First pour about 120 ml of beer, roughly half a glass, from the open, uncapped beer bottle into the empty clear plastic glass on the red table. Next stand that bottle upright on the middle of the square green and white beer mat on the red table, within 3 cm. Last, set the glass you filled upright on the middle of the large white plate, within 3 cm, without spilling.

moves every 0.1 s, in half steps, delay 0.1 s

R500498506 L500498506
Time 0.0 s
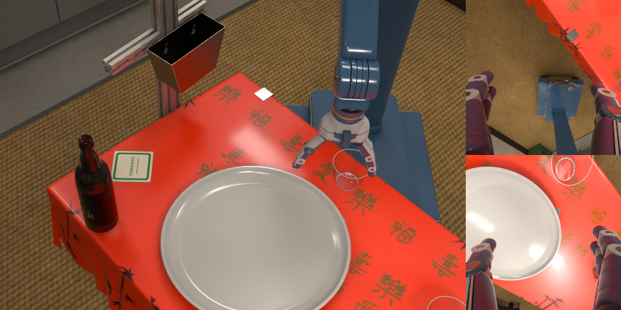C550 R563750458500600500600500497126t500425646i512574647m488574647e565651534 L675729454500600500400500504126t500575645i512426647m488426647e678642536

R501500503 L499500504
R501516503e500570475 L501516504e498570466
R501534504e500586475 L501534504e500586466
R501546504e500596475 L501546504e498596466
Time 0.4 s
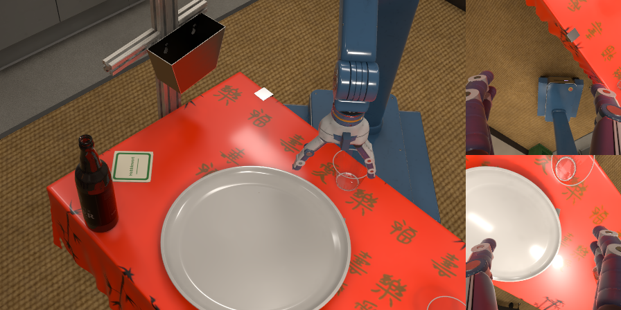C550 R563753458500600500600500497126t500425646i512574647m488574647e565653534 L675731454500600500400500504126t500575645i512426647m488426647e678643536

R499546504e498596474 L501546504e498594466
R500542506e499592477 L500542506e498590468
R500538506e499590477 L500538506e500590468
R500536506e499588477 L500536506e500590468
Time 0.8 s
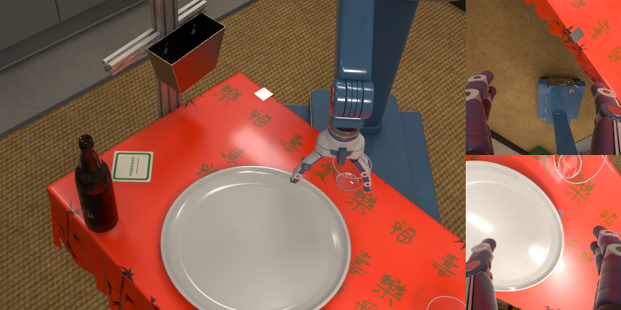C550 R563763458500600500600500497126t500425646i512574647m488574647e565662533 L675741454500600500400500504126t500575645i512426647m488426647e678653535

R500534506e498586479 L500534506e499586470
R501528504e500584479 L500528506e498584472
R501514504e500572481 L500514506e498574472
hold
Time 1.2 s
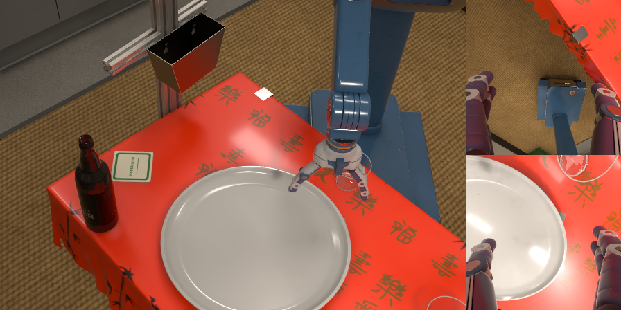C550 R563770458500600501600500497126t500425646i512574647m488574647e565671534 L675749454500600500400500504126t500575645i512426647m488426647e678661535

L500496506
hold
hold
R494500506501496503500t500504500i500496500m500496500
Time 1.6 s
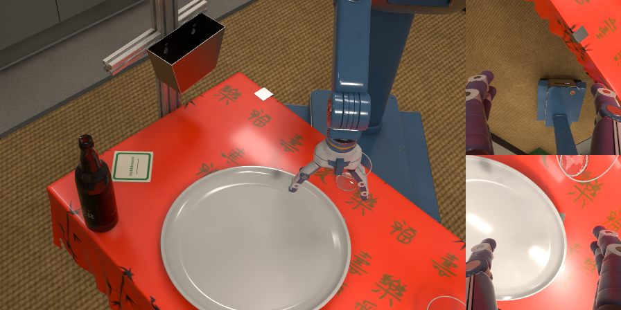C550 R563770458500600500600500497126t500425646i512574647m488574647e565672534 L675748454500600500400500504126t500575645i512426647m488426647e678663536

R485498508502492507500t500505500i500495500m500495500
R474498510504486514500
R464498514505480518500t500504500i500496500m500496500
R453500516506476521500t500502501i500498501m500498501
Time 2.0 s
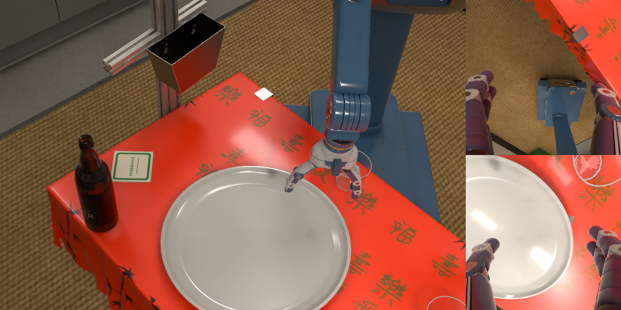C550 R558770459493600503600507505121t500430646i512568647m488568647e565672534 L675748454500600500400500504126t500575645i512426647m488426647e678663536

R446500518509474524500t500513503i500490502m500490502
R441500519510472526500t500503501i500497501m500497501
R439500518510472528500t500512502i500490502m500490502
R440498517510474528500t500498499i500501499m500501499
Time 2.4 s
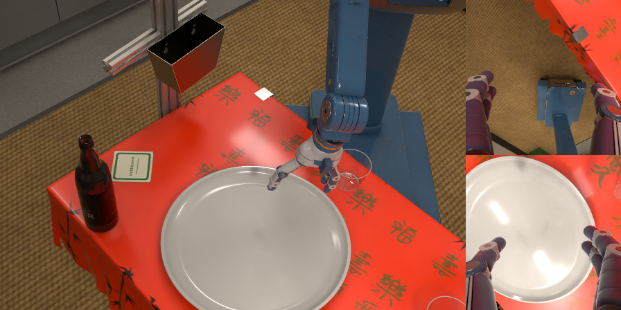C550 R546770462475597506594523525107t500438648i512562648m488562648e564672533 L675748454500600500400500504126t500575645i512426647m488426647e678663536

R440498517512474527500t500507500i500495500m500495500
R440498517512474527500t500492497i500507498m500507498
R441500515512474527500
R441498513512474527500
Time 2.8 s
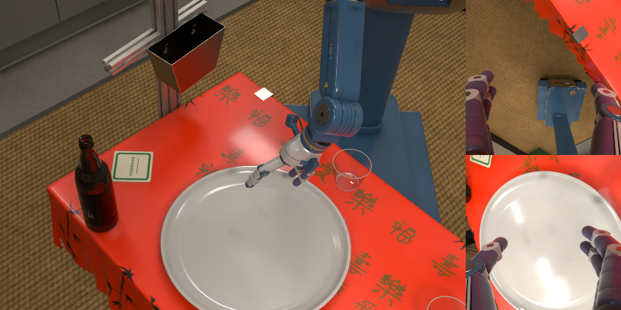C550 R533770464456589507581537546106t500438647i512562648m488562648e563673533 L675748454500600500400500504126t500575645i512426647m488426647e678663536

R441496513512476527500
R438496511514474528500
R438496511514474528500
R440496510515474526500
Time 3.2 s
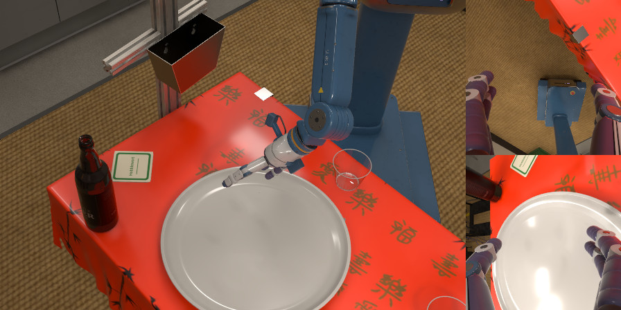C550 R519770465438578505562545564115t500433645i512566647m488566647e560675533 L675748454500600500400500504126t500575645i512426647m488426647e678663536

R443494509515474526500
R441494508517474526500
R441494506515474524500
R441496506515474524500
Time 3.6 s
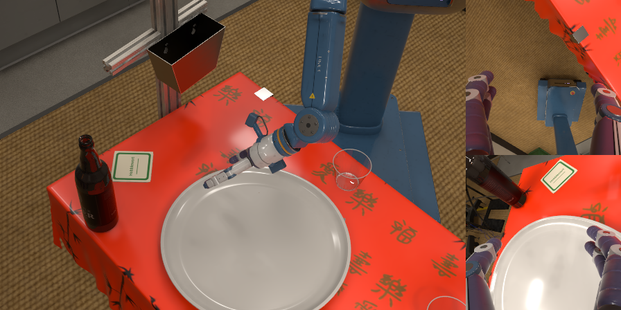C550 R506769466425566500540545580116t500433645i512566647m488566647e557677532 L675748454500600500400500504126t500575645i512426647m488426647e678663536

R442496504517474526500
R444494505517474524500
R444494505515472524500
R442494504515472524500
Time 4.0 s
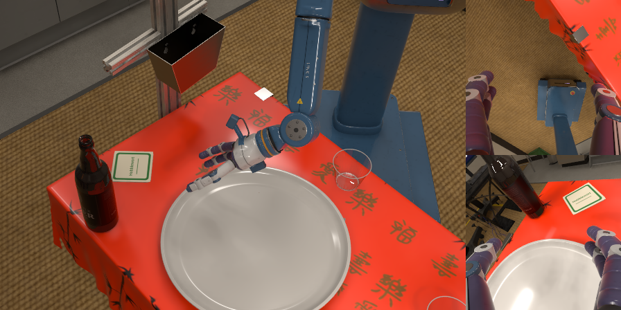C550 R494768465415552492515539591116t500433645i512566647m488566647e551679532 L675748454500600500400500504126t500575645i512426647m488426647e678663536

R444496503515474524500
R446496504517474524500
R444498505517474524500
R443496507516474522500
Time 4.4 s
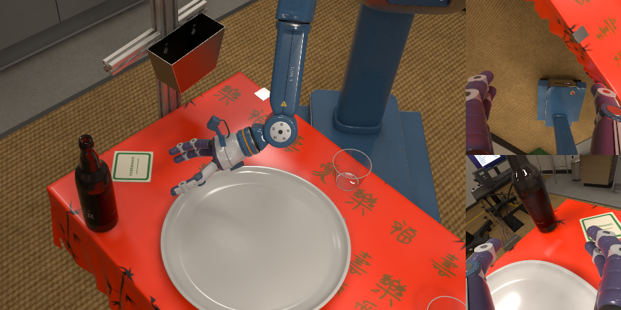C550 R482767464410539480490528596116t500433645i512566647m488566647e543682533 L675748454500600500400500504126t500575645i512426647m488426647e678663536

R445496508515472524500
R444496510515472524500
R446496512515474524500
R450496511514476523500
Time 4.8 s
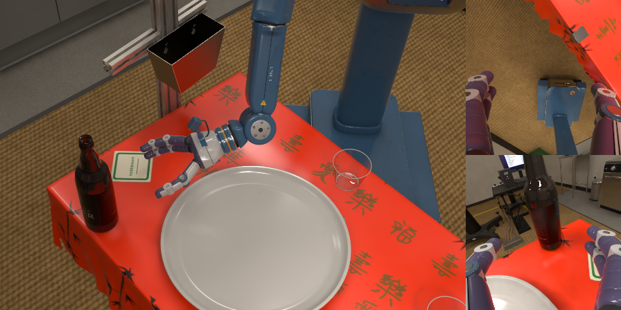C550 R470767464410527465468513594116t500433645i512566647m488566647e533685536 L675748454500600500400500504126t500575645i512426647m488426647e678663536

R458496512510480520500
R469496513508486515500
R482496511505490510500
R491496510
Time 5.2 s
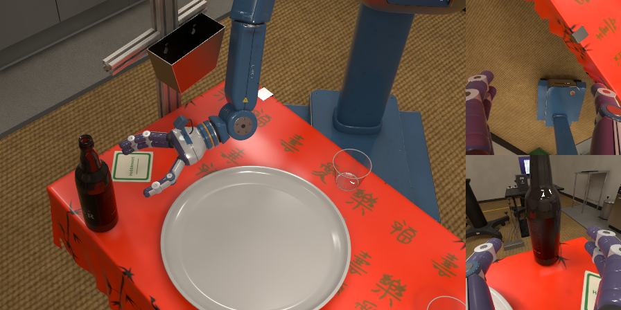C550 R462767465413519455454501589116t500433645i512566647m488566647e524688541 L675748454500600500400500504126t500575645i512426647m488426647e678663536

R496496507499498502500
hold
R498496506
hold
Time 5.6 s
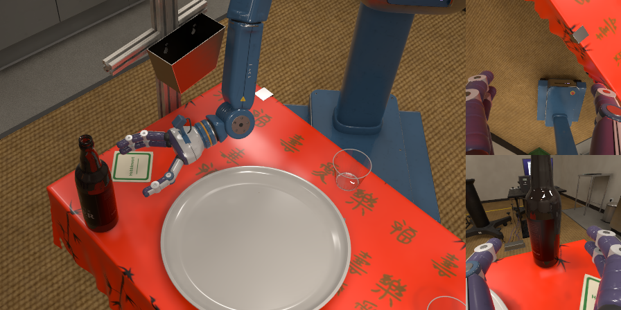C550 R462767466413518453453500588116t500433645i512566647m488566647e522688542 L675748454500600500400500504126t500575645i512426647m488426647e678663536

hold
R498494508
R497492510
hold
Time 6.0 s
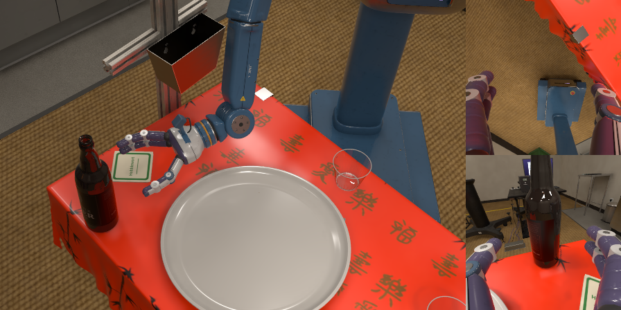C550 R462766466413518453453500588116t500433645i512566647m488566647e522688542 L675748454500600500400500504126t500575645i512426647m488426647e678663536

hold
R496498507t500501500
R489500503t500514500i500489499m500489499
R479502500t500513500
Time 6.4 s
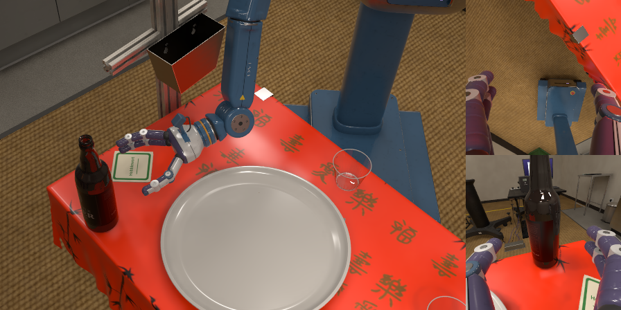C550 R461766466413518453453500588114t500434645i512565647m488565647e522688542 L675748454500600500400500504126t500575645i512426647m488426647e678663536

R466506493i500489500m500489500
R456510488t500504500i500488500m500488500
R443512482t500503500i500488500m500488500
R433514479502502501500t500504500i500495500m500495500
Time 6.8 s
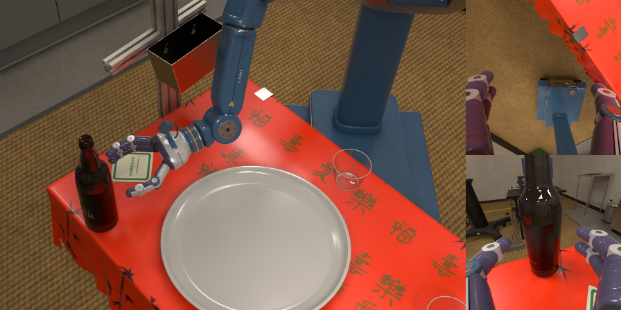C550 R453768462413518454453500588086t500447646i512549647m488549647e521692541 L675748454500600500400500504126t500575645i512426647m488426647e678663536

R432516476t500507500i500496500m500496500
R436514477t500502500i500499500m500499500
R447508483t500504501i500492500m500492500
R458504493499502502500t500516500i500484499m500484499
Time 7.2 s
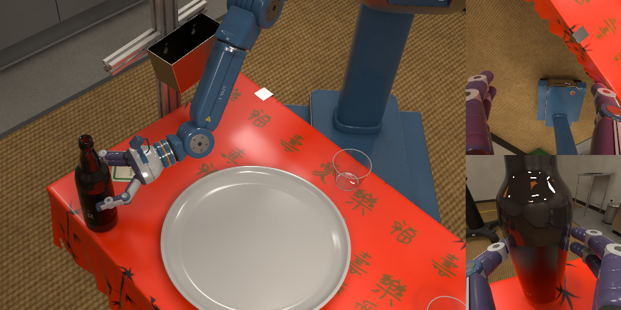C550 R439773455413518455454499589077t500450646i512544647m488544647e521706539 L675748454500600500400500504126t500575645i512426647m488426647e678662536

R472500502t500529496i500475496m500475496
R489498507t500502499i500505500m500505500
R500494513t500492500
Rt500485501m500516502
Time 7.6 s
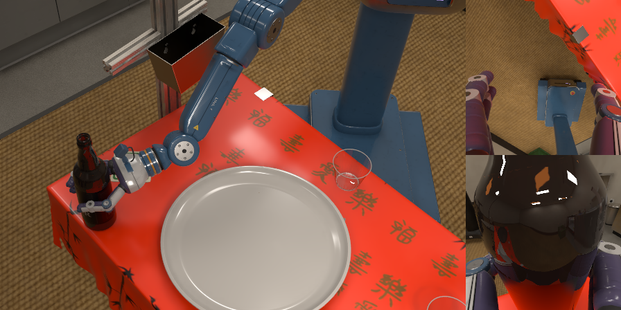C550 R432774452412517455455499589050t500465645i512532646m488532646e523720539 L675748454500600500400500504126t500575645i512426647m488426647e678663536

R510490520t500494500m500507500
Rm500502500
Rt500505500i500495500m500495500
Rm500495500
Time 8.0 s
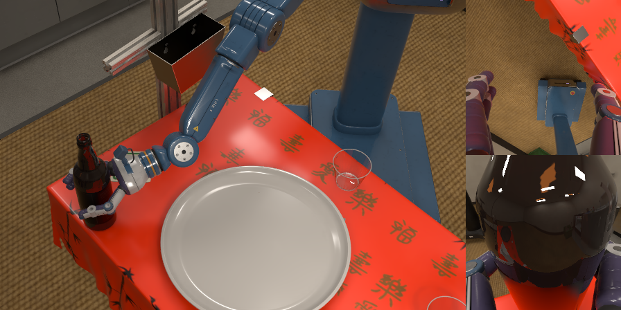C550 R433774451412517455454499589070t500455645i512542646m488543647e523722539 L675748454500600500400500504126t500575645i512426647m488426647e678663536

Rt500505500i500495500m500495500
Rt500505500i500495500m500495500
Rt500505500i500495500m500495500
Rt500505500i500495500m500495500
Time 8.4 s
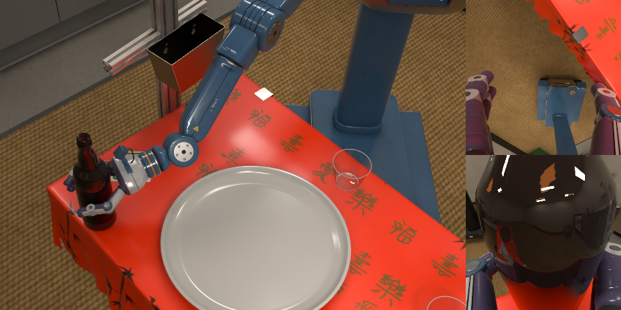C550 R433774451412517455454500589057t500462645i512536646m488537647e523722539 L675748454500600500400500504126t500575645i512426647m488426647e678663536

Rt500505500i500495500m500495500
Rt500505500i500495500m500495500
Rt500505500i500495500m500495500
Rt500505500i500495500m500495500
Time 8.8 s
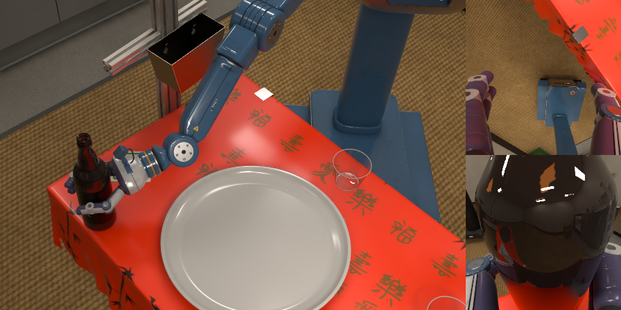C550 R432774451412517455454500589046t500468645i512530647m488531647e523722539 L675748454500600500400500504126t500575645i512426647m488426647e678663536

Rt500505500i500495500m500495500
Rt500505500i500495500m500498500
Rt500501500i500499500
Rt500510497i500492498m500491498
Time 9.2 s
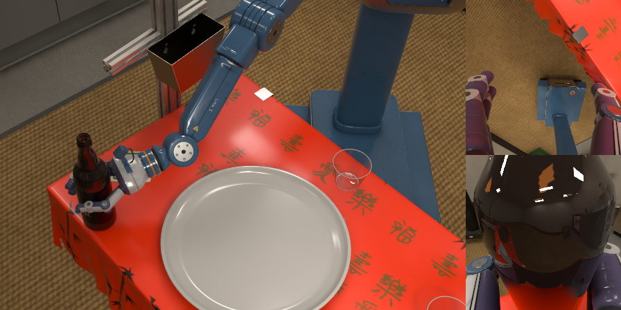C550 R432774451412517455454500589037t500472646i512526647m488528647e523722539 L675748454500600500400500504126t500575645i512426647m488426647e678663536

Rt500521492i500484495m500482495
Rt500529488i500478492m500476492
Rt500526489i500481494m500479493
Ri500484496
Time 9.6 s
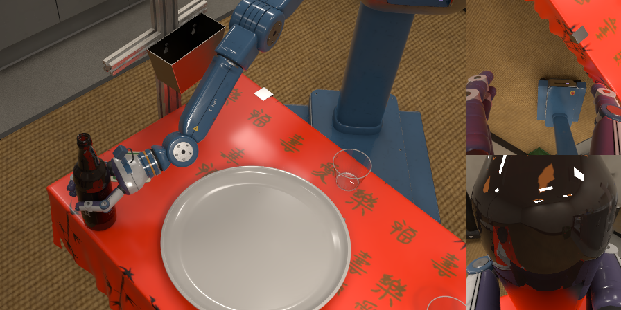C550 R432774451412517455454500589027t500477643i512520644m488523645e523722539 L675748454500600500400500504126t500575645i512426647m488426647e678663536

Rm500482495
hold
hold
R509478524
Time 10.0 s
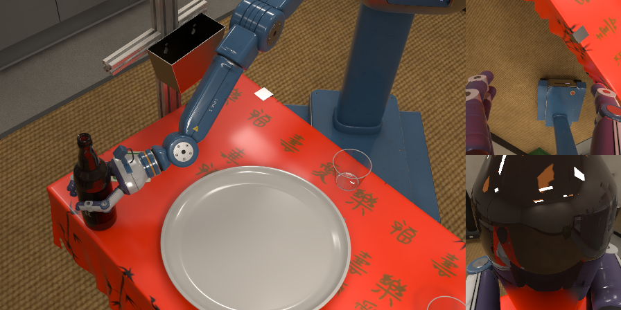C550 R432774451412517455454500589027t500477643i512520644m488522644e523722539 L675748454500600500400500504126t500575645i512426647m488426647e678663536

R509464524
R515442526500500500500
R529426528500498500500
R552420535500498500500
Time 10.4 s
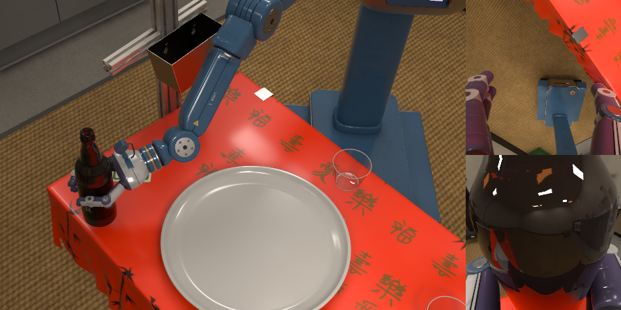C550 R434769452413517454453500588027t500477643i512520644m488522645e522713539 L674749454500600501400500504126t500575645i512426647m488426647e678663536

R573428542503496499500
R585446544503494499500
R588462545502496501500
R592474546504494508500
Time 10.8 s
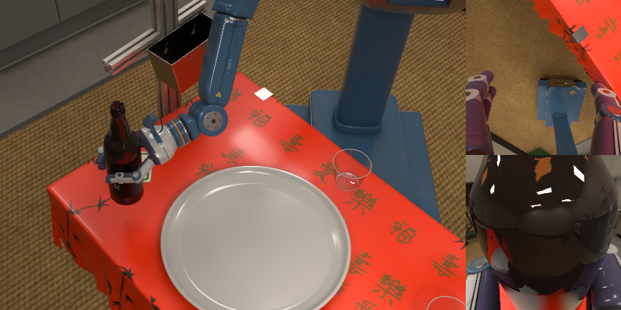C550 R451758458415517450449500586027t500477643i512520644m488522645e518690544 L675748454500600501400500504126t500575645i512426647m488426647e678663536

R595478549508492513500
R595484551513492519500
R594486553513492525500
R589490551514492528500
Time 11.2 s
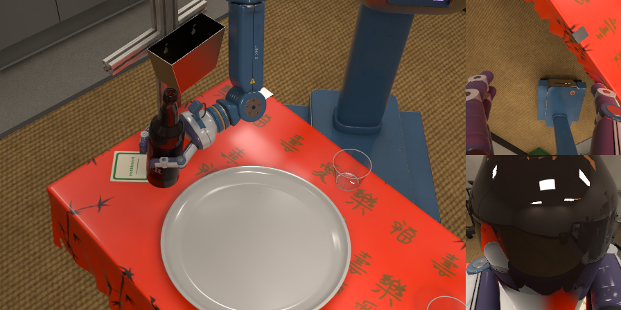C550 R472756468417511445444489582027t500477643i512520644m488522645e520680547 L675748454500600501400500504126t500575645i512426647m488426647e678663536

R585490550517492531500
R583492550519490531500
R581494549519490531500
R576498545520490529500
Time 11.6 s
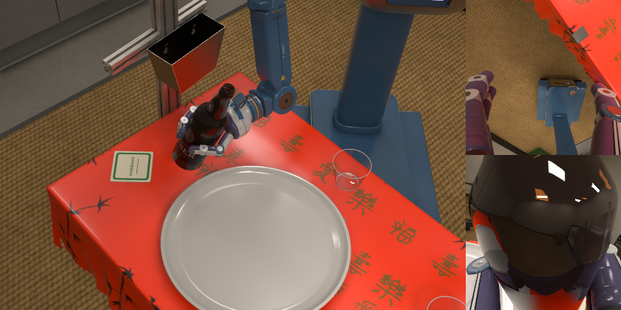C550 R491755477421500439443467575027t500477643i512520644m488522645e527678543 L675749454500600501400500504126t500575645i512426647m488426647e678663536

R575502543520488529500
R575504541522486528500
R576508537524486524500
R581514536524484522500
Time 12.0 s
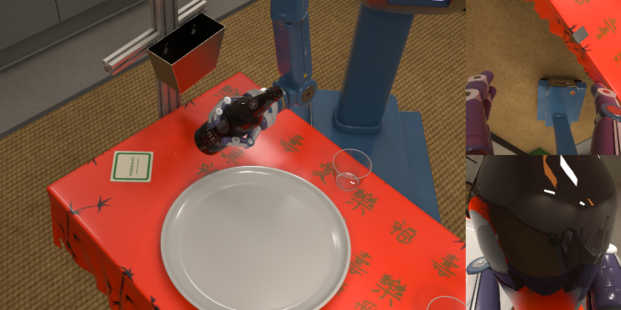C550 R507756485428493431445445563027t500477643i512520644m488522644e537680537 L675749454500600501400500504126t500575645i512426647m488426647e678663536

R585520536527484519500
R587528530529482515500
R586534526530480510500i500487497
R579538521528482505500
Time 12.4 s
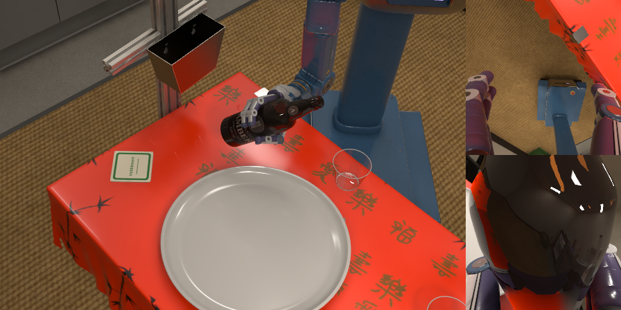C550 R526762491438498421447427543026t500477643i512519644m488521644e555683530 L675749454500600500400500504126t500575645i512426647m488426647e678663536

R568536516525484500500
R549526510520488498500
R536518507514492496500
R519508506
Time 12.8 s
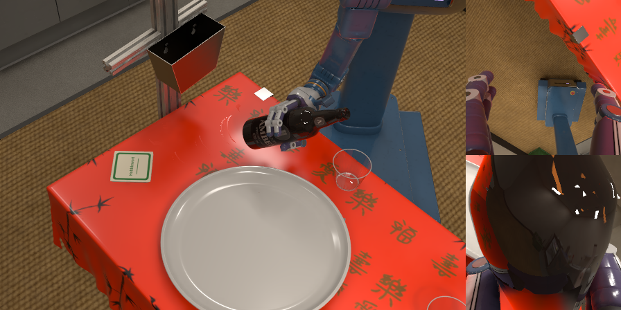C550 R539770493447510416444422526026t500477643i512519644m488520644e574685528 L675749454500600500400500504126t500575645i512426647m488426647e678663536

R506500506504498499500
hold
hold
R501494504503500499500
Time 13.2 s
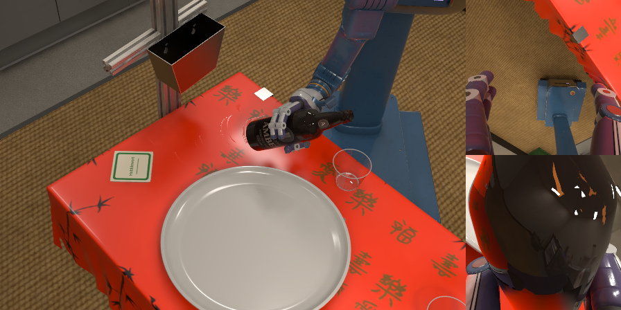C550 R540772493448512415443422524026t500477643i512519644m488520644e577686528 L675749454500600500400500504126t500575645i512426647m488426647e678663536

hold
R501496504504500499500
R498498508505500504500
R495502509506498508500
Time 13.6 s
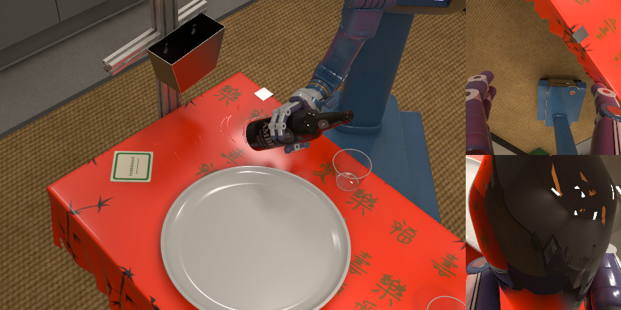C550 R540772493449513415443421523026t500477643i512519644m488520644e577685529 L675749454500600500400500504126t500575645i512426647m488426647e678663536

R493506508506498513500
R491506508506498514500
R489504509507498517500
R489502509507496519500
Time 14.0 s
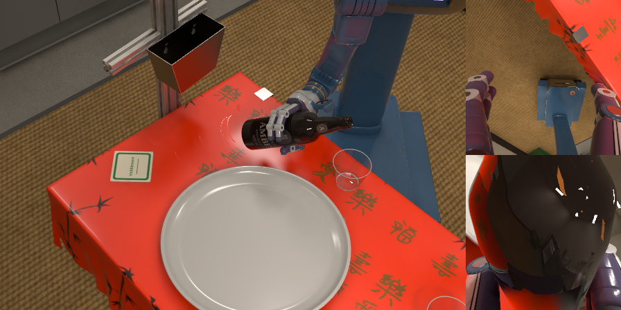C550 R538774493449510415451415519026t500477643i512519644m488520644e572689527 L675749454500600500400500504126t500575645i512426647m488426647e678663536

R491500510508498520500
R491496510510500520500
R491492510510500520500
R493490510508498520500
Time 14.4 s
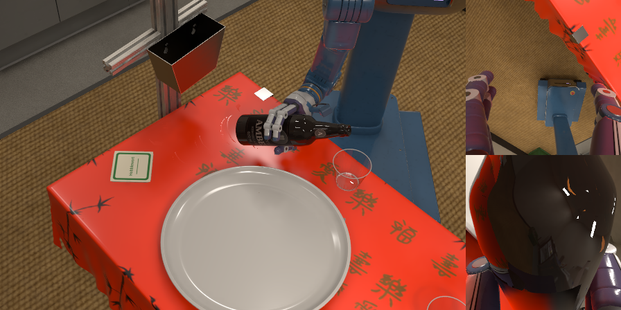C550 R536774494449507414464408514025t500477643i512518644m488520644e567692526 L675749454500600500400500504126t500575645i512426647m488426647e678663536

R493490508510500520500i500488497m500486496
R494494506509500518500
R496494507508500515500
R498496508508500513500
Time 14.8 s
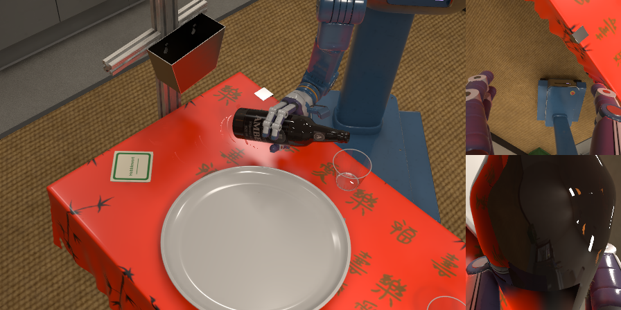C550 R534774495448504414478403509024t500477643i512518644m488519644e563693526 L675749454500600500400500504126t500575645i512426647m488426647e678663536

R500496506507500511500i500490498m500489497
R500496506506500508500m500492498
R500496506504500506500
R501496504503500503500
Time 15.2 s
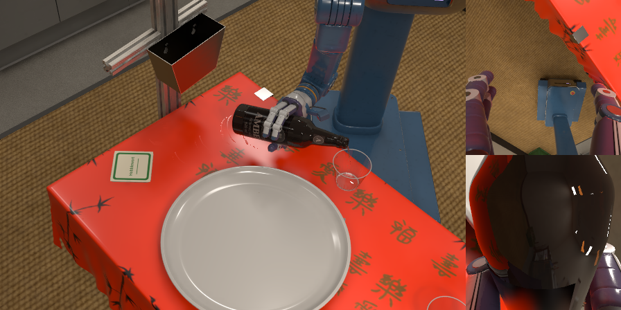C550 R534774495448503415486401505022t500477643i512517643m488516643e562694526 L675749454500600500400500504126t500575645i512426647m488426647e678663536

hold
R501494504504500501500
hold
hold
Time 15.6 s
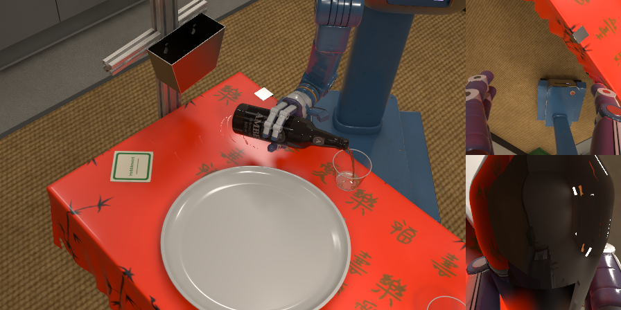C550 R534774495448503414487401504022t500477643i512517643m488516643e562695526 L675749454500600500400500504126t500575645i512426647m488426647e678663536

R500496506502502501500
hold
Rt500525489m500493499
R501494504t500527489i500485495m500487496
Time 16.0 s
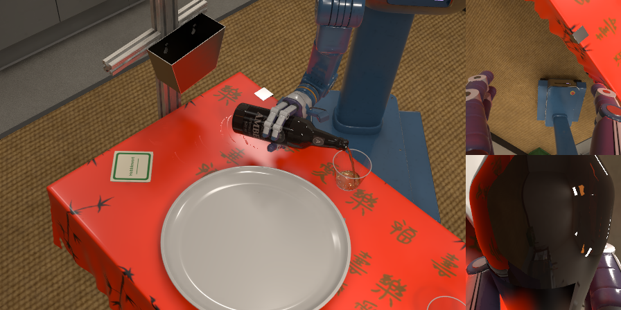C550 R534774495448502415488401505022t500477643i512517643m488516643e563695526 L675749454500600500400500504126t500575645i512426647m488426647e678663536

hold
hold
hold
R503496505
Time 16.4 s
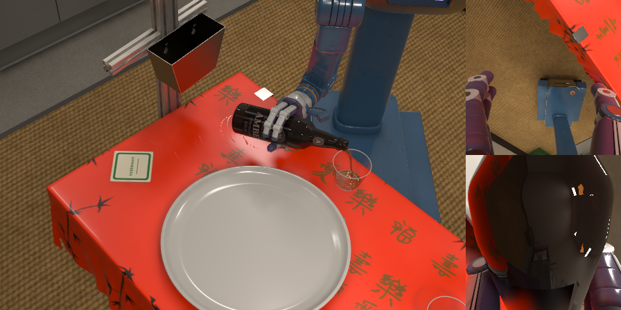C550 R534774495448502415488401505020t500477643i512514642m488515642e563695526 L675749454500600500400500504126t500575645i512426647m488426647e678663536

hold
hold
hold
hold
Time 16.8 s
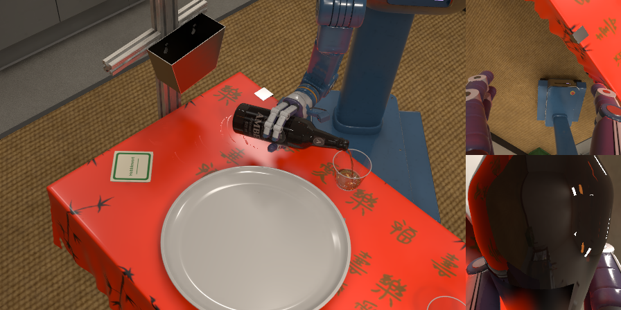C550 R534774495448502415488401505020t500477643i512514642m488515642e563695526 L675749454500600500400500504126t500575645i512426647m488426647e678663536

hold
hold
R500494506504500501500
R500494506503500503500
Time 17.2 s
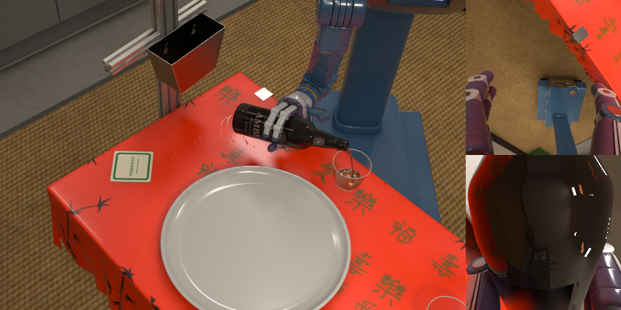C550 R534774495448502415488401504020t500477643i512514642m488515642e563695526 L675749454500600500400500504126t500575645i512426647m488426647e678663536

hold
hold
R501496504504500501500
hold
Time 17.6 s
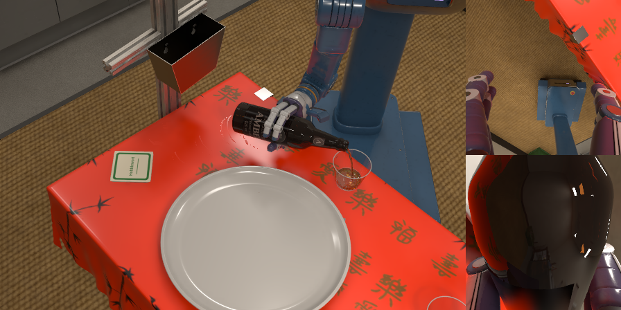C550 R534774495448502415490401504020t500477643i512514642m488515642e563695526 L675749454500600500400500504126t500575645i512426647m488426647e678663536

hold
hold
hold
hold
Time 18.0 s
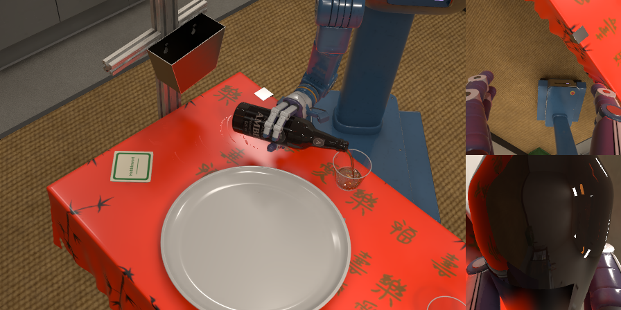C550 R534774495448502415491400503020t500477643i512514642m488515642e563695526 L675749454500600500400500504126t500575645i512426647m488426647e678663536

R501494504502500501500
hold
hold
hold
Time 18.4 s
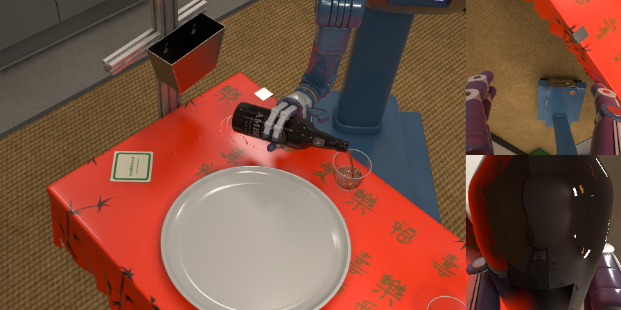C550 R534774495448502415491400503020t500477643i512514642m488515642e563695526 L675749454500600500400500504126t500575645i512426647m488426647e678663536

hold
hold
R501494504504500501500
hold
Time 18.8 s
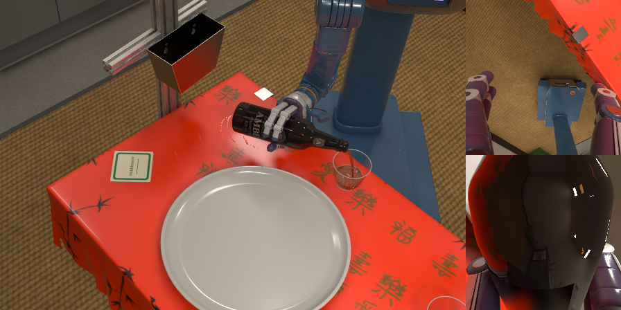C550 R534774495448502415491400503020t500477643i512514642m488515642e563695526 L675749454500600500400500504126t500575645i512426647m488426647e678663536

hold
hold
hold
hold
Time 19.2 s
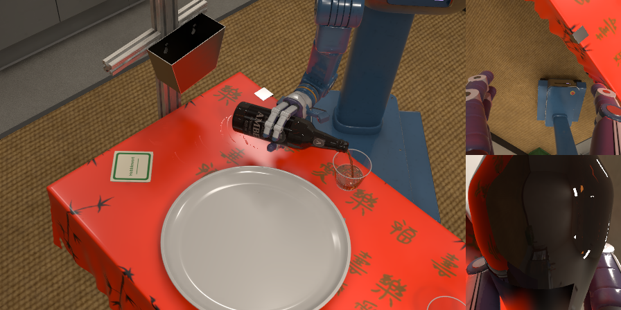C550 R534774495448502415492400503020t500477643i512514642m488515642e562695526 L675749454500600500400500504126t500575645i512426647m488426647e678663536

hold
hold
hold
hold
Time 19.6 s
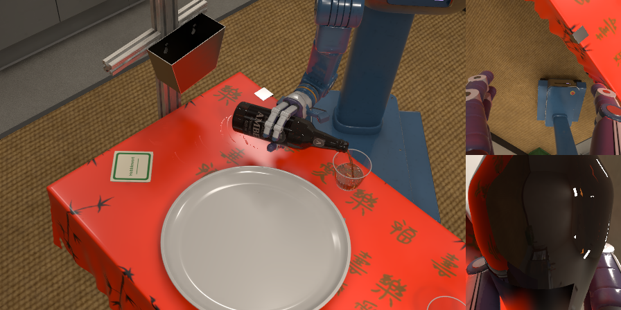C550 R534774495448502415492400503020t500477643i512514642m488515642e562695526 L675749454500600500400500504126t500575645i512426647m488426647e678663536

hold
hold
hold
hold
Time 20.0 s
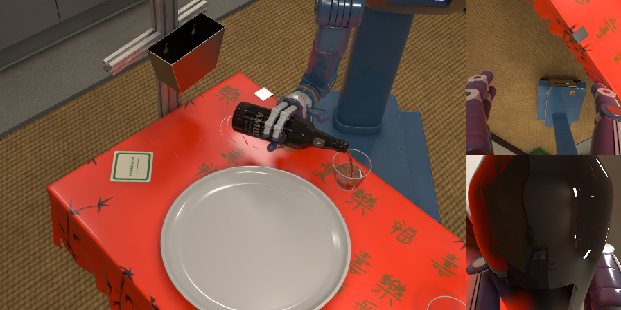C550 R534774495448502415492400503020t500477643i512514642m488515642e562695526 L675749454500600500400500504126t500575645i512426647m488426647e678663536

hold
R502494507502500501500
hold
hold
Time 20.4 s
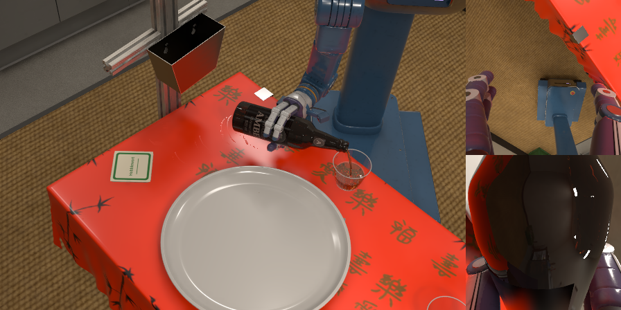C550 R534773495448502415492400503020t500477643i512514642m488515642e563695526 L675749454500600500400500504126t500575645i512426647m488426647e678663536

hold
hold
hold
hold
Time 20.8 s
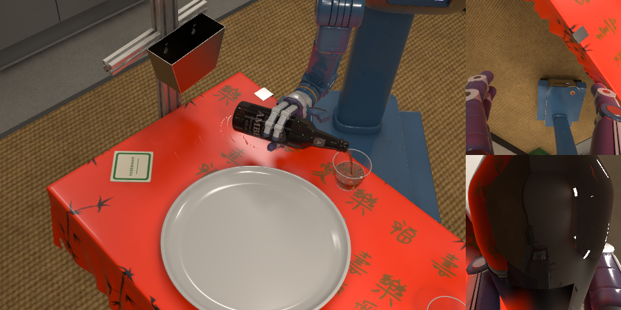C550 R534773495448502415492400503020t500477643i512514642m488515642e563695526 L675749454500600500400500504126t500575645i512426647m488426647e678663536

R501496504502502501500
hold
R501494504
hold
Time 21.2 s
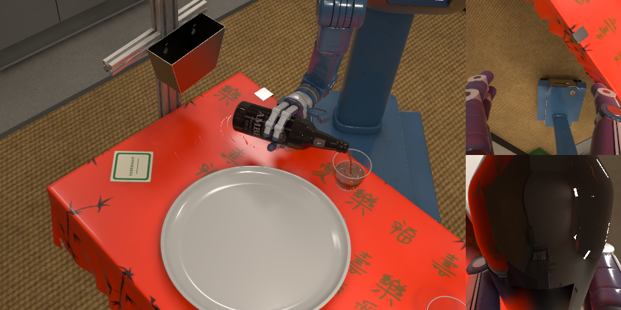C550 R534774495448501415493400503020t500477643i512514642m488515642e563695526 L675749454500600500400500504126t500575645i512426647m488426647e678663536

hold
R500496506502500501500
hold
hold
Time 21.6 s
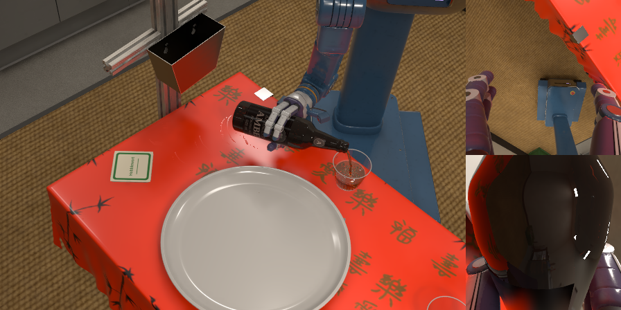C550 R534773495448501415494400503020t500477643i512514642m488515642e563695526 L675749454500600500400500504126t500575645i512426647m488426647e678663536

R501494504
hold
R501494504504500501500
hold
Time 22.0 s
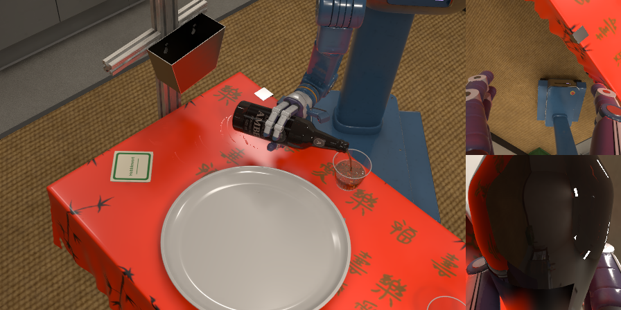C550 R534773495448501415494400503020t500477643i512514642m488515642e563695526 L675749454500600500400500504126t500575645i512426647m488426647e678663536

R501496504501500496500
R501498504498500493500
R501498504497500489500
R503496505497500484500
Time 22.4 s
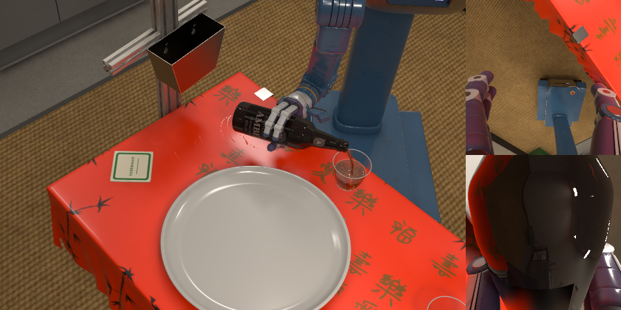C550 R534774495448501415491400504020t500477643i512514642m488515642e563695526 L675749454500600500400500504126t500575645i512426647m488426647e678663536

R503494503496500480500
R505494504494500479500
R505494504493502481500
R508496502495502482500
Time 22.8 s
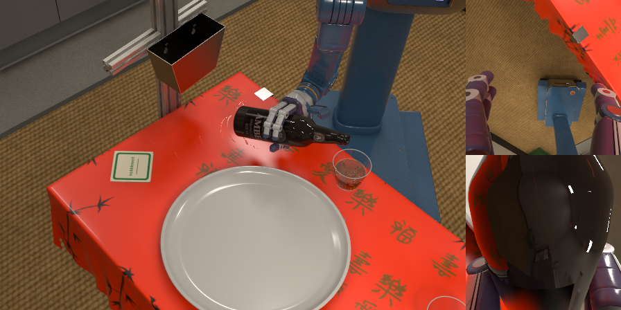C550 R535774495448504414477403509020t500477643i512514642m488515642e563693526 L675749454500600500400500504126t500575645i512426647m488426647e678663536

R506498502496500486500
R505498504499500491500
hold
R501496504501500498500
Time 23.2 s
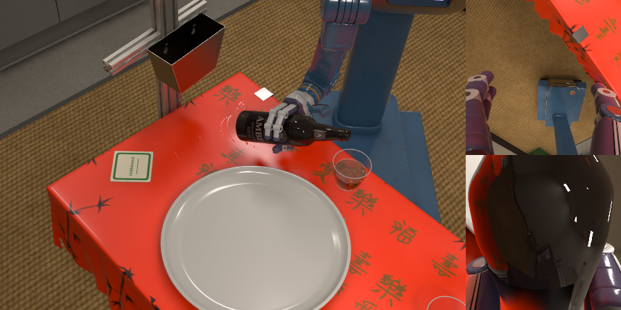C550 R536774495449506414468406512020t500477643i512514642m488515642e565693526 L675749454500600500400500504126t500575645i512426647m488426647e678663536

hold
hold
hold
hold
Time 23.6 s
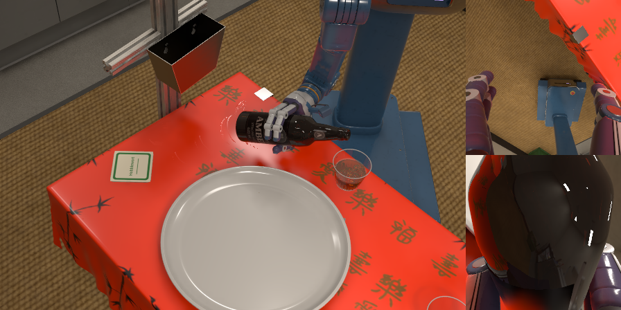C550 R536774495449506414468406513020t500477643i512514642m488515642e565693526 L675749454500600500400500504126t500575645i512426647m488426647e678663536

hold
hold
hold
hold
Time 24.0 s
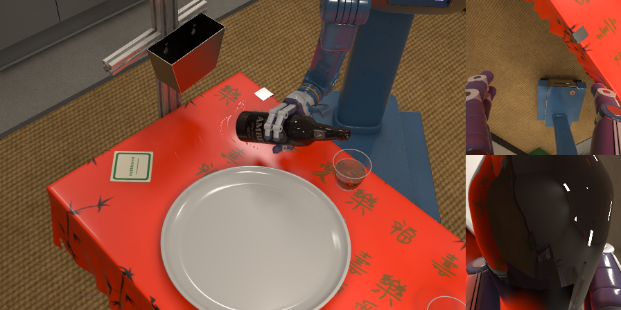C550 R536774495449506414468406513020t500477643i512514642m488515642e565693526 L675749454500600500400500504126t500575645i512426647m488426647e678663536

hold
hold
hold
hold
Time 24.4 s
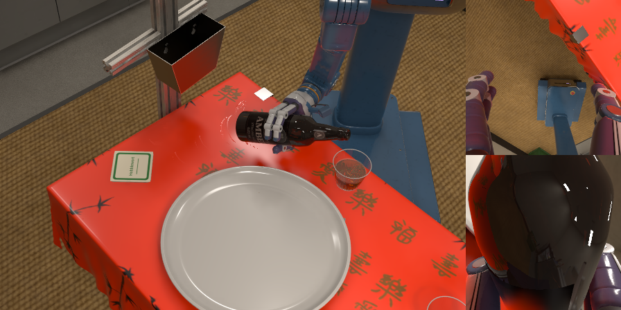C550 R536774495449506414468406513020t500477643i512514642m488515642e565693526 L675749454500600500400500504126t500575645i512426647m488426647e678663536

hold
hold
hold
hold
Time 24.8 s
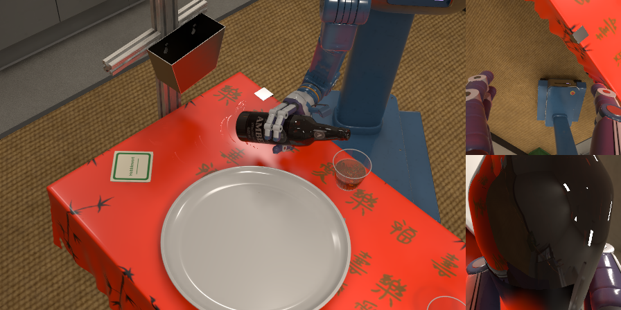C550 R536774495449506414468406513020t500477643i512514642m488515642e565693526 L675749454500600500400500504126t500575645i512426647m488426647e678663536

hold
hold
hold
hold
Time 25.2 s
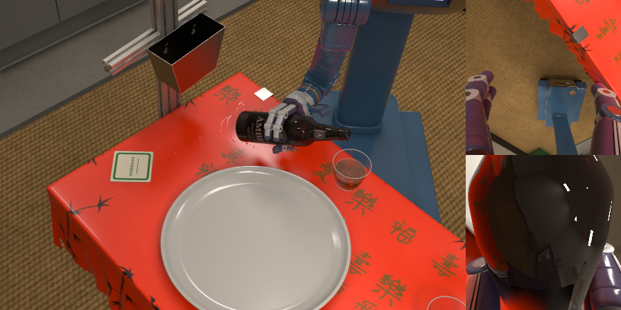C550 R536774495449506414468406513020t500477643i512514642m488515642e565693526 L675749454500600500400500504126t500575645i512426647m488426647e678663536

hold
hold
hold
hold
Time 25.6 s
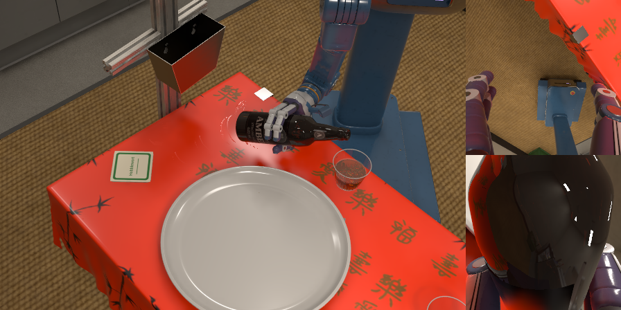C550 R536774495449506414468406513020t500477643i512514642m488515642e565693526 L675749454500600500400500504126t500575645i512426647m488426647e678663536

hold
hold
hold
hold
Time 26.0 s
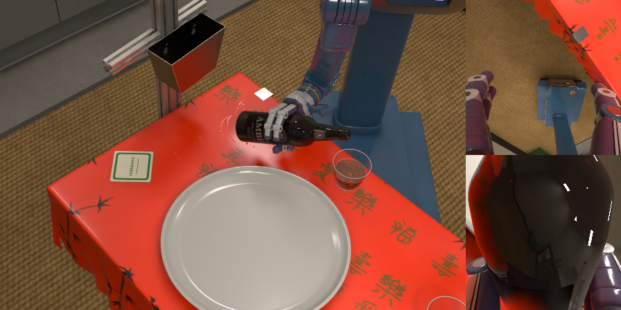C550 R536774495449506414468406513020t500477643i512514642m488515642e565693526 L675749454500600500400500504126t500575645i512426647m488426647e678663536

R499482504501502498500
R496468501497502497500
R485458495489504494500
R474454490482508492500
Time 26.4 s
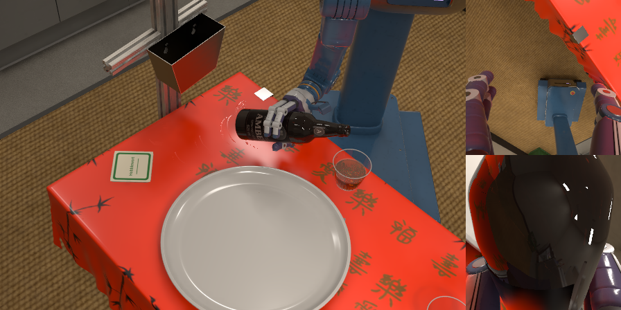C550 R535770494448504415467407516020t500477643i512514642m488514642e565690527 L675749454500600500400500504126t500575645i512426647m488426647e678663536

R465456485475512488500
R464464482471512485500
R461468483469514484500
R461472485471516485500
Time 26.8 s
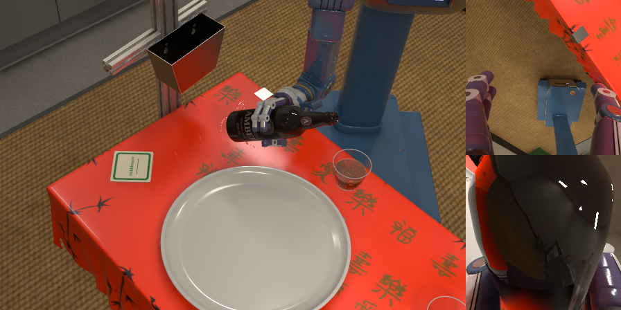C550 R527762490441492420460416537020t500477643i512514642m488515642e558687528 L675749454500600500400500504126t500575645i512426647m488426647e678663536

R458474487472516483500
R459478489473516481500
R459480491475518479500
R459480491475518479500
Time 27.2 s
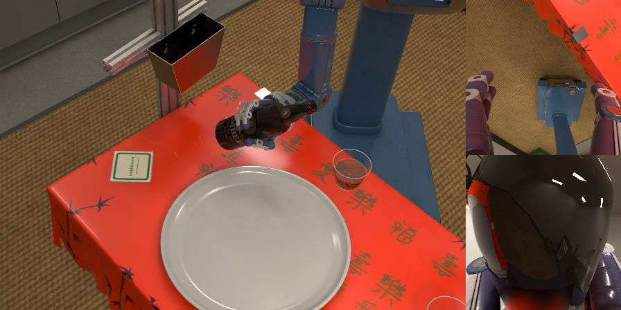C550 R518758486430484430456433560020t500477643i512514642m488515642e554686529 L675749454500600500400500504126t500575645i512426647m488426647e678663536

R459482495476518478500
R459484497476518476500
R456486499478520476500
R455486502479520474500
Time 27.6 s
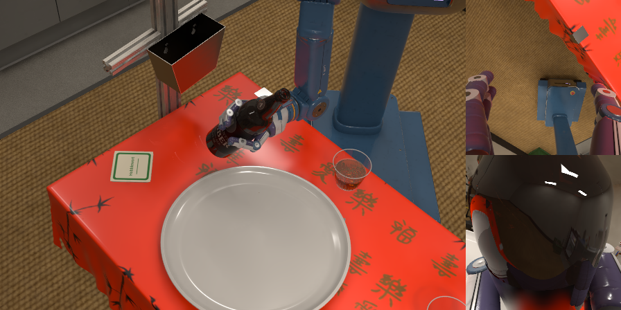C550 R508756484419484443456453576020t500477643i512514642m488515642e552684530 L675749454500600500400500504126t500575645i512426647m488426647e678663536

R455488504479520474500
R454490506481522475500
R449490507483522474500
R448492511483522474500
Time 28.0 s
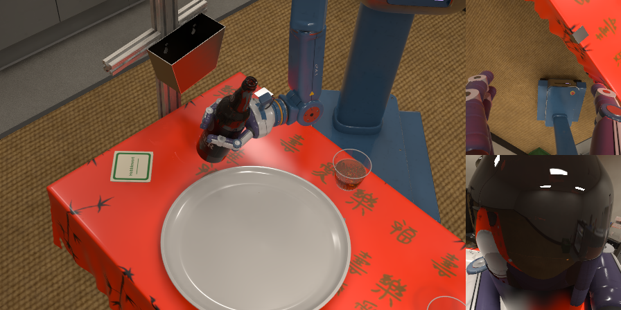C550 R497755484409491459462474589020t500477643i512514642m488515642e548681532 L675749454500600500400500504126t500575645i512426647m488426647e678663536

R443494513485526474500
R438496516486528477500
R433500518488530479500
R426502522491532482500
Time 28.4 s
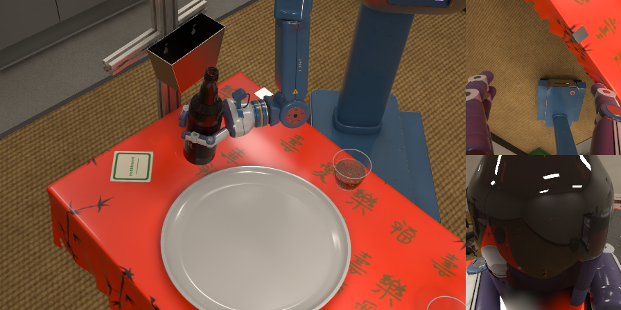C550 R484756487403503477477491597020t500477643i512514642m488515642e541678536 L675749454500600500400500504126t500575645i512426647m488426647e678663536

R416506526495536488500
R411512528498538493500
R407520529501536498500
R405524528502532501500
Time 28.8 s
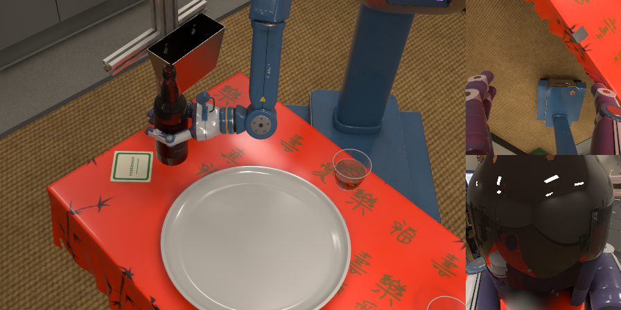C550 R466759492401510504503496600020t500477643i512514642m488515642e532683538 L675748454500600500400500504126t500575645i512426647m488426647e678663536

R410528526501524498500
R421530523501516498500
R444530518500510500500
R466528514
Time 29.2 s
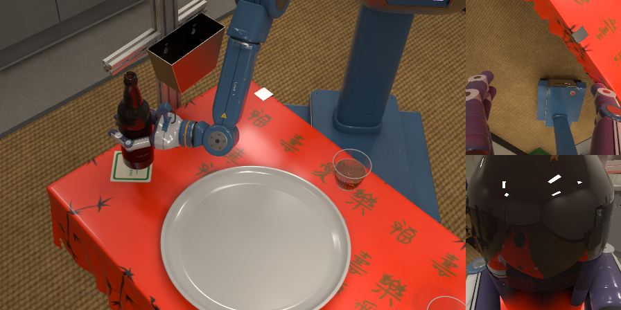C550 R447768496403509521521495598020t500477643i512514642m488515642e525698537 L675748454500600500400500504126t500575645i512426647m488426647e678662536

R487522508501500498500
R498512508
R502502507
R503496509
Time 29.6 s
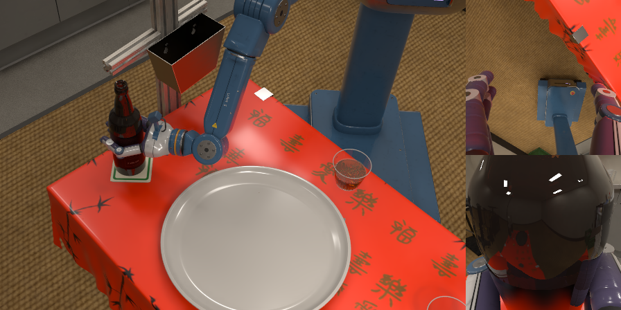C550 R443773496403509522522495598020t500477643i512514642m488515642e525707536 L675748454500600500400500504126t500575645i512426647m488426647e678663536

hold
hold
hold
hold
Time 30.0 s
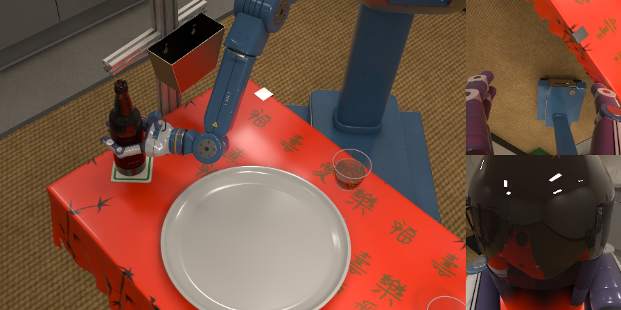C550 R443773496403509521521495598020t500477643i512514642m488515642e525707536 L675748454500600500400500504126t500575645i512426647m488426647e678663536

hold
hold
hold
hold
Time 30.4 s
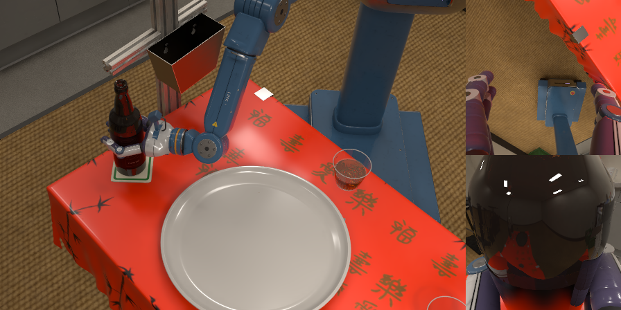C550 R443773496403510522521495598020t500477643i512514642m488515642e525707536 L675748454500600500400500504126t500575645i512426647m488426647e678663536

hold
hold
R502498507498500499500t500524490i500489497m500489497
Rt500511497i500495499m500495499
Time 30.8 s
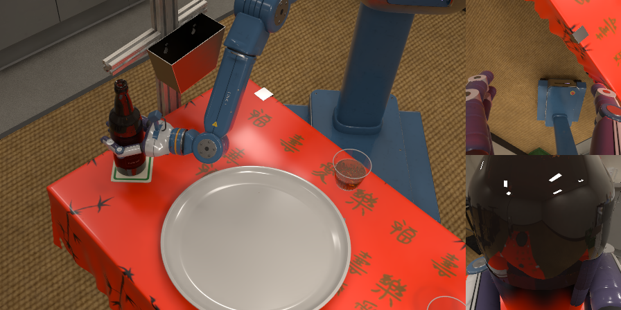C550 R443773496403510522521496598020t500477643i512514642m488515642e525707536 L675748454500600500400500504126t500575645i512426647m488426647e678663536

Rt500499500i500501500m500501500
Rt500498500i500502500m500502500
Rt500497500i500503500m500503500
Rt500488501i500516503m500516502
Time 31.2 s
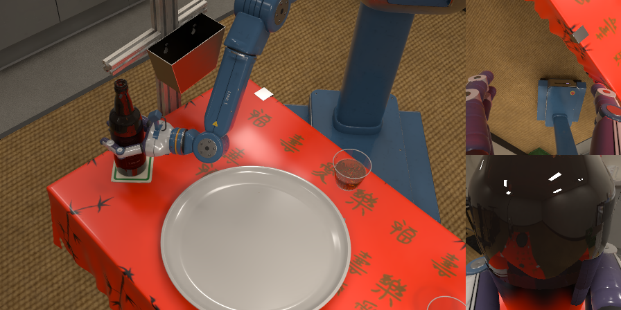C550 R443774496403510521521496598027t500473644i512518642m488518643e525707536 L675748454500600500400500504126t500575645i512426647m488426647e678663536

Rt500472500i500534503m500534502
Rt500461500i500544501m500544502
Rt500463500i500543500m500542501
Rt500477500i500525500m500525500
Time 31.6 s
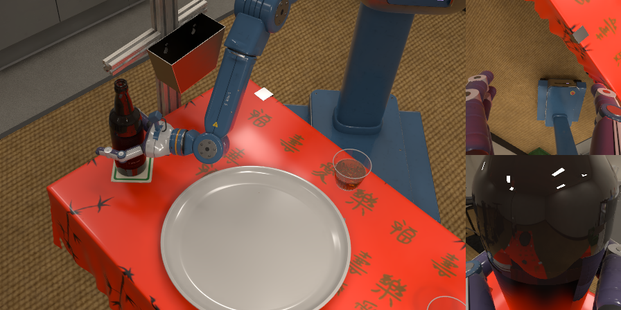C550 R443774496403510521521496598098t500441646i512555646m488555647e525707536 L675749454500600500400500504126t500575645i512426647m488426647e678663536

Rt500491500i500512500m500512499
Rt500498500m500503500
hold
hold
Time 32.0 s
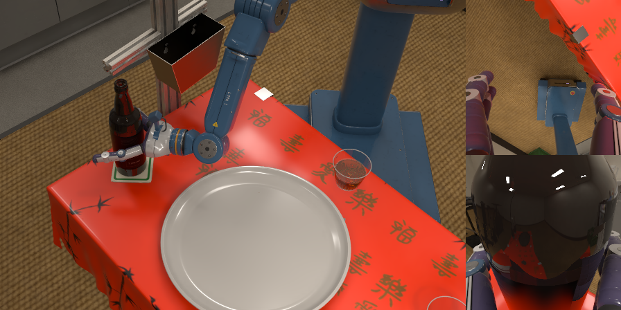C550 R443774496403510521521496598126t500425645i512575646m488574646e525707536 L675748454500600500400500504126t500575645i512426647m488426647e678663536

hold
hold
hold
hold
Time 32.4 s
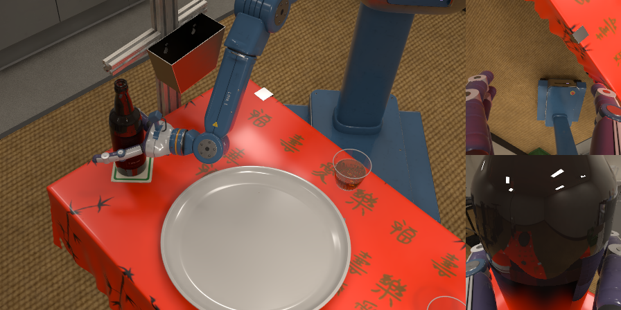C550 R443774496403510521521496598126t500425645i512575646m488574647e525707536 L675748454500600500400500504126t500575645i512426647m488426647e678663536

hold
R500494506
hold
hold
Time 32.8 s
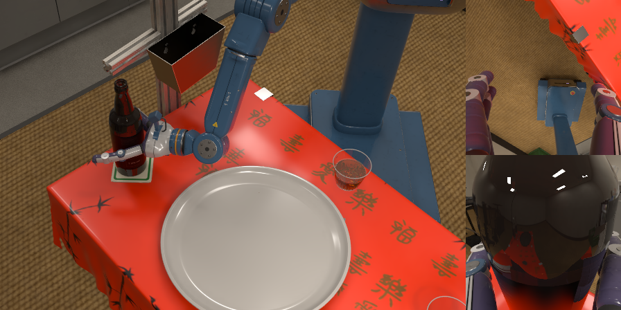C550 R443774496403510521521496598126t500425645i512575646m488574647e525707536 L675748454500600500400500504126t500575645i512426647m488426647e678663536

R513494504
R529492501
R552488496
R572484492497502501500
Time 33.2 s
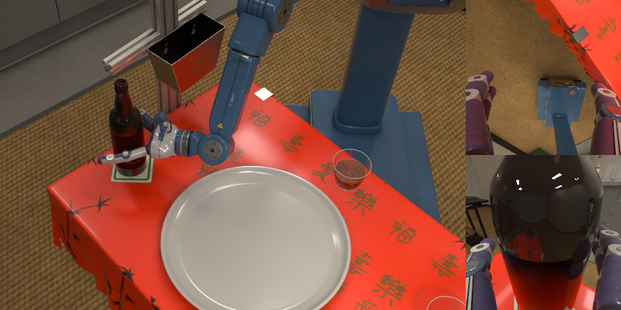C550 R447773495403510521521496598126t500425645i512574646m488574647e527706535 L675748454500600500400500504126t500575645i512426647m488426647e678663536

R588478495491510501500
R592470502485518500500
R582472512481524500500
R562476518477530501500
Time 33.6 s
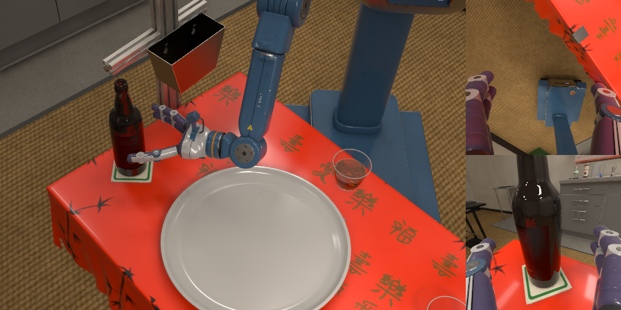C550 R466769493405512528529504596126t500425645i512574646m488574647e536700531 L675748454500600500400500504126t500575645i512426647m488426647e678663536

R550482520475532500500
R550486522475532498500
R548488522477532499500
R550488520475534498500
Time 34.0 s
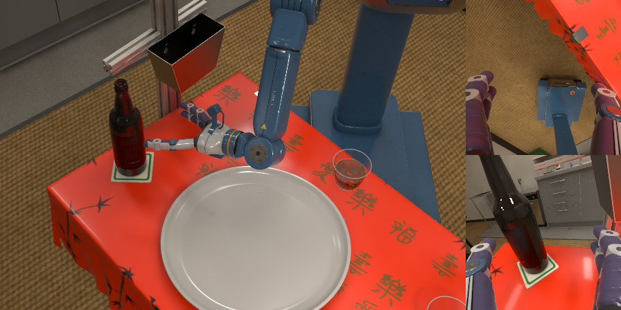C550 R478766497413519545549520585126t500425645i512574646m488574647e542697530 L675748454500600500400500504126t500575645i512426647m488426647e678663536

R553492519475532498500
R553494519478532497500
R553496517480532496500
R558498516480534496500
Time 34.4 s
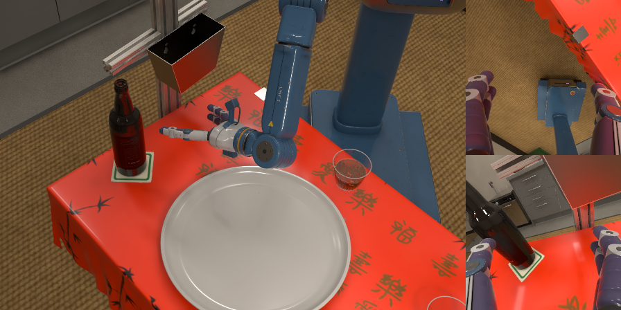C550 R490766500426529561567532567126t500425645i512574646m488574647e545695529 L675748454500600500400500504126t500575645i512426647m488426647e678663536

R558498514480534496500
R560498511480532496500
R562498509481534494500
R560498509482534492500
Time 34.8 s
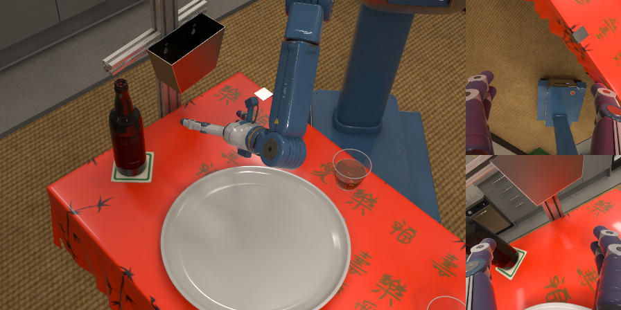C550 R503767501443541571582538543126t500425645i512574646m488574647e548693528 L675748454500600500400500504126t500575645i512426647m488426647e678663536

R561498507482534492500
R563498507482536492500
R563498507484536491500
R559498506486534491500
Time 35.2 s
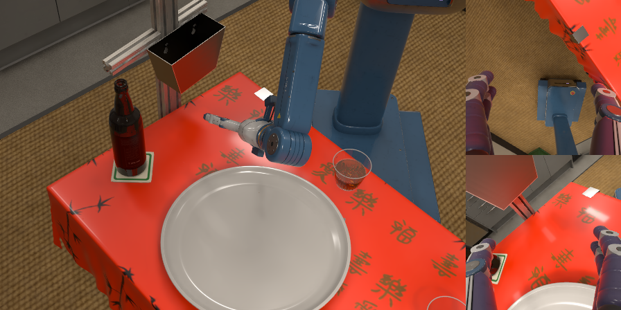C550 R517767501465555576592537515126t500425645i512574646m488574647e550691528 L675748454500600500400500504126t500575645i512426647m488426647e678663536

R555498505486534491500
R555498505487536489500
R549498505488538490500
R543498503488538492500
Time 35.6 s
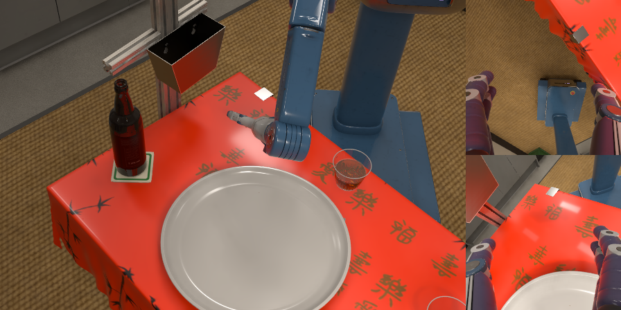C550 R530767499489564576594531488126t500425645i512574646m488574647e550689529 L675748454500600500400500504126t500575645i512426647m488426647e678663536

R537498501488536492500
R536498499488536492500
R534498498488538492500
R531498495488538492500
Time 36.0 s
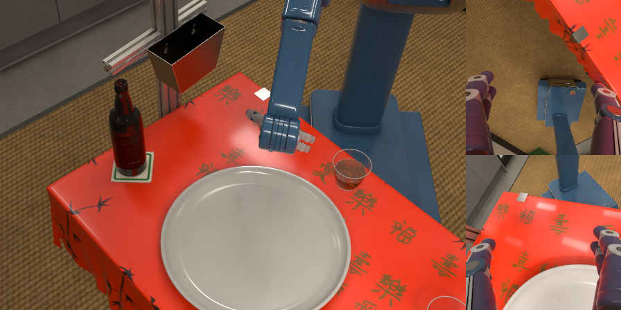C550 R539767497513571570589523460126t500425645i512574646m488574647e547686531 L675748454500600500400500504126t500575645i512426647m488426647e678663536

R529500495490538493500
R530500491490538491500
R530500491492538491500
R531500489492538491500
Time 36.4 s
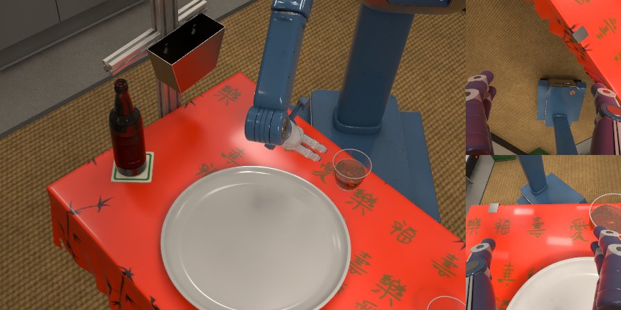C550 R546768494535574558576514436126t500425645i512574646m488574647e543683533 L675748454500600500400500504126t500575645i512426647m488426647e678663536

R532500485492538491500
R535498482492538491500
R538498481492538491500
R536498478494536492500
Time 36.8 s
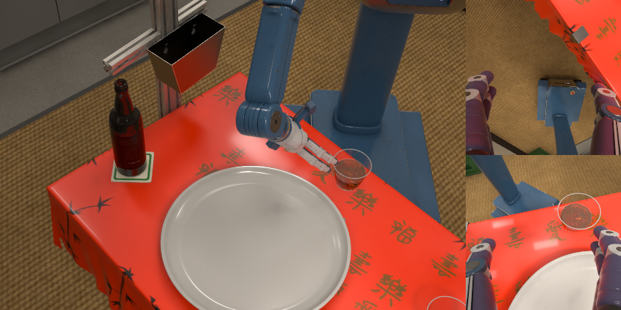C550 R555768489553574542556506417126t500425645i512574646m488574647e539681535 L675748454500600500400500504126t500575645i512426647m488426647e678663536

R535498476496532492500
R535498477496530492500
R528498486496522494500
R518496491497516497500
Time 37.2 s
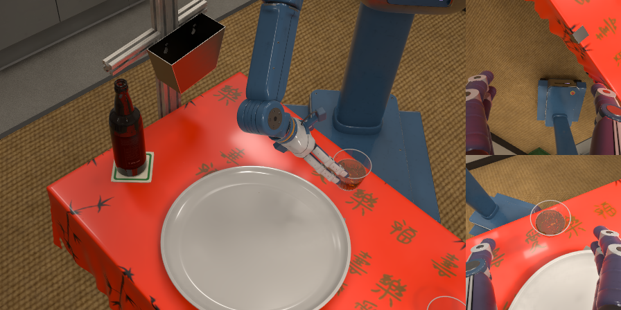C550 R562768483565571526536502407126t500425645i512574646m488574647e538679536 L675748454500600500400500504126t500575645i512426647m488426647e678663536

R509496499499508497500
hold
hold
R499498504
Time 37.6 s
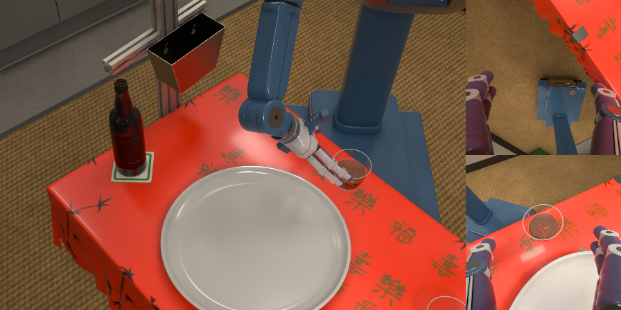C550 R564768481567571522531500405126t500425645i512574646m488574647e538678537 L675748454500600500400500504126t500575645i512426647m488426647e678663536

hold
R501500504t500505500i500494500m500494500
R506506508t500512500i500487500m500488500
R512516510t500512500i500488500m500489500
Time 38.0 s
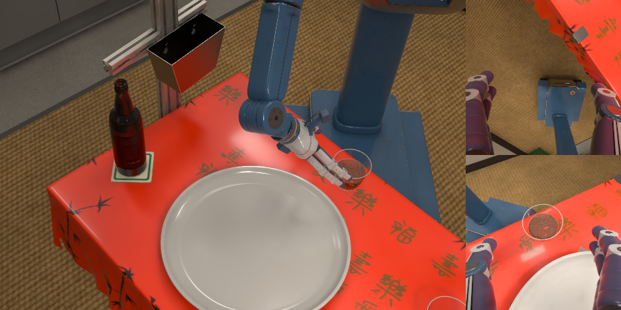C550 R565769481567571522531500405125t500428646i512570647m488570647e539678537 L675748454500600500400500504126t500575645i512426647m488426647e678663536

R524530512t500510500i500489500m500490500
R533544515t500507500i500490500m500490500
R541554517t500505500i500495500m500496500
R546558519t500505500i500496500m500496500
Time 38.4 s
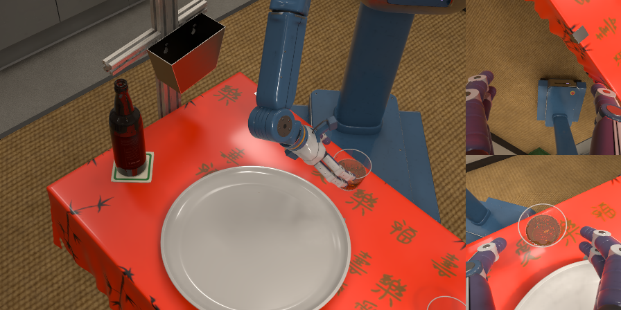C550 R570777483567570523531501405098t500441646i512556647m488556647e541680535 L675748454500600500400500504126t500575645i512426647m488426647e678663536

R544552518t500497500i500499500m500499500
R537542516t500500501i500495500m500495500
R527532515t500503500i500499500m500498500
R518518510t500504500i500498500
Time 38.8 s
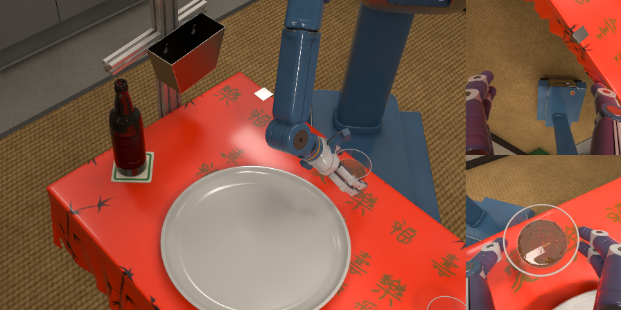C550 R579788486567571523531501405094t500442646i512552647m488553647e547685531 L675748454500600500400500504126t500575645i512426647m488426647e678663536

R508508507t500503499i500501500
Rt500502500i500498500m500498500
R499498504t500499500i500501500m500501500
Rt500500499m500501500
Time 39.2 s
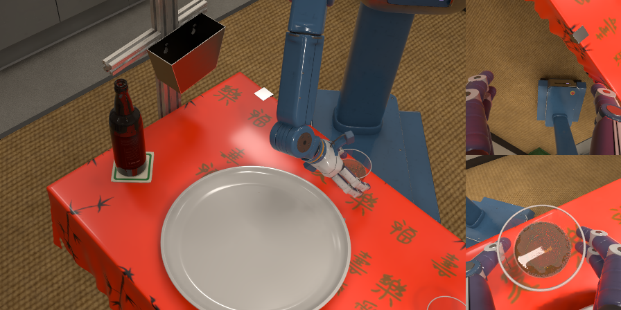C550 R581790487567571523531501405089t500446646i512552647m488552647e549686530 L675748454500600500400500504126t500575645i512426647m488426647e678663536

Rt500505500i500495500m500496500
Rt500505500i500495500m500496500
Rt500505500
Ri500495500m500496500
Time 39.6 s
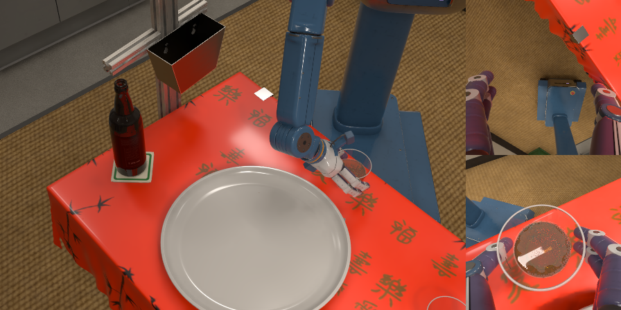C550 R581790487567571522531500405082t500450646i512548647m488550647e549686530 L675748454500600500400500504126t500575645i512426647m488426647e678663536

Ri500495500m500496500
Rt500502500i500495500m500496500
Rt500503500i500495500m500496500
Rt500503500i500495500m500496500
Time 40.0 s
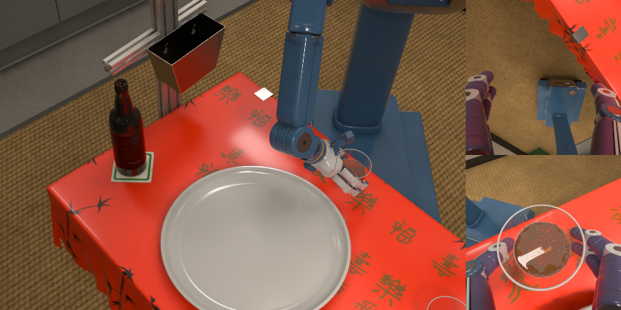C550 R581790487567571522531500405075t500452646i512543647m488546647e549686530 L675748454500600500400500504126t500575645i512426647m488426647e678663536

Rt500499500i500495500m500496500
Rt500498500i500499500m500496500
Rm500495500
Ri500501500m500495500
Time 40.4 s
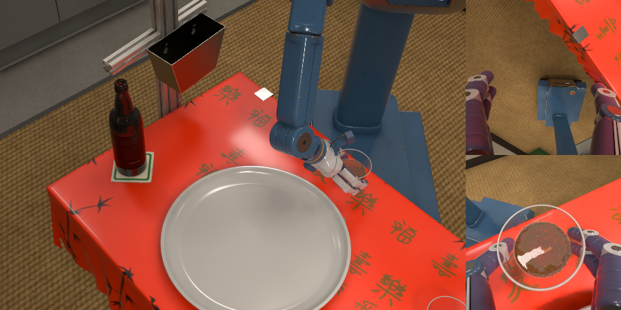C550 R581790487567571522531500405072t500452646i512541647m488541647e549686530 L675748454500600500400500504126t500575645i512426647m488426647e678663536

Rm500495500
Rt500502500i500499500m500499500
Rt500506500i500496500m500497499
Rt500510500i500494499m500495499
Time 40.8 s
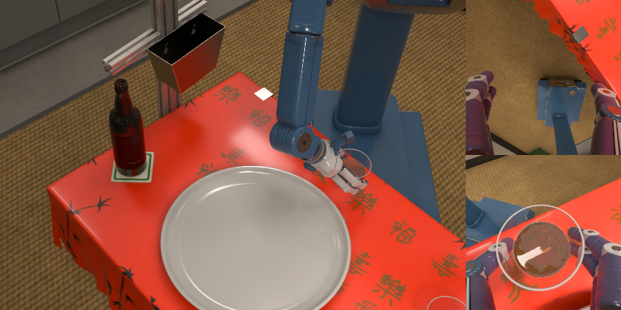C550 R581790487567571522531500405071t500452645i512541647m488539647e549686530 L675748454500600500400500504126t500575645i512426647m488426647e678663536

Rt500510500i500493499m500493499
hold
Rt500509499i500492499m500491499
hold
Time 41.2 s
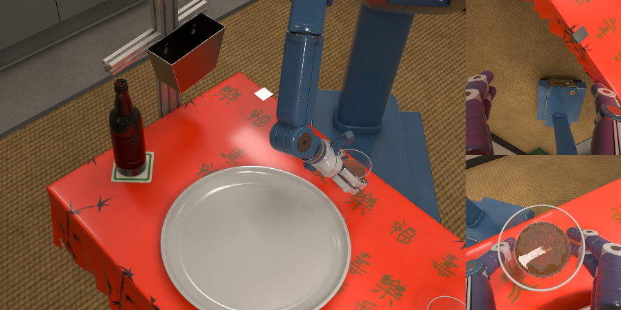C550 R581790487567571522531500405066t500455646i512539646m488538647e549686530 L675748454500600500400500504126t500575645i512426647m488426647e678663536

hold
R501488504
R499476504
R494460498500504500500
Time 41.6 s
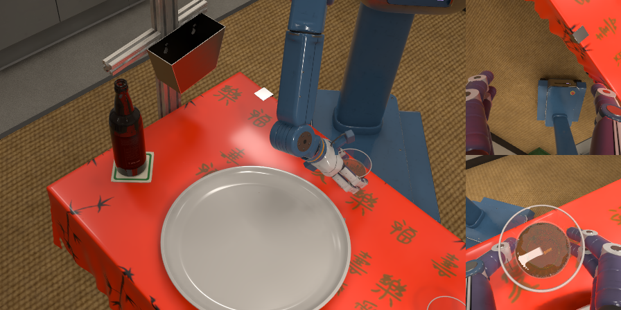C550 R581788487567571522531500405065t500456645i512539646m488538647e549685530 L675748454500600500400500504126t500575645i512426647m488426647e678663536

R488450492500508500500
R473446481500514500500
R457448465500522500500
R441464454500530500500
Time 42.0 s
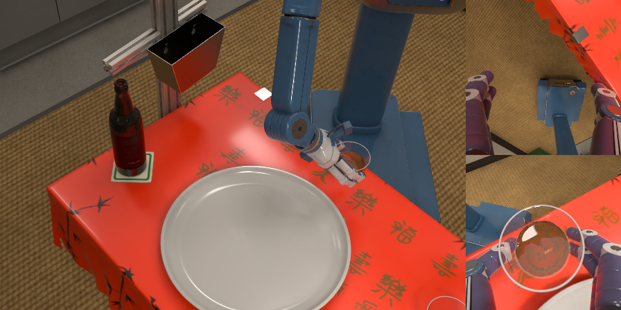C550 R577778483569571517523500403064t500457645i512539646m488537647e546679533 L675748454500600500400500504126t500575645i512426647m488426647e678663536

R433480447500536500500
R428490443500538500500
R429494446499538502500
R429496448499538502500
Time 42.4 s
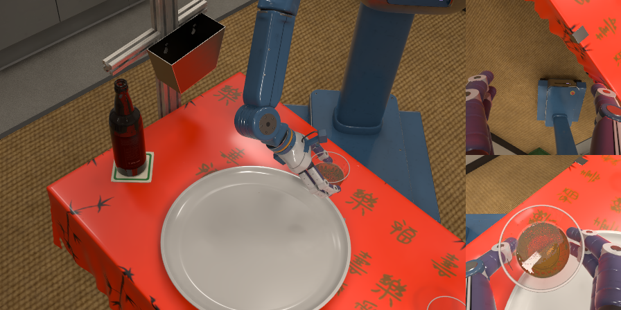C550 R563775470571570499498501400064t500457645i512539646m488537647e537681536 L675748454500600500400500504126t500575645i512426647m488426647e678663536

R430496448500540500500
R431496453498540499500
R429496454497540501500
R431496455499540502500
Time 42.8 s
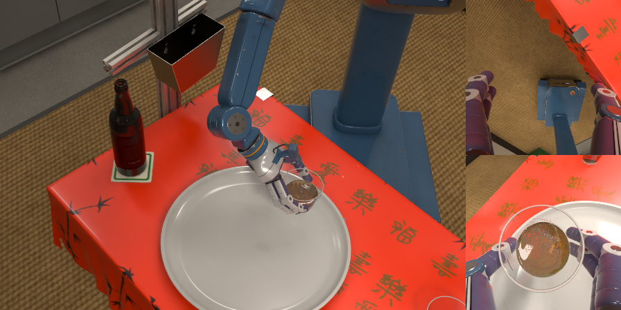C550 R547775457568570479469501405064t500457645i512539646m488537647e530687537 L675748454500600500400500504126t500575645i512426647m488426647e678663536

R432498457499540502500
R435502460499538502500
R441508467499534502500
R454516475499528502500
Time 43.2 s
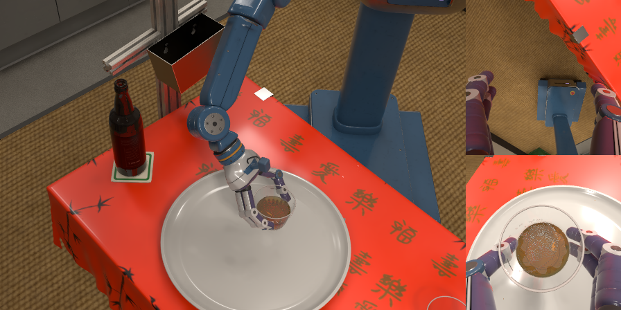C550 R533775446559571461444501417064t500457645i512539646m488537647e527692537 L675748454500600500400500504126t500575645i512426647m488426647e678663536

R466522483497522501500
R482522496498514499500
R492520504
R499510510499504502500
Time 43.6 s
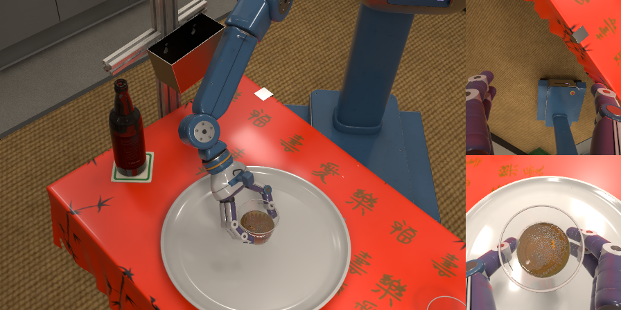C550 R526781441554570454434502425064t500457645i512539646m488537647e526700536 L675748454500600500400500504126t500575645i512426647m488426647e678663536

hold
hold
hold
R501500511
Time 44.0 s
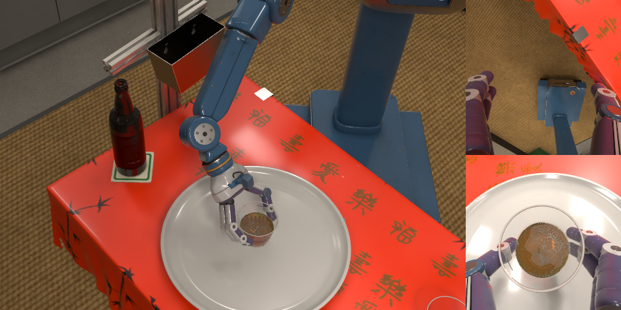C550 R526782441553571453433501425064t500457645i512539646m488537647e527701536 L675748454500600500400500504126t500575645i512426647m488426647e678663536

R501508511
R503516511
R504520514
R504518514
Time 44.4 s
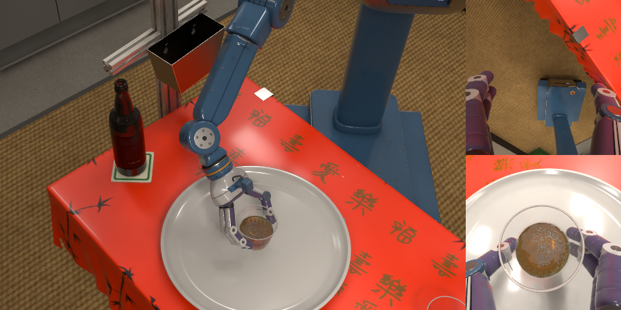C550 R526786440553571454434501425064t500457645i512539646m488537647e527704535 L675748454500600500400500504126t500575645i512426647m488426647e678663536

R502510513
R501504515
hold
hold
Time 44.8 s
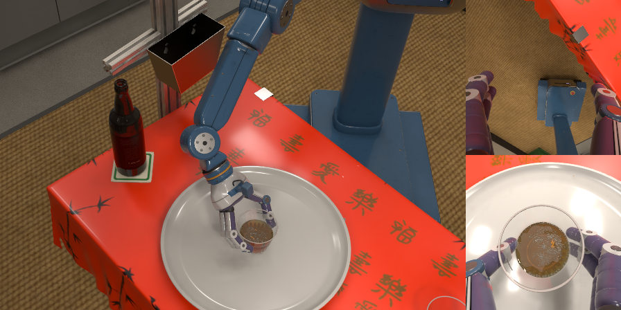C550 R526788441553571453434501425064t500456645i512538646m488537647e527707535 L675748454500600500400500504126t500575645i512426647m488426647e678663536

R502496513
Rt500505500i500494500m500494499
Rt500502500i500498500m500498500
Rt500499500i500501500m500501500
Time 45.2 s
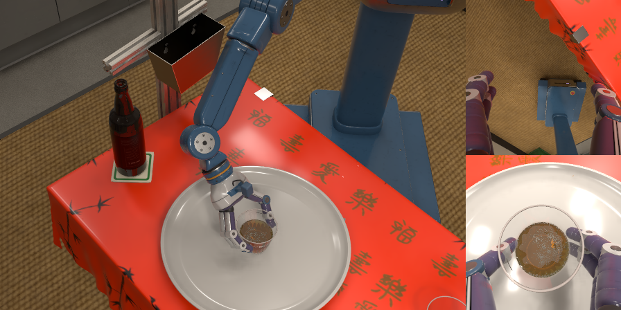C550 R526788441553571453433501425065t500456645i512538646m488537647e527707535 L675748454500600500400500504126t500575645i512426647m488426647e678663536

Rt500497500i500503500m500503500
Rt500496500i500505500m500505500
Rt500484500i500519500m500520500
Rt500473500i500527500m500528500
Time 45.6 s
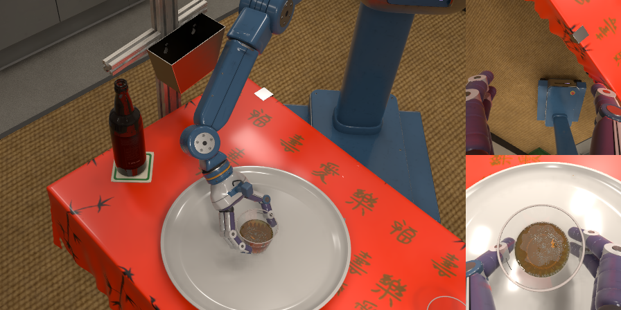C550 R526789441553571453433501425073t500452645i512543647m488542647e527707535 L675748454500600500400500504126t500575645i512426647m488426647e678663536

R502494513500500500500t500475500i500527500m500528500
Rt500487500
R504496514t500496500i500508499m500508499
hold
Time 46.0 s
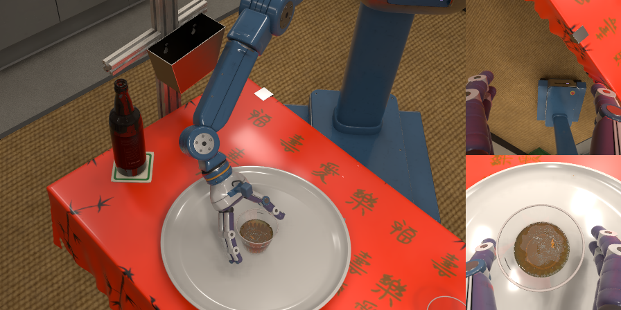C550 R526789440554571454434501425126t500425646i512573647m488573647e528708535 L675748454500600500400500504126t500575645i512426647m488426647e678663536

Ri500501500
R503492516
R501484515
R502472513
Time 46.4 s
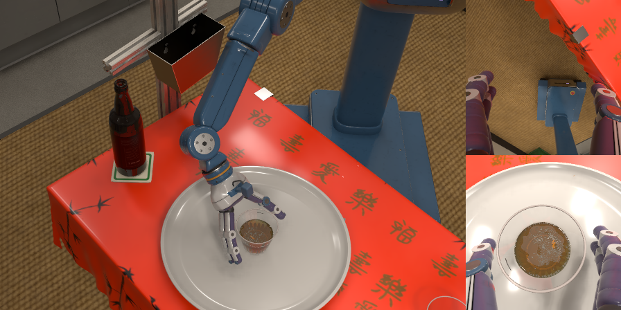C550 R526788441554571454434501425126t500425646i512574647m488574647e528708535 L675748454500600500400500504126t500575645i512426647m488426647e678663536

R502456513
R500442513
R500426513500502500500
R502416513
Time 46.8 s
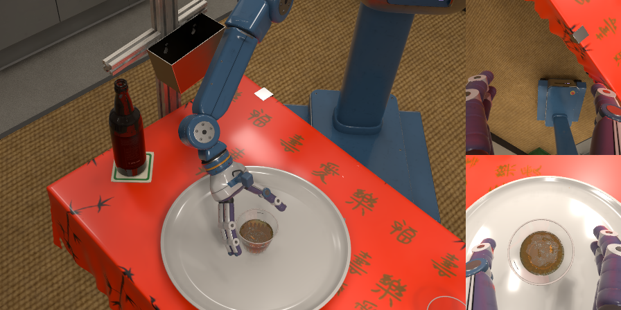C550 R525778440553570453434501425126t500425646i512574647m488574647e526700536 L675748454500600500400500504126t500575645i512426647m488426647e678663536

R503412511
R501410511
R501422511
R499432510
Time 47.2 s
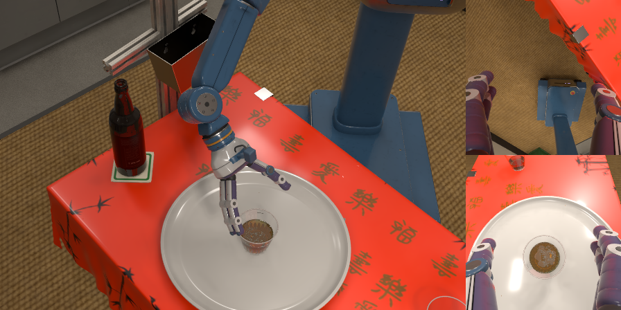C550 R526760441553570453433501425126t500425646i512574647m488574647e525687540 L675748454500600500400500504126t500575645i512426647m488426647e678663536

R499452508
R499468508
R499484508
hold
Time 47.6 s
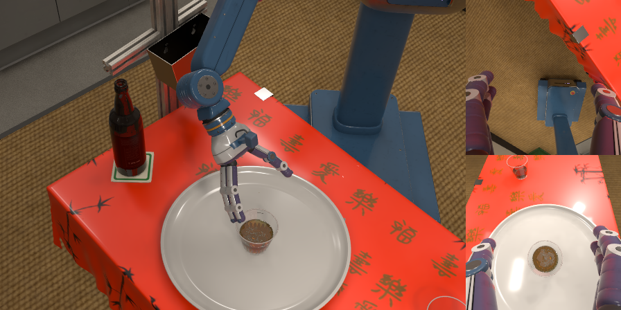C550 R526751441553571453433501425126t500425646i512574647m488574647e525682542 L675748454500600500400500504126t500575645i512426647m488426647e678663536

hold
hold
hold
hold
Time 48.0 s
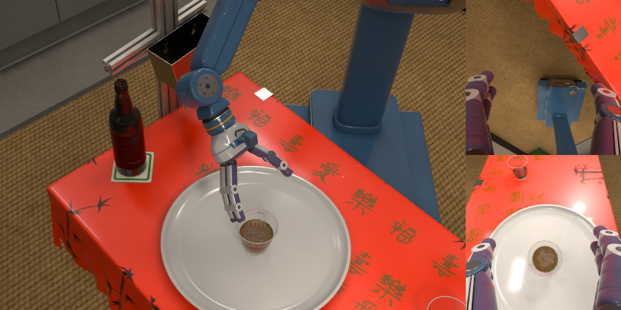C550 R526751441553571453434501425126t500425646i512574647m488574647e525682542 L675748454500600500400500504126t500575645i512426647m488426647e678663536

hold
hold
hold
hold
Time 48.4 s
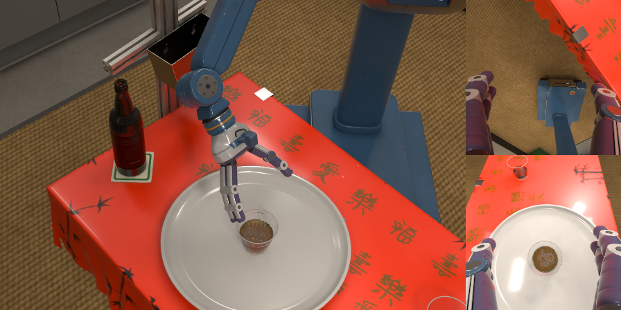C550 R526751441553571453434501425126t500425646i512574647m488574647e525682542 L675748454500600500400500504126t500575645i512426647m488426647e678663536

hold
hold
hold
hold
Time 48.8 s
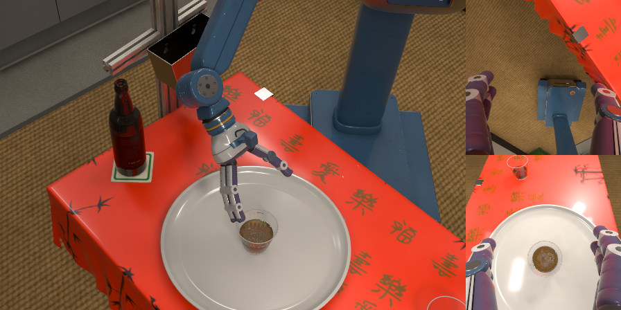C550 R526751441553571453434501425126t500425646i512574647m488574647e525682542 L675748454500600500400500504126t500575645i512426647m488426647e678663536

hold
hold
hold
hold
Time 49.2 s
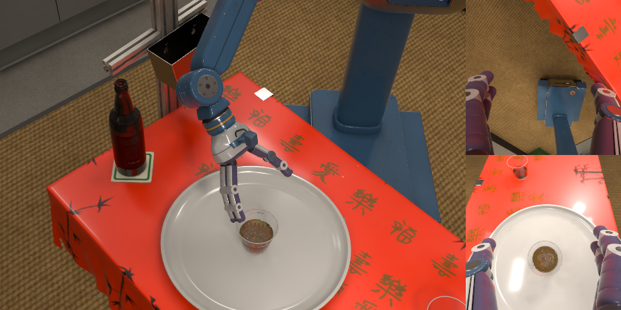C550 R526751441553571453434501425126t500425646i512574647m488574647e525682542 L675748454500600500400500504126t500575645i512426647m488426647e678663536

done
